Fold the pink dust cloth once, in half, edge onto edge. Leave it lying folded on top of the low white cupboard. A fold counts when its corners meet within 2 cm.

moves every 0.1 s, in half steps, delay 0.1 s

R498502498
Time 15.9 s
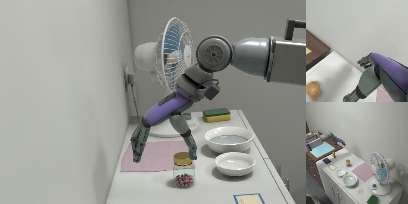C516 R498579435500600500400500505093t515490622i521603619m504605623r487605619l472601598e550533432

Rm500499500
R498500498i498500500m500485501r500493502l500498501
Ri496500500m500461494r500464501l501481507
R499500496i495500500m501442477r501442485l504457503
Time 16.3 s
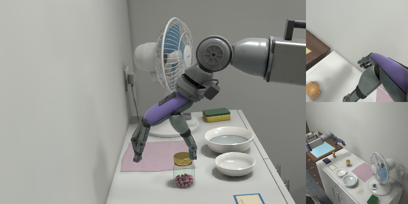C516 R498579436500600500400500505093t515490622i520603619m504596624r487601621l472600599e550533433

Rm502449466r503439464l509440482
Rm502470471r504461462l509452467
Rm501489484r503484472l507474470
Rm501497493l503492484
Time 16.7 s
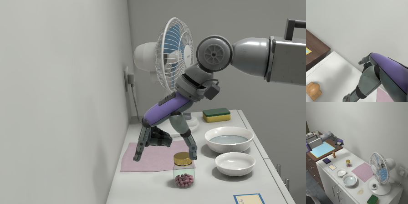C516 R498579435500600500400500505066t515490622i516603619m506538591r491533587l480536581e550533432

Rl502498495
R502502514500508498500t500504500i499497501r500500497l501500498
R505502535499520496500t500508500i499494502
R511504562497534491500t500510500i499491503
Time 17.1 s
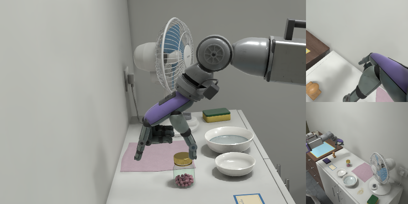C516 R498579438501600500400501509062t515492622i515602619m507536587r491532579l482532571e550533433

R516506581496546489500t500511500i500490503
R519508596496554489500t500511500i500490502
R524510605498560490500t500511500i500489502
R529512610499562492500t500510500i500489501
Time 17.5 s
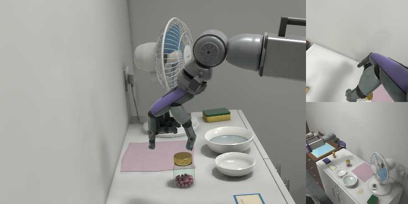C516 R502580455506600494409508541042t515506622i515589622m507536587r491532578l482533571e550532441

R533516610501564494500t500507500i500490501
R536518607505562497500t500506500i500490500
R538520607507564497500t500504500i500490500
R540522605508562499500t500505500
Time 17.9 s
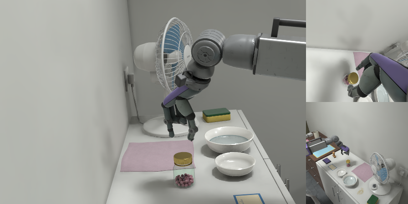C516 R510583478506599491437511577026t515515622i515576623m507536587r491532578l482533571e550533453

R545526604508562501500t500506500i500493500
R545528598510558502500t500508500
R541526585512552502500t500508500
R533520564510540502500t500502499i500494499r500499499l501500500
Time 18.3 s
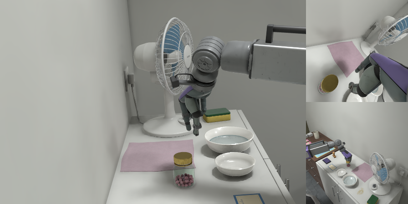C516 R519588499502600494474506596015t515522622i515568623m507536587r491532578l482533571e551538464

R523514544508528501500t501510497i502487498m500499497r500499496l501499497
R512508524504516501500t500502500i500501500m499500500r500499500l501500500
R504504511t500505499i500499500m499500500r500500499l501500500
R502502502502502500500t499498501i499507501m500501502r500500501l500501502
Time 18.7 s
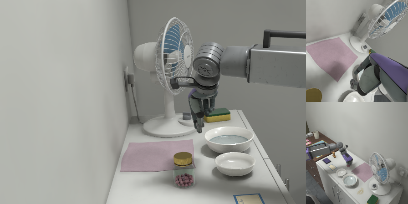C516 R524591508500600497492503600005t516529621i516562622m506536586r492531577l482532569e552542469

R500502500i499504501
hold
hold
Ri500501500
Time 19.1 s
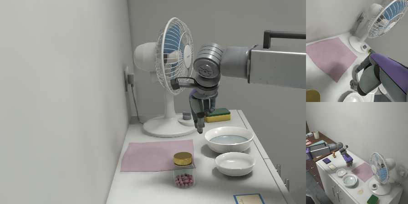C516 R524591508500600498492502600010t515527622i515568623m506537587r492531578l482532571e552542469

hold
hold
R497500495
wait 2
R500502502
R497506520500502498500
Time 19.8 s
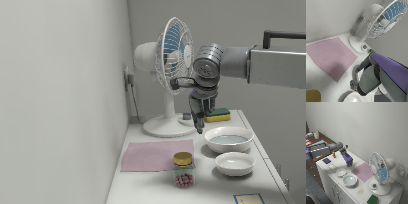C516 R524591508500600498492502600010t515527622i515568623m506537587r492531578l482532571e552542469

R496510542500504498500
R493516568500508500500
R493520586500508500500
R491524598500510500500
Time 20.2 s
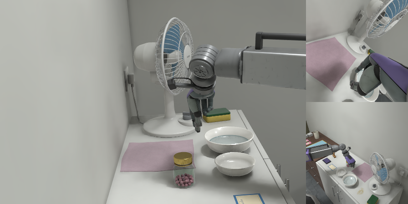C516 R523594519500600498496502600010t515527622i515568623m506537587r492531578l482532571e550544476

R490524602502510500500
R490524604502510500500
R492526602502510500500
R492538590502508500500
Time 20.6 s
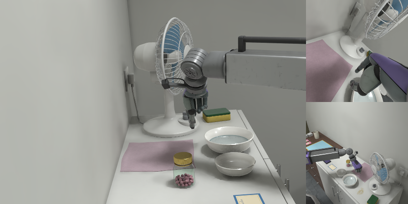C516 R522599540501600498503502600010t515527622i515568623m506537587r492531578l482533571e545548496

R493550574502506500500
R496560550502504500500
R498562528
R498554512
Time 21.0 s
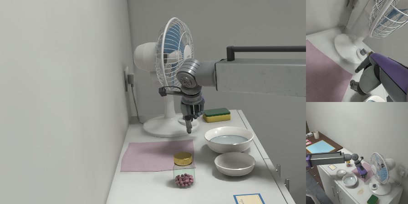C516 R521609554501600498507502600010t515527622i515568623m506537587r492531578l482533571e542556510

R497538506
R500520502
R500508500
hold
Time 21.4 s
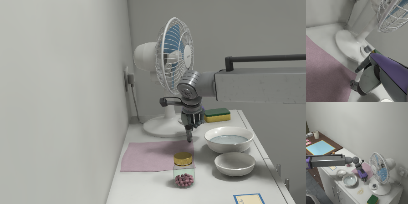C516 R521616556500600498507502600010t515527622i515568623m506537587r492531578l482533571e541564512

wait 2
R498502498
hold
R498504498
R498504498
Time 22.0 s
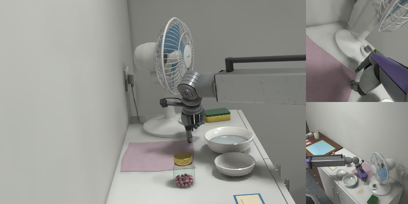C516 R521617556500600499507501600010t515527622i515568623m506537587r492531578l482533571e542564512

R498504500
R498504500
R500506498
R500506498
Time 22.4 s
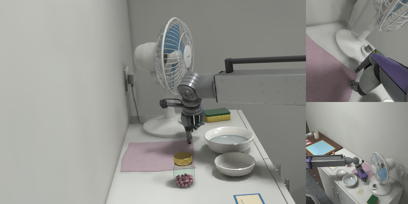C516 R520618556500600499507501600010t515527622i515568623m506537587r492531578l482533571e541565512

R498504498t500501500i500497500
R499506496t500505499i501493499m500499498r500500498l501500499
R499506494t501513496i502485497m500498496r500499496l501499496
R499504494t502520493i503479494m500498496l502499496
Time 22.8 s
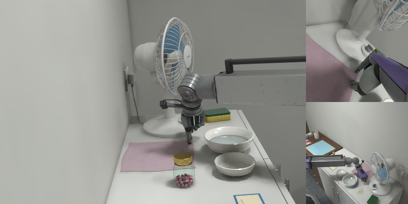C516 R520618556500600498507502600007t515529621i515565623m506537587r492531578l482532570e541565512

R499504494t503527488i505472489m500498496r500499496l502499496
R499502494t502519493i503481492m500498496r500499496l502500496
R499502494t502515495i503485494m500498496r500499496l501499496
R499504494t501512497i502488495m500499496r500499496l501499496
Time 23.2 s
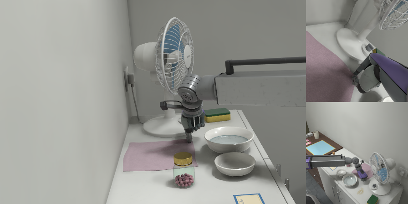C516 R521619555500600499507501600000t516540619i518554620m506534581r492530573l483531565e542566511

R497504493t500510498i500489496l501500499
R497504493t499504500i497495498m500501502r500501502l500500502
R499506494t499498501i497497499m500503508r499502507l499502509
R499506494t500502499i499491497m500501504r499501503l499501506
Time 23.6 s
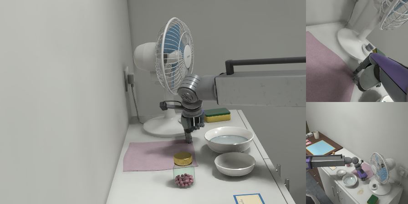C516 R520619554500600499507501600000t516542620i519556621m506534579r492529571l483531562e541566510

R499506494t501506498i501487496m500499498r500499496l500500499
Ri502488496r500499496l501499496
Rt501505499i502490497m500499496r500499496l502500496
Rt501503500i501492498m501499496r500499496l502500496
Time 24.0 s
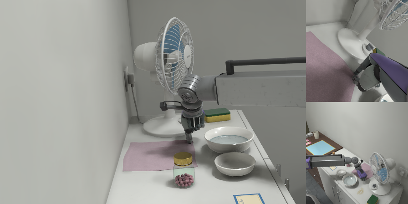C516 R520619553500600499507501600000t515542619i517555621m506534580r492530573l483531564e541566510

Rt501502500i501493498m501499496r500499496l501500497
R498502498t502509497i502486495m500499496r500499496
Rt503519491i504476489r500500497
R500504498t505527485i507468483m500500497r500500497l500500499
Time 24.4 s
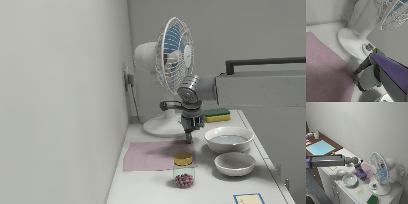C516 R520619553500600499507501600000t515542620i517555621m507533575r492529569l483531560e541566510

Rm500500497r500500496l500500499
R501498496m500500497l500500498
R499486492500498500500m500499497r500500496
R500470486500494500500t505527485i507468482
R501454478500492500500
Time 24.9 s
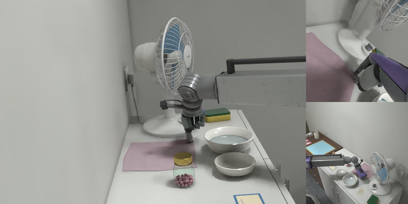C516 R520617552500600498506502600000t515543619i517555621m507533571r492528565l483531557e542565509

R501448470500490500500r500501498
R498450459500486500500
R494456450500482500500
R495462443500480500500l501500500
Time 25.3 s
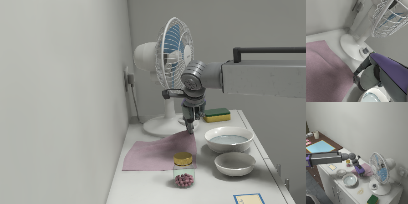C516 R521606545500600499497501600000t512542620i517553620m507532570r492529564l483531557e544556504

R495474439498480500500t507529484
R494482434498480500500i506471483
R492494432500480500500t510530483
R494508434500480500500
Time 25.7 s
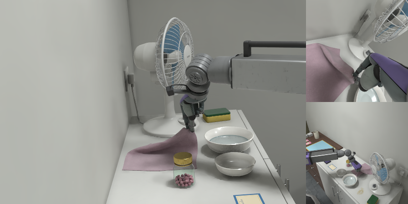C516 R519601532501600498482502598000t509542620i518549619m507532570r492529564l483531557e548551493

R495518439498480500500i506473483
R494524444498480500500
R496524459500484500500
R496520471500490502500
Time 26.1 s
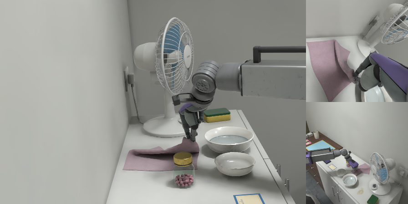C516 R519605521501600498468502595000t509542620i518549619m507532570r492529564l483531557e551553483

R497514481500494502500
hold
R499504496
hold
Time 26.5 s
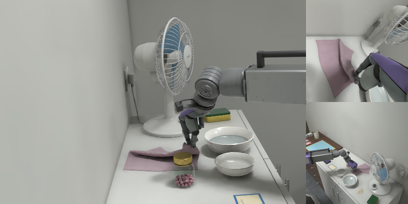C516 R518607518500600498465502594000t509542620i518549619m507532570r492529564l483531557e553556480

hold
hold
R501504496501500492500
R501512494502502486500
R501520492503502482500
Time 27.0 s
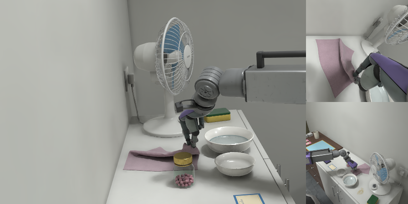C516 R519608517502600499465502594000t509542620i518549619m507532570r492529564l483531557e552556480

R503524492503502480500
R501528492500502484500
R501530492500502488500
R503528494
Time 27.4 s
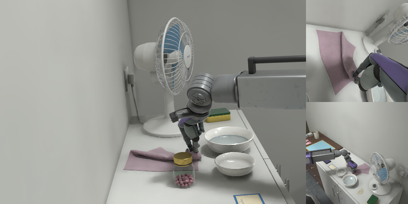C516 R520612516514599500467505594000t509543620i518549619m507532570r492529564l483531557e547559478

R501522494t510529484i505473484l500500501
R501512494t509520490i503482491m500500503r499500502l500500502
R501502494t507502499i500501500m500502507r499500503l500501508
R501498494t506489502i497514503m500501512r499501510l500500510
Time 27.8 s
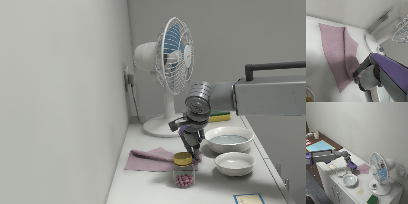C516 R520617515517599500467506594000t509542620i518549619m507532570r492529565l483530557e546563477

R501498494t507487502i497517503m500503514r500501507l500502511
R501500494t507488502i497517503
R501496492t502495501i499506501m500503506r500501503l500502505
R499476492t500499500r500501503
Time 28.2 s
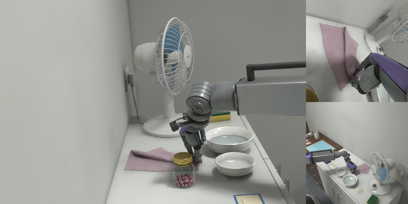C516 R521617514517599500467506594004t516531622i516565622m507535585r492530574l482532568e547563477

R497454495t499498500i500501500
R494440515501500504500
R490440537500500510500
R489454559498498516500
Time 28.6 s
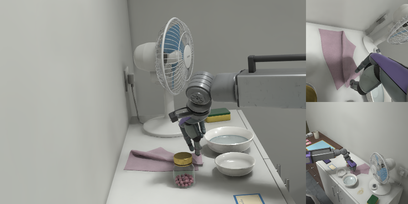C516 R520609515516599500467505594009t516528622i515568623m507537587r492531578l482532570e547556477

R487470571497498518500
R488482563500500516500
R491490543500500512500
R495496519
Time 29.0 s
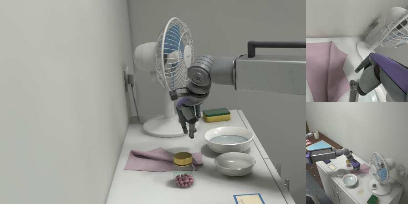C516 R518601528504600498466503594010t515527622i515568623m507537587r492531578l482532570e549550489

R497498508499500504500
hold
hold
hold
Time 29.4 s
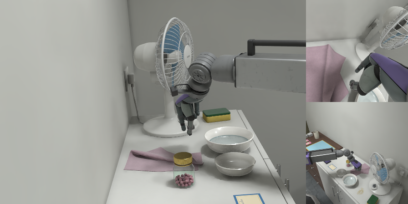C516 R517601531501600498466502594010t515527622i515568623m507537587r492531578l482532570e550550492

R483506507500506502500
R467512517499514504500
R447518528499522506500
R438522533501528508500
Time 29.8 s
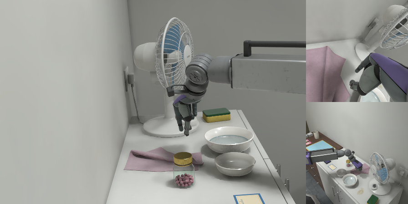C516 R514602533499600498470502595010t515527622i515568623m507537587r492531578l482532570e546551493

R434532536501528508500
R438540533499524506500
R450546525499518506500
R467546517501512504500
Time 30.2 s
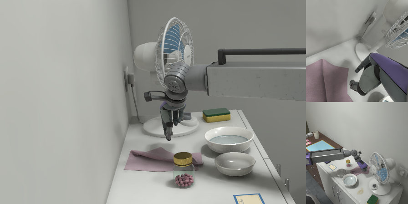C516 R501608540494600497489502599010t515527622i515568623m507537587r492531578l482532570e532557500

R480538509502506502500
R489530504
R496518499
hold
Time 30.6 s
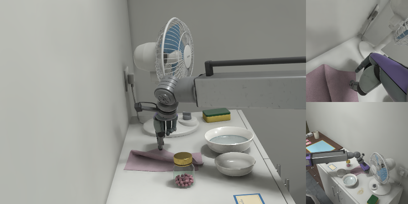C516 R496616543492600498494502600010t515527622i515568623m507537587r492531578l482532570e526564502

R500500498
R500500500
hold
hold
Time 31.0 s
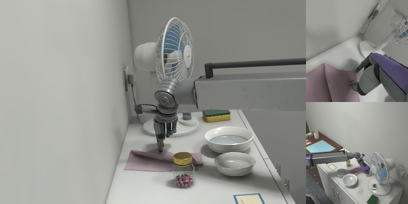C516 R496617543492600498494502600010t515527622i515568623m507537587r492531578l482532570e526565502

R498500498
R498502498
R498504498
hold
R500504500
R500506500
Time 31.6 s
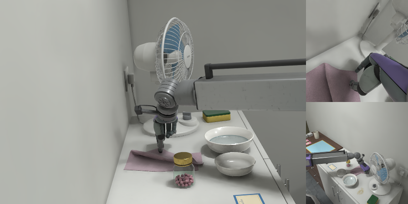C516 R496618543492600498494502600010t515527622i515568623m507537587r492531578l482532570e526565502

R498506498t500502500i500501500
R499504496i500498500
R499504494t500511497i501492499m500499498r500499499l501500499
Rt502522492i503479495m500498496r500499496l501499496
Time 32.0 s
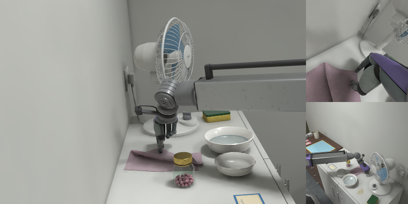C516 R496618543492600498494502600009t515528622i515568623m507537587r492531578l482532570e526566502

R499504494t503531485i505469489m500498496l502499496
R499504494t503525487i504475489m500498496r500499496l502499496
R499502494t503521489m500498496r500499496l502500496
R499502494i503478490m500498496r500499496l501499496
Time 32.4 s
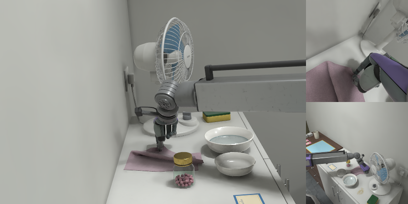C516 R496619542492600498494502600000t516541618i518556621m507535583r492530574l483531566e526566501

R499504494t502521489m500499496r500499496l501499496
R499504494t502521489i503477490m500499496r500499496l501499496
R499504494t503522488i504476489m500499496r500499496
R499504492i504475489m500499496r500499496l500500498
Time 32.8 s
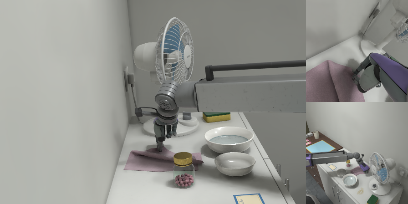C516 R496619541492600498494501600000t516542618i517556621m507533579r492529570l483530561e526566500

Rt504526487i506472487m500499496r500499496l500501498
R499506494i505473487m500499496
Rt503524489i505474488m500499496r499500497l500501499
R500506498t502520492i504478491m501500496
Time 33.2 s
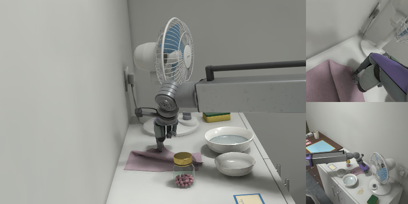C516 R496619540492600498494501600000t516543619i517557621m506532574r492528566l483531558e526567500

Rt502516494i503482493
Rt501512496i502485495m500500498r500501498l501500500
Rt501509497i502487496
Rt501508498i502488497m500500499
Rt501507498i502489497
Rt501506498i501490497
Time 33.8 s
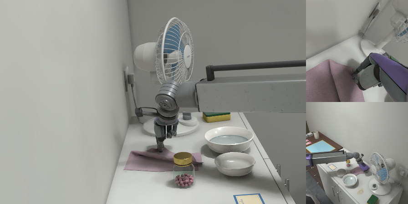C516 R496619540492600498494501600000t516544620i517558622m507533570r492529564l483531556e526566500

Rt500504499i500492498
R498502498t501512495i502484495m500500502r500501500l501500503
R498504498t503522489i505473489
R498506498t504528484i506468484m500500501l501500502
Ri506468484r499500498
R498498498m500500499l500500499
R494486497500498500500
R491468495500496502500i506467484m500500499
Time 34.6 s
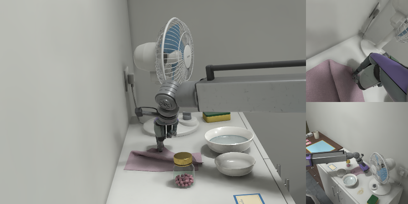C516 R496618540492600498494502600000t516545620i517558622m507533571r492529565l483531557e526566500

R487452490499494504500r500500498
R482444483497492504500
R475444476497490504500t504528483
R470452469497486504500
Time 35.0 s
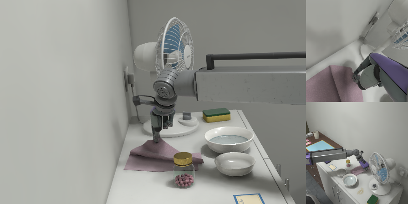C516 R493608538490599496489503599000t516545620i517558622m507533571r492529564l483531557e526558499

R468464461497484506500
R465478454497484508500
R466494448499488506500
R470510447499490504500
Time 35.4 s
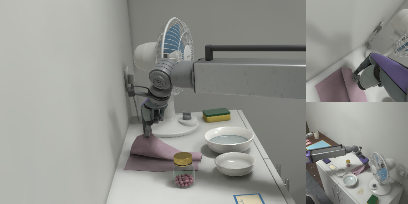C516 R486602529486599493479504598000t516545620i517558622m507533571r492529564l483531556e524552494

R474522447497492504500
R480524458497494504500
R487520470
R493512483
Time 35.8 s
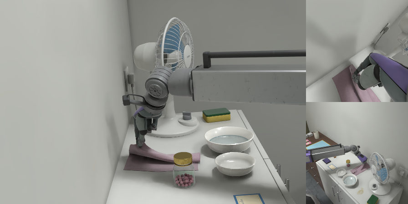C516 R481606520484598492473504596000t515545620i517558622m507533571r492529564l483531556e522555486

R495508491
R497504495500498500500
hold
hold
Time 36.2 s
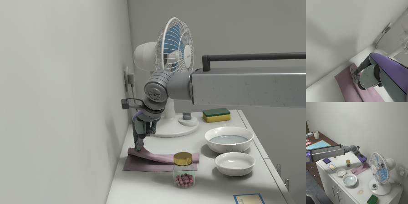C516 R480607518484598491473504596000t515545620i517558622m507533571r492529564l483531556e521556485

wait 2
R497506495
R493514493
R491522491498500500500
R491528491
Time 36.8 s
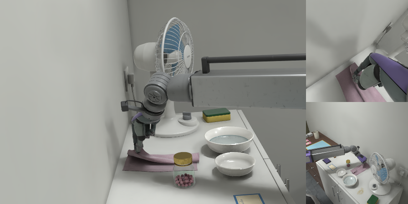C516 R480609518484598491473504596000t515545620i517558622m507533571r492529564l483531556e521557484

R491530491
R491530493
R493528495
R497522495t504527484
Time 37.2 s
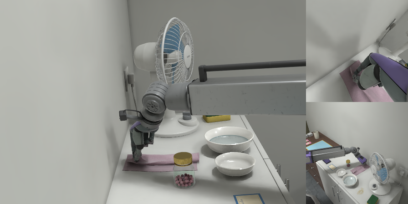C516 R478615516484598490473505596000t515545620i517558622m507533571r492529564l483531556e519563484

R499510494t503518490i504476490m500500503r500500502l501500503
R501502494t501500498i501493498m500501506r500500503l500500505
R501498494t500487502i499505501m499501509r499501509l500500510
R501498494t499485502i498508501m499503513l499501511
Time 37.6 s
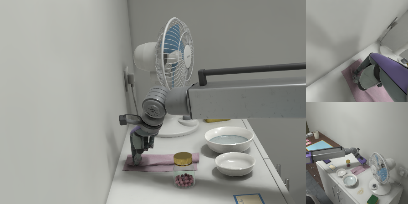C516 R478617515484598490473505596000t516543620i517558621m507533574r492529567l483531560e519565483

R501500492t499485502i498510501m499503511
R501496492t499494501i499504501r500501503l500502505
R499476492t500499500r500501503
R501454496500500498500r500501503l501501502
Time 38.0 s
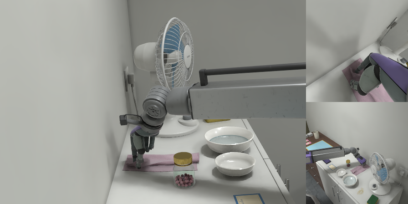C516 R478616514484598490473505596008t515528622i515566623m506536586r491530575l481532569e520565482

R510446512
R521452532502500498500t500501500
R532468552505500497500
R537486562505500497500
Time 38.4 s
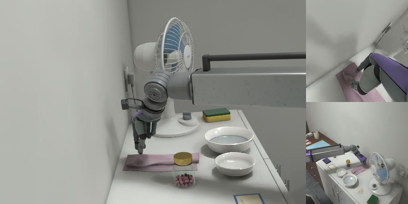C516 R481606518485599491473504596006t515530622i515566623m506536587r491531578l482532570e521556484

R532498556505500497500
R521500536
R511500518
R505500507
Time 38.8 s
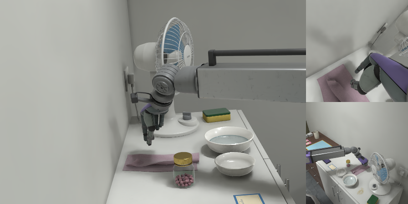C516 R487605528487599494473503596006t515530622i515566623m506536587r491531578l482532570e526555492

hold
R500500500502500500500
hold
R498500498
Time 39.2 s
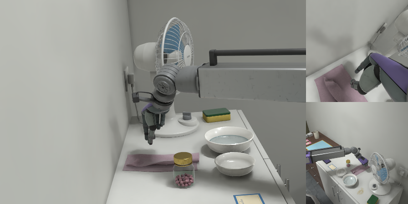C516 R488605529487599494473502596006t515530622i515566623m506536587r491531578l482532570e527555493

R497500495500502500500
R493504491499514504500
R490508486496526510500
R483514479496540514500
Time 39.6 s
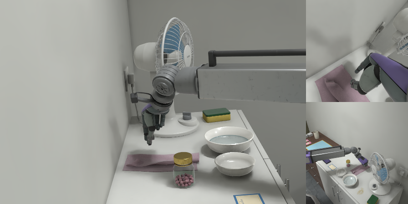C516 R487606528485599495479502598006t515530622i515566623m506536587r491531578l482532570e526555492

R479520477496546516500
R483534479496540514500
R488544484496528510500
R493544491499514504500
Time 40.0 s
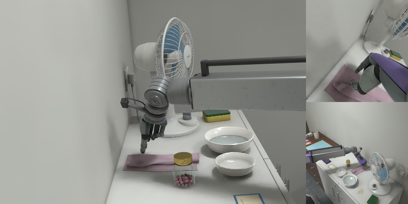C516 R483612524473596498509505599006t515530622i515566623m506536587r491531578l482532570e520562485

R497534495
R500520498
R500510498
hold
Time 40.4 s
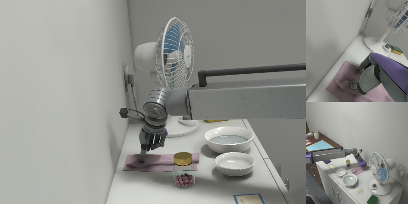C516 R483617524472596498511505599006t515530622i515566623m506536587r491531578l482532570e519566485

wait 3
R498502500
R498504500
R500504498
R501504496t500497500i500502500
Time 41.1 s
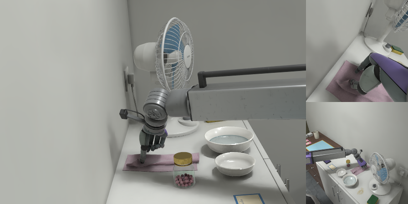C516 R483618524472596498511505599006t515530622i515566623m506536587r491531578l482532570e519567485

R499504494
R497506491t500496500i500503500
R497504491t500494500i500505500
R497504491502500500500
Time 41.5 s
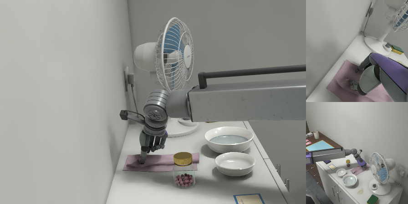C516 R483618523472596499511505599009t515528622i515568623m506536587r491531578l482532570e519567484

R497506491t500492501i500506500
R497506491t500496501i499503500
R497504491t500493500i500506499
R497504491t500497500i500503499
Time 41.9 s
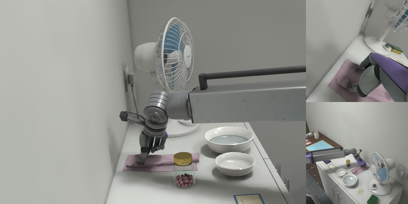C516 R483618522472596500511503599017t515522622i515573623m506537587r491531578l482532570e519568482

R498506490t500494500i500505499
R497504491t500497500i500503499
R497504491t500493500i500505500
R497504491t500492500i500505500
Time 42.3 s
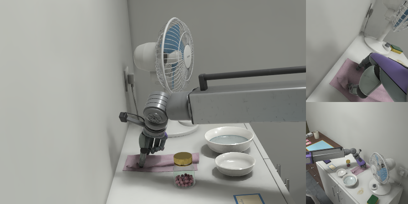C516 R483618521472596500511503599024t515519622i515578622m506537587r491531578l482532570e519568481

R497504491t499489500i499508500
R497506491i499506500
R499506492t499491500i499508500
R499504492i500507500
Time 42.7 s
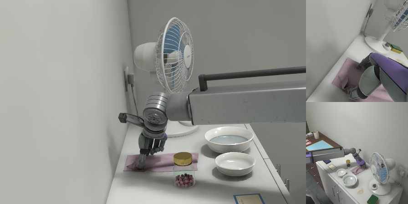C516 R482618519472596500511503599035t515509622i515583622m506537587r491531578l482532570e519568480

R497504491t500490500i500510499
R497506491t500491500
R497506491t500489499i499511497
R499504494t500498500i499508498
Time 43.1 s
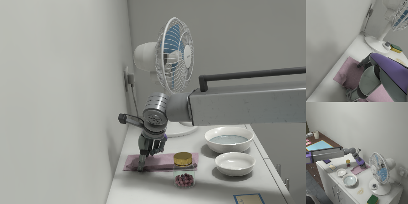C516 R482618518472596500511503599047t515502622i516591622m506537587r491531578l482532570e519568479

Rt500502500
R498502498t500504501
Ri500499500
Rt500503500i500498500
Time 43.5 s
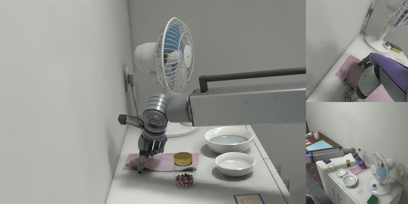C516 R482619517472596500511504599052t515500622i515599620m506537587r491531578l482532570e519568478

Rt500503500i500497501
Rt500504500i500496501
Ri500495501
R498490498i500495501
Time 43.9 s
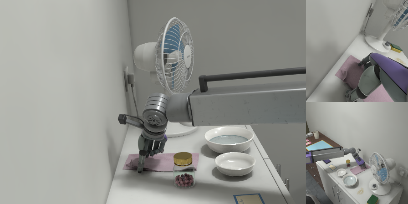C516 R482618517472596499511504599049t515503622i515597620m506537587r491531578l482532570e519568478

R498468498i500495500
R504448503500498498500t500499500i500497501
R514440512501496494500i500500501
R528446527502490488500
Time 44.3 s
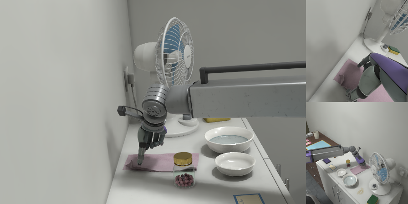C516 R483611518473596499510503599045t515504622i515591622m506537587r491531578l482532570e519563478

R543466539500486484500t500499500
R544482539500486484500t500503500i500499500
R536492530502488486500t500506500i500495501
R522494518502492490500t500510500i500492501
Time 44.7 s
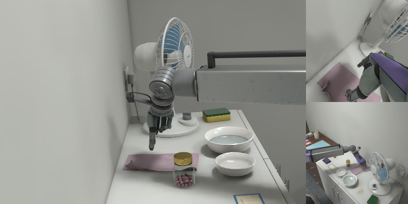C516 R491604525483599498501502600045t515504622i515591622m506537587r491531578l482532570e524555485

R509498507t500510500i500491501
R504500503i500490501
R500500500t500505500i500490500
Rt500504500i500489500
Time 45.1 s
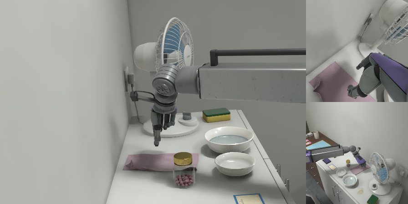C516 R494604527486599498499502600029t515515622i515581623m506536587r491531578l482532570e526554487

Rt500504500i500492500
Rt500506500i500492500
Rt500507500
Rt500507500i500494500
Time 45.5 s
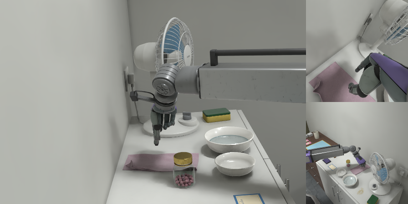C516 R494604527486599498499502600017t515521622i515569623m506536587r491531578l482532570e526554488

hold
Rt500504500
R498500498t500505500i500498500
R488502488495492505500t500505500i500498500
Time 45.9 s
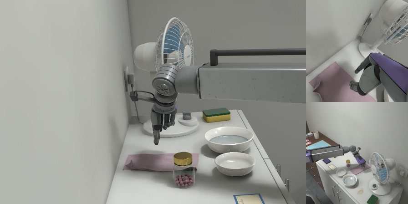C516 R494604527486599498499502600009t515527622i515565623m506536587r491531578l482532570e526554487

R473506476486482510500t500502499i500497499
R459512463477472515500t500508497i501490498m500499498r500500498l501500499
R450516456471464518500t499500500i500502500m501500500r499500500l500500501
R450524458471466520500t501508498i501495499m500499499r500500499l501500500
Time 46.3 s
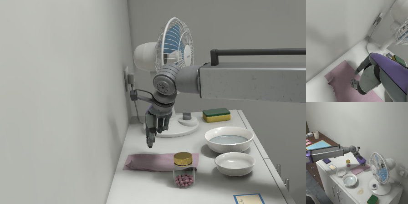C516 R487606521480597484484512598000t515533621i516558621m506536586r491531577l482532570e527554489

R457532465475472518500t500498501i499505501m500500501r500500501l500500501
R473540476484482512500
R488540488
R491528493
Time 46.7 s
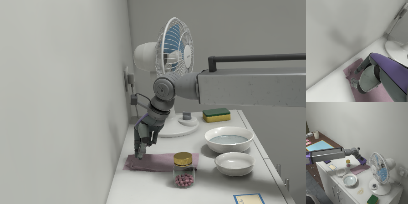C516 R480612514475591467466524591001t515533621i516563622m506536587r491531578l481532570e527559493

R487514490
R480506485
R474506482
R473508480
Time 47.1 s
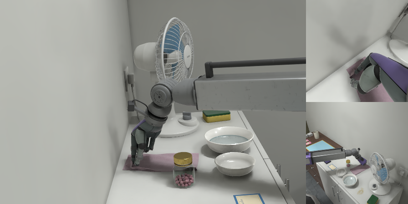C516 R477615512475591466466524591003t515532621i516563622m506536587r491531578l481532570e524562492

R473510482
R474508484
R480508487
R487504492
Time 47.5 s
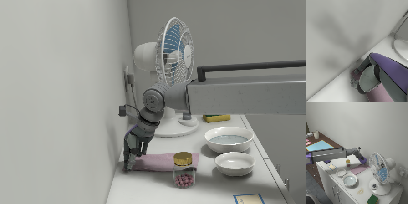C516 R472617509475591466466524591003t515532621i516563622m506536587r491531578l481532570e519564489

R495500495
R498486498
R502466500
R509452505502498498500
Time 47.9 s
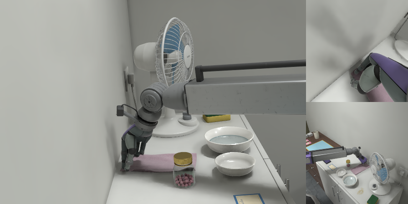C516 R471614509475591467466524591003t515532621i516563622m506536587r491531578l481532570e518562489

R521448511506498499500
R531456519510498498500
R539472524513498496500
R535484522511498496500
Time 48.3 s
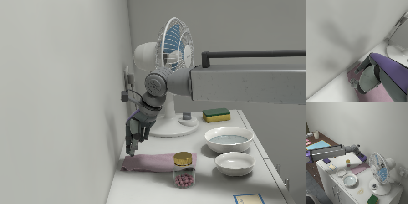C516 R476606512476593471465520591003t515532621i516563622m506536587r491531578l481532570e522555489

R526490514509500497500
R515494508
R506498503502500498500
hold
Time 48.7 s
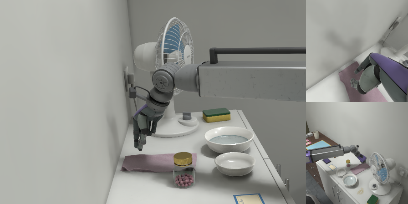C516 R481604515478594475465516592003t515532621i516563622m506536587r491531578l481532570e526553490

hold
R510494500502500498500t500498500i500502500
R524486500505498497500t500495501i500505501
R538476500507498497500t500492501i500508501
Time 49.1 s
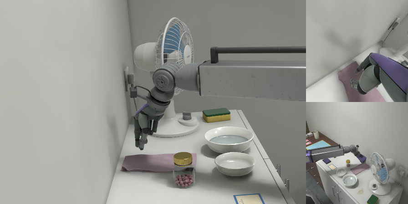C516 R482603515479595477465515592004t515531621i516564623m506536587r491531578l481532570e527553490

R545472499507498495500t500490500i499510500
R553468500507498493500t500489500i499511500
R555466500507498493500t500488500i500511500
R549470499507498493500t500489500i500511500
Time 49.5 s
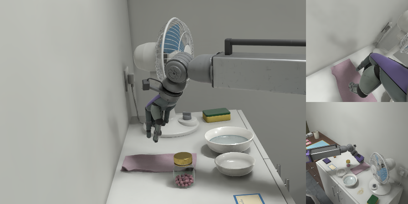C516 R493597516483597481464512592021t515520622i515576623m506536587r491531578l481532570e535548488

R543474499507498493500
R531480499
R520486499505498497500i500501500
R510494500
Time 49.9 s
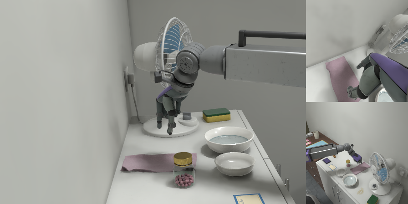C516 R501592516486598485463509592035t515511622i515585623m506536587r491531578l481532570e543542485

R504498499
hold
hold
hold
R486508498499508506500t500504500i500497500
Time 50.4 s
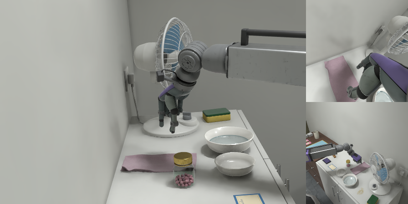C516 R502591516487598486462508592035t515511622i515585623m506536587r491531578l481532570e544542485

R472518498500514512500t500507500i500493500
R456528497501522516500t500510500i500491500
R446532498501526520500t500509500i500490500
R440538497500530524500i500495500
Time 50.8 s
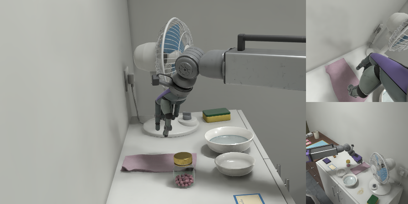C516 R497594516479597487471506595026t515517622i515578623m506536587r491531578l481532570e540546484

R438540496502530525500t500504500i500496500
R436540496502532527500t500495500i500497500r500500499
R434540496502532527500t501508497i501483497m500499497r500499497l501500498
R442544495503528523500t500502500i499499500m500501500r500500499l501500500
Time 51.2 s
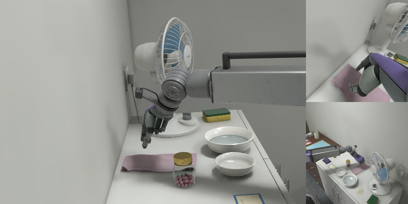C516 R483602516460592494491502600017t515522622i515572623m506536587r491531578l481532570e531556479

R446544494501524518500t500508499i500496500m500500499l501500500
R462544494500516512500t501514497i502490498m500499497r500499497l501500498
R477538494501508506500t500501500i500502500m500500501r500500501l500501501
R487530494t499494502i499508501
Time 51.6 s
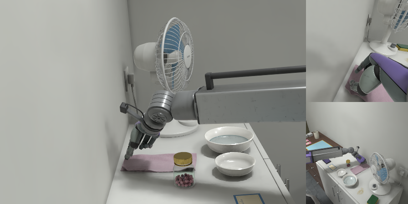C516 R472611516448586503508502600004t515530621i516563622m506536585r491531577l482532569e522567476

R491518495t499491502
R495514493
R495514493
R495514493
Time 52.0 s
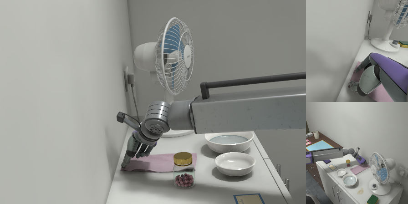C516 R470616515447585504509501600013t515525622i515571623m506536587r491531578l481533570e520572475

R493510495
hold
R498502498
hold
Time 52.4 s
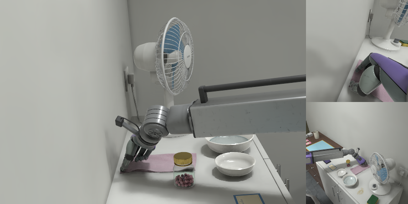C516 R469618514447585504509501600014t515525622i515571623m506536587r491531578l481533570e519573474

hold
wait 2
R498502498502500500500
R498504498
Rt500501500i500498499
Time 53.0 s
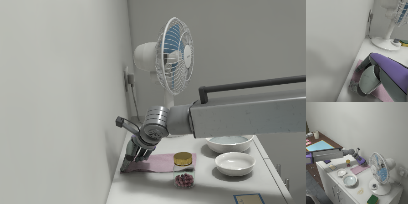C516 R469618514447585504509501600014t515525622i515571623m506536587r491531578l481533570e519574474

R498504500
R500504502i500496500
R499504504t500503500i500499500r500500499l501500500
Rt501515496i502487498m500499497r500499497l501499498
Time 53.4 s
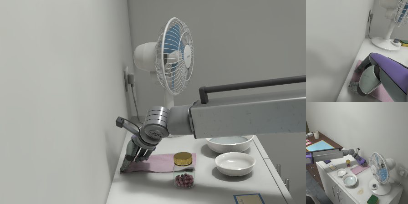C516 R469618514447585504509501600012t516525622i515568623m506536587r491531578l481533570e519574474

R497504504t502528490i504474492m500498496r500499496l501499496
Rt503532486i505468488m500498496r500499496l502499496
R500502502t502519491i503481492m500498496r500499496l502500496
R500502502t501509497i502491497m500498496r500499496l502500496
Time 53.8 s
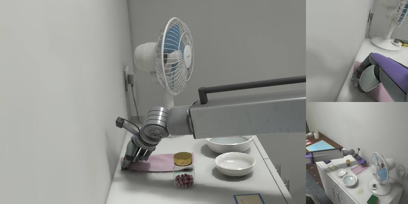C516 R469619515447585504509501600000t517540618i518554620m506534583r492530575l483531566e519574475

R500502502t499503499i499498499m501499496r500499496l501499496
Rt499502500m501499496r500499496l501499496
R500504500t499501501i499499500m500499496r500499496l500499496
Rt500501500m500499496r500499496
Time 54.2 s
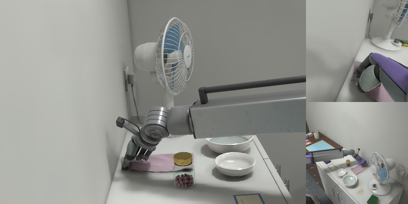C516 R469619516447585504509501600000t516540618i517556620m507533578r492529571l484531561e519575475

Rt500502500i500498500m500499496r500499496l500500497
Rt500506499i501494498m500499496r500500496
Rt500506500m500500497
Rt499505500i500496499m500501498l501501501
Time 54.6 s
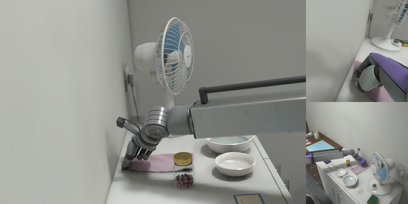C516 R470619516447585504509501600000t516540619i517555621m507531573r492528566l483530557e519575475

R498502498t499503500i500497499m500501500r500501499l500500502
Rt499499501i499500500m500501504r500501502l500501504
R498502500t499491501i499506501m500502509r500500503l500500505
Rt499486502i499511502m500502509r499501508l499501507
R498500498t499486501i499511501m499503509r499501506
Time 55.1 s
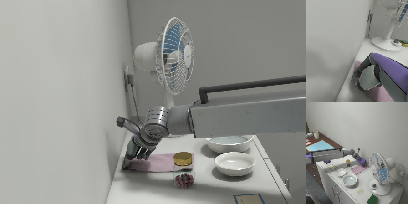C516 R470618516447585504509501600000t516536621i516561622m507534579r492529570l483531562e519574475

R498498498t499488501i499510501m499503507
R498496498t499491501r500501503l500501502
R498486498t499496500i499505500r500501503l500501502
R500476498t500501500i499502500m500500501r500501503l500501505
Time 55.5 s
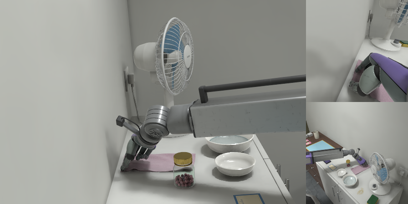C516 R470618516447585504509501600014t515524622i515570623m506537586r491530575l482532566e519574475

R504468499t500503500i500498500r500501502
R508464501498496498500
R514468502497488491500i500497500
R519474505496480485500
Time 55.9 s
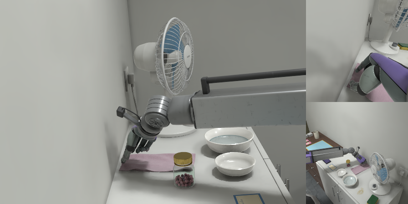C516 R471611516448586503507501600011t515526622i515569623m506536587r491531578l482533570e520568475

R523482506497476483500
R523484506497474483500
R523486506497476483500
R519488505496480485500
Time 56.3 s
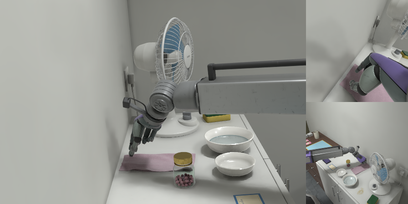C516 R477607517461592491488504599011t515527622i515568623m506536587r491531578l482533570e525560482

R514492502496484489500
R510494502497488491500
R506496501
R502498498500498498500
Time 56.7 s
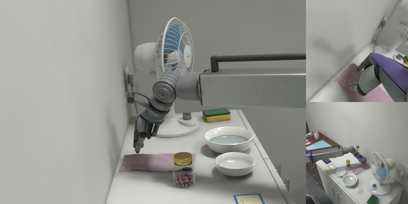C516 R479606518467594487480507598011t515527622i515568623m506536587r491531578l482533570e527557485

hold
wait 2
R493504507500500498500
R488508514503500496500
R482514524505500495500
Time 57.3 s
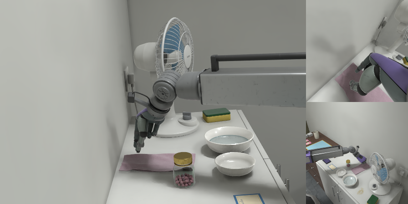C516 R479606518468594487480507598011t515527622i515568623m506536587r491531578l482533570e526557486

R480516527505500493500
R477516529505500493500
R480514527505500495500
R484510522505500495500
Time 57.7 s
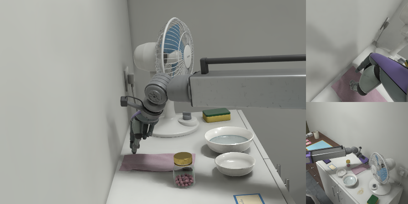C516 R476609524472596489480505598011t515527622i515568623m506536587r491531578l482533570e520559490

R487508516
R493506509
hold
hold
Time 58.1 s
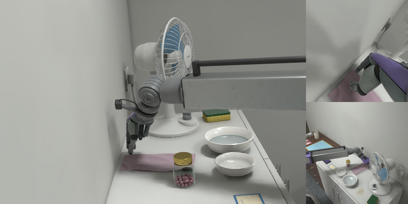C516 R473611528475596491480504598011t515527622i515568623m506536587r491531578l482533570e517561493

R498500498
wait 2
R500500490498502500500
R499498478494504501500
R497498465490504500500
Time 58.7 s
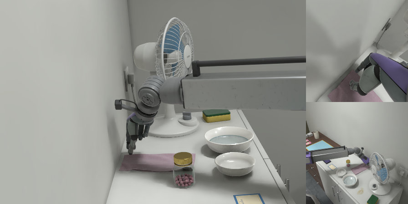C516 R473611527475596491481504598011t515527622i515568623m506536587r491532578l482533570e516561493

R498498459488504502500
R497498455488504502500
R499500453486504502500
R498504459488502502500
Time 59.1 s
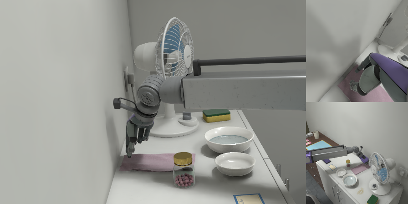C516 R473611519473595484484512598011t515527622i515568623m506536587r491531578l482533570e516559488

R499510469490502502500
R497516481
R497516493
R498512498
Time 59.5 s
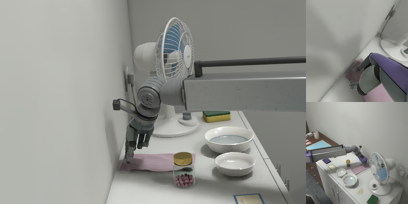C516 R472612513471593478485519597011t515527622i515568623m506536587r491532578l482533570e517560485

hold
hold
hold
R500504500
R500506500
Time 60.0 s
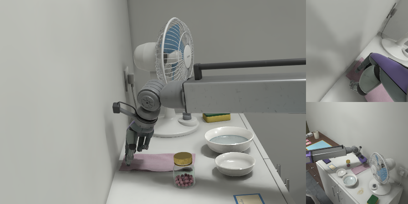C516 R472614513471593478485519597011t515527622i515568623m506536587r491532578l482533570e517562485

R500508502
R500508502
R500508500
R498508500
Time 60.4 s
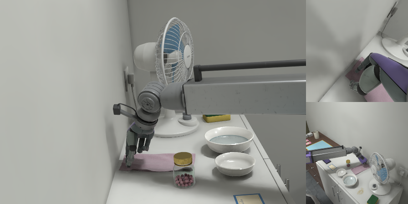C516 R472615513471593478485519597011t515527622i515568623m506536587r491532578l482533570e517563486

R498506500
R498504500
R500504500
hold
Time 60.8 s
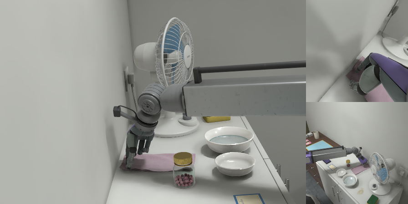C516 R472617514471593478485519597011t515527622i515568623m506536587r491532578l482533570e516564486

R500502498
hold
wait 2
R500494502
R499490504
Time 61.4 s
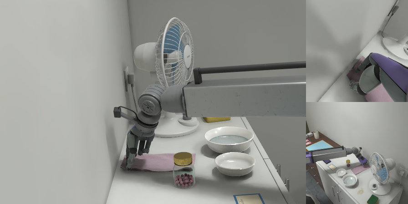C516 R472617514471593478485519597011t515527622i515568623m506536587r491532578l482533570e517564486

R499484508
R498480510502500500500
R500480514506498499500
R501482518508496499500
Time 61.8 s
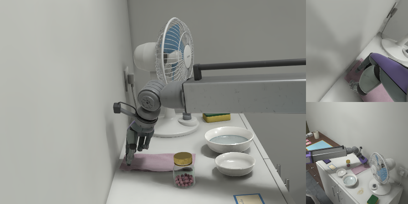C516 R472614515471593478485518597011t515527622i515568623m506536587r491532578l482533570e517562487

R501482520510496498500
R499484520512496498500
R498486516512496500500
R500490510508498499500
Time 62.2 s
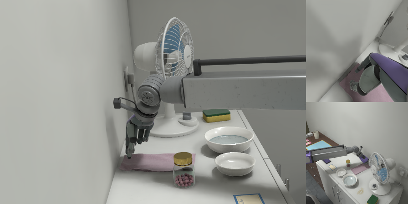C516 R473610520473595484482511598011t515527622i515568623m506536587r491531578l482533570e517559489

R501494506
R500498502502500500500
R498500500502500500500
hold
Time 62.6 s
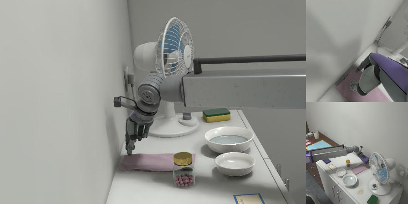C516 R473609522473596487481508598011t515527622i515568623m506536587r491532578l482533570e517559489

hold
hold
R497500491497498504500
R495502481493496507500
R494504473486492512500
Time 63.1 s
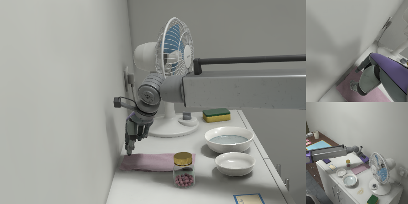C516 R472609521473595487481508598011t515527622i515568623m506536587r491532578l482533570e517559489

R493504469484490514500
R493506469483492516500
R491512468486494514500
R492518476491494509500
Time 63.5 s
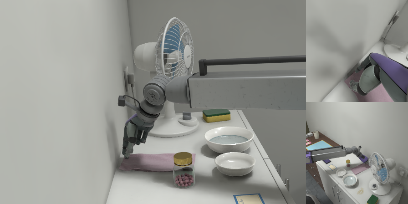C516 R471610515465590476474516595011t515527622i515568623m506536587r491532578l482533570e521560489

R495520483
R495520491498498502500
R497516493
R499514496
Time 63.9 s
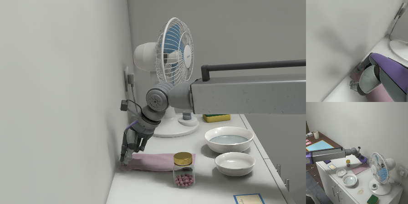C516 R469613511462588471471519594011t515527622i515568623m506536587r491532578l482533570e522564488

R499514496
R499514496
R497510495
R499508496
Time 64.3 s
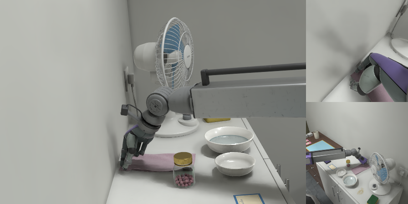C516 R469616511462587470471519594011t515527622i515568623m506536587r491532578l482533570e522567488

R499506496
hold
R498504498
hold
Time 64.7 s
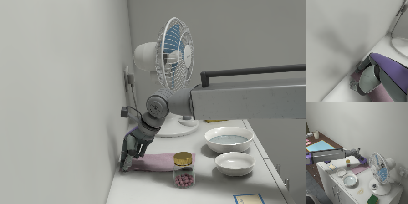C516 R469617510462588471471519594010t515527622i515568623m506536587r491532578l482533570e521567487

hold
R500494498
R500484500
R499474506500502498500
R502472512505502495500
R505476523509504491500
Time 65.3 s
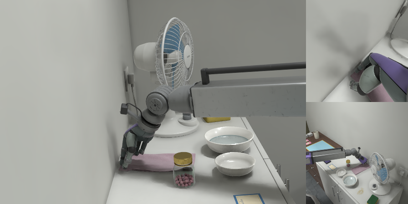C516 R469614511462588471471519594010t515527622i515568623m506536587r491532578l482533570e521565488

R507482531512506488500
R509488536514508486500
R507490533514506486500
R506494525510504489500
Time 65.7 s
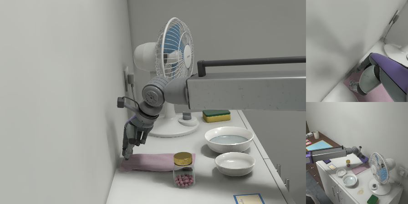C516 R471610518468592479476514596010t515527622i515568623m506536587r491532578l482533570e519560489

R503494519507504493500
R502496510
R499498504504502499500
R500500500502500498500
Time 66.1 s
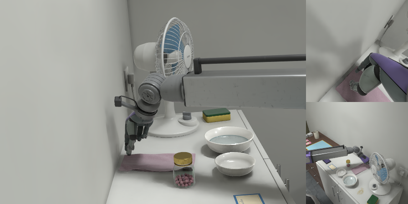C516 R472609522473595485480510597010t515527622i515568623m506536587r491532578l482533570e517559491

hold
hold
R499500494501504504500t500501500i500497500
R498500490505508509500t500505500i501495500
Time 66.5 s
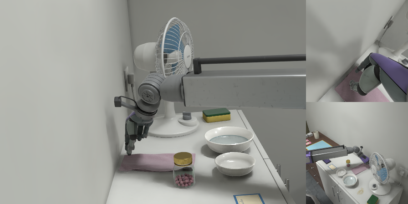C516 R472609523473595486480509597010t515527622i515568623m506536587r491532578l482533570e517559491

R498502486508514511500
R499502484510518514500t500503499i500497499
R499502482511520518500t501510497i502489498m500499497r500499497l501499499
R499504482511518518500t500501500i499500500m501500500r500500499l500500501
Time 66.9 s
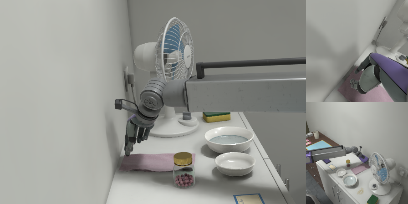C516 R472609521465593493488503599004t515531622i516563622m506536587r491532578l482533570e518561485

R499504482511520518500t501508498i501493499m500499499r500499498l501500500
R497504481511520518500t499496502i499506501m500500502r500500501l500500502
R497504479511520518500t499497501
R497506479511520518500
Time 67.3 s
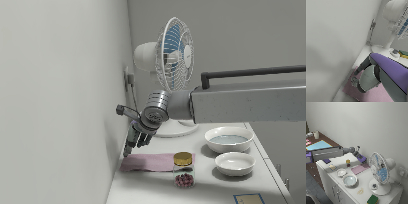C516 R471610518453588506502494600000t516537621i516558621m506536586r491531578l482532570e520566476

R495512483508516513500
R492518485507510509500
R491524491503506505500
R491526495
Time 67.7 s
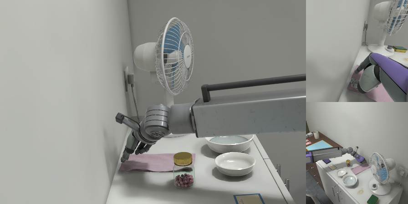C516 R470612515445582517514489598002t515533622i516563622m506536587r491531579l482532571e519572469

R492522497
R497518495
R499514496
R498512498
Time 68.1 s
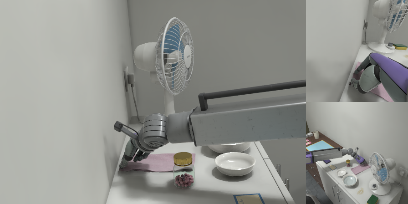C516 R469616514445582518516489598002t515532622i516563622m506536587r491531579l482532571e518577468

hold
hold
hold
R500502498498500502500t500499500
R500502500494500501500
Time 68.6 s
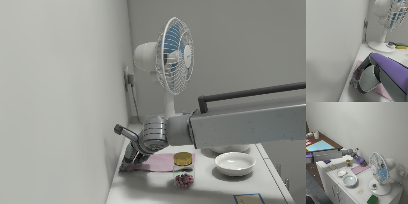C516 R469618514445582518516489598002t515533622i516563622m506536587r491531579l482532571e518578468

R500502500490500502500
R498502500486500502500
R500502500t499499501
R500502500496500499500
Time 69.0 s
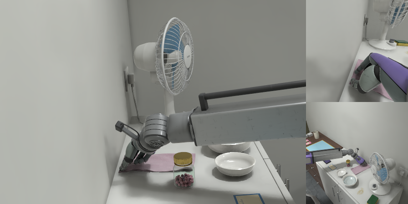C516 R469618514444582512516496599002t515532622i516563622m506536587r491531579l482532571e518576470

R500502502498500500500
R499502504t499499500
R499504506
R499504508
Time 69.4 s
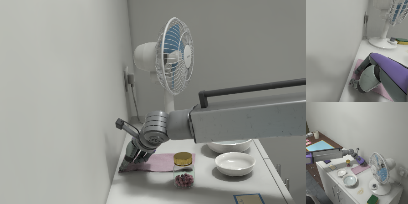C516 R469618514444582510516499599003t516531623i516563622m506536587r491531579l482532571e518576471

R499502508t498501500
R499502508
R497502506t498502499
Rt498502499
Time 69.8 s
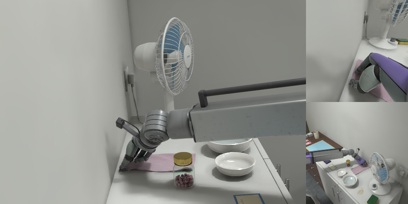C516 R469618516444582510516499599004t516530623i516563622m506536587r491531579l482532571e518576473

R498504500
Rt498502500
hold
R498502500t497502500
R500502502
R499504504
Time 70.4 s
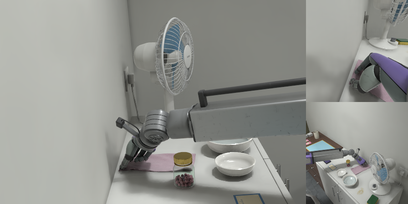C516 R469618516444582510516499599003t516532622i516563622m506536587r491531579l482532571e518576473

R499504504
hold
R498502502t497501499
hold
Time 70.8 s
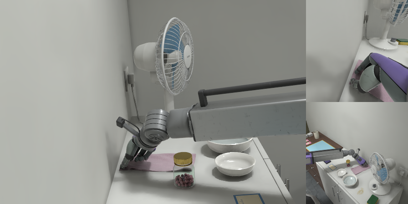C516 R469618517444582510516499599002t515532622i516563622m506536587r491531579l482532571e518576474

hold
hold
R498498498
R500494498t498500500
R500488500
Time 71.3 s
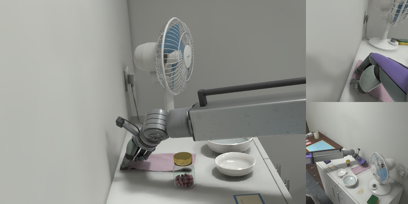C516 R469618518444582510516498599002t513533621i516563622m506536587r491531579l482532571e518575474

R500482502t502499501
R501474504500498498500
R503472507499496496500
R504476511497492491500t501500500
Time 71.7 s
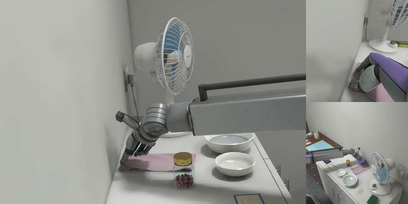C516 R469613518444583510515498599003t514532622i516563622m506536587r491531579l482532571e519572475

R506486515496488487500
R506490515497484483500
R506490515497482483500
R508492515497484483500
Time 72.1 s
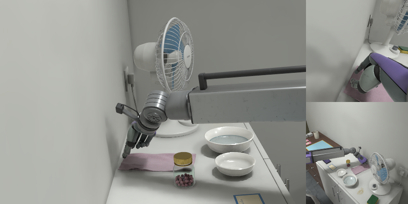C516 R471611521452588503505500600002t515532622i516563622m506536587r491531579l482532571e519567480

R508492513496486485500
R505494509496488487500
R503496507498492490500
R501498504
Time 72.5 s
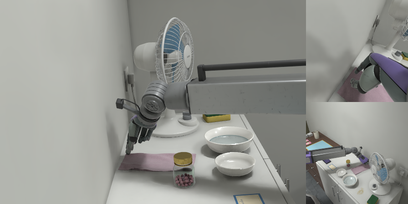C516 R473609524461592496496503600002t515532622i516563622m506536587r491531579l482532571e519563486

R500498502500498498500
hold
hold
R511494494500496498500t500498500i500501500
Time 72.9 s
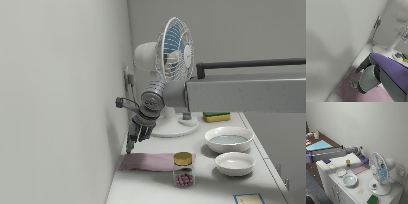C516 R473609524463593495495503600002t515532622i516563622m506536587r491531579l482532571e518562487

R524486492499492494500t500495500i499505501
R538476488499488492500t500492500i499508501
R545468485500484490500t500490500i499510500
R551464484500482488500t500489500i500511500
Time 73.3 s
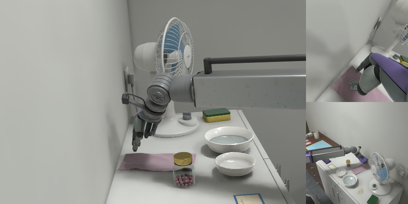C516 R479606523467594493488504599011t515526622i515569623m506536587r491531579l482532571e523559487

R553464482500482486500t500488500i500511500
R555464482498480486500t500489500i500511500
R555462482498480486500
R551466486498482488500
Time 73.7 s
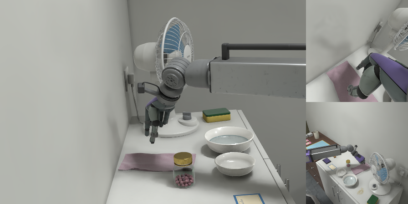C516 R491598519477597488475506597031t515513622i515582623m506536587r491531579l482532571e533550486

R545470485500484490500
R532478489499488492500
R522484491499492494500
R511490496499496496500
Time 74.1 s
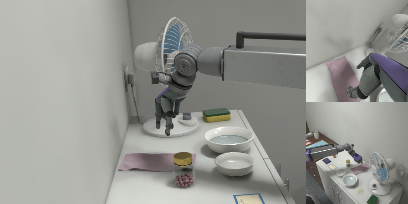C516 R500592516485598486466508594035t515511622i515585623m506536587r491531579l482532571e541544485

R505498497500498498500
R500500498
hold
hold
R505508495t500504500i500497500
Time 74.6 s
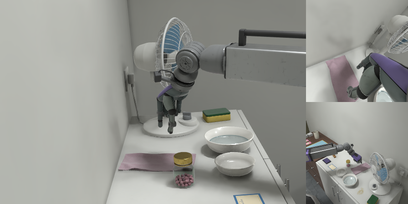C516 R501591516487598486464509593035t515511622i515585623m506536587r491531579l482532571e542542485

R512516490501500504500t500507500i500493500
R518522487503500507500t500510500i500491500
R523526485503498509500t500509500i500490500
R527532482505498509500i500489500
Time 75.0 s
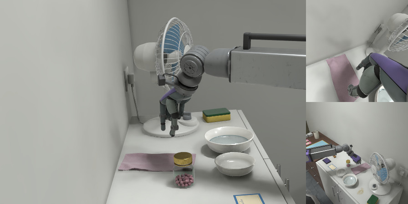C516 R503594515484598487464507593025t515517622i515578623m506536587r491531579l482532571e546545483

R529534482505500509500t500504500i500489500
R529532480505500509500t500504500i500495500
R527534482503498509500t500505500i500495500
R525536482503498507500
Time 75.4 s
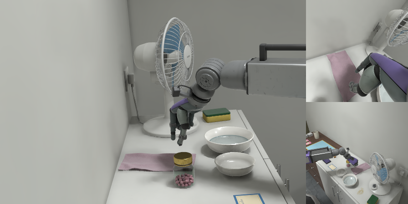C516 R509601511478597490463502593013t515523622i515566623m506536587r491531579l482532571e555552478

R521536481503500507500t500505500
R516538478t500505500i500499500
R509536479t500504499i500496500m500500499r500500499l501500500
R505532483t501509497i502490498m500499497r500499497l501500498
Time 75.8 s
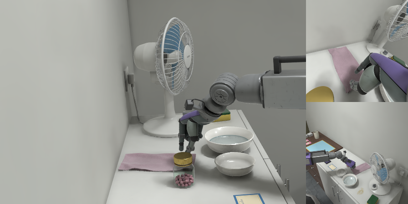C516 R513608508473596491463498593006t515529622i516564622m506536587r491531579l482532571e561560474

R502526484t500502500i500499500m500501500r500500499l500501500
R502524488500500500500i500503501m500501501
R502520490i499506501
R499516492
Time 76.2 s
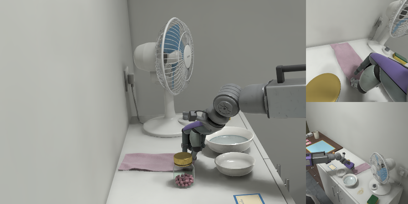C516 R515615505473596491463498593001t515533622i516561622m506537587r491531578l482532570e563566471

R499514492t500499500
R499512492
R499510492
hold
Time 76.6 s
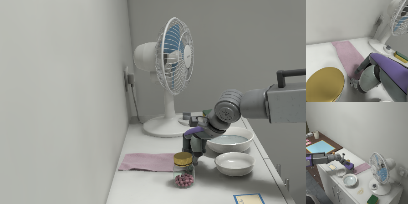C516 R515617503473596491463498593003t515532622i516563622m506537587r491531578l481533570e563567470

hold
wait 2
R500502498
hold
R498504500
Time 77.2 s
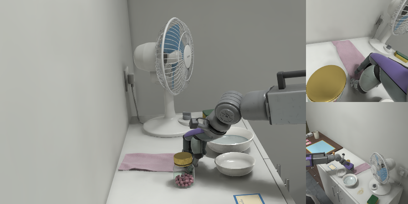C516 R515618503473596491463498593003t515532622i516563622m506537587r491531578l481533570e563568470

R498504502
R499504504
R501504506
R501502508t499501500
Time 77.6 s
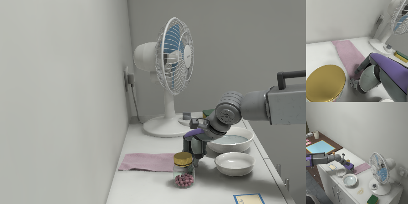C516 R515618503473596491463498593004t516531622i516563622m506537587r491531578l481533570e563568470

R501502508t498502500
R501502506
R499502504
Rt498501499
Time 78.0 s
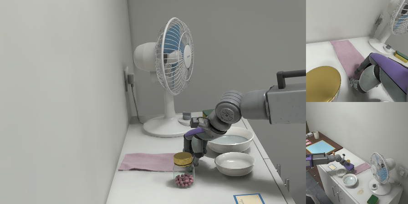C516 R515618505473596491463498593003t516532622i516563622m506537587r491531578l481533570e564568472

hold
R500504500t498501499
Rt498500500
R498498498
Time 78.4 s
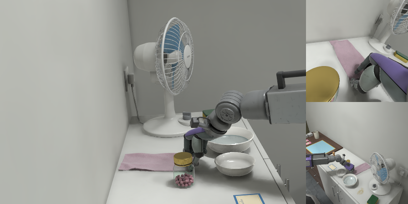C516 R516618505473596491463498593002t515533621i516563622m506537587r491531578l481533570e564568472

R498494500
R498488502t500499501
R497478504
R493466507
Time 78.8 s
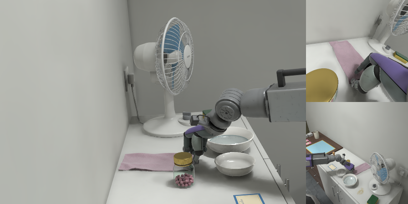C516 R515616506473596491463498593003t514532622i516563622m506537587r491531578l481533570e564567472

R488456512498500498500t501500500
R479450517499500496500t501497500i500503501
R471450520497500491500t501494500i499506501
R464452521496500489500t500491500i499509501
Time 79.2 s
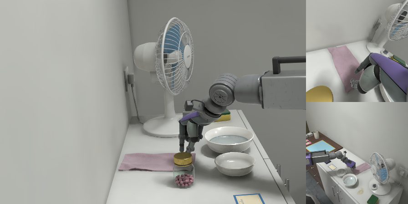C516 R513607509475596490463500593005t515531622i516565623m506537587r491531578l481533570e561559475

R460452522496502489500t500489499i499511500
R462454520498502490500t500488500i500511500
R465456519498500490500t500488500i500511500
R469462515497500491500t500490500i500509499
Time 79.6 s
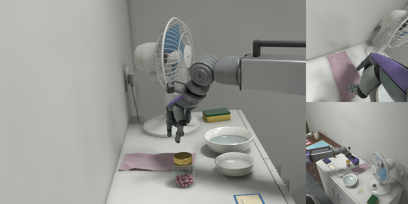C516 R506597514483598488464505593024t515518622i515577623m506537587r491531578l481533570e550549481

R476472512497500493500
R487484508
R493492503
hold
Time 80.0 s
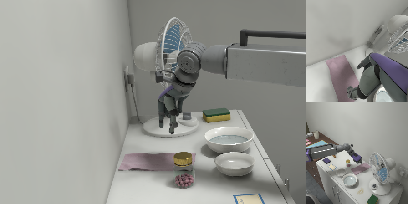C516 R502592516487598486464508593035t515510622i515584623m506537587r491531578l481533570e543542485

hold
hold
hold
hold
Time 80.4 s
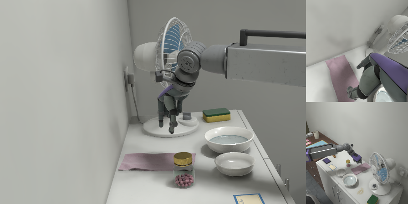C516 R502592516486598486464508593036t515510622i515584623m506537587r491531578l481533570e543542485

hold
hold
hold
hold
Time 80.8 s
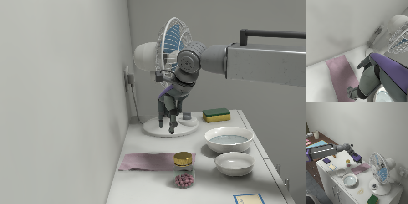C516 R502592516486598486464508593036t515510622i515584623m506537587r491531578l481533570e543542485

done
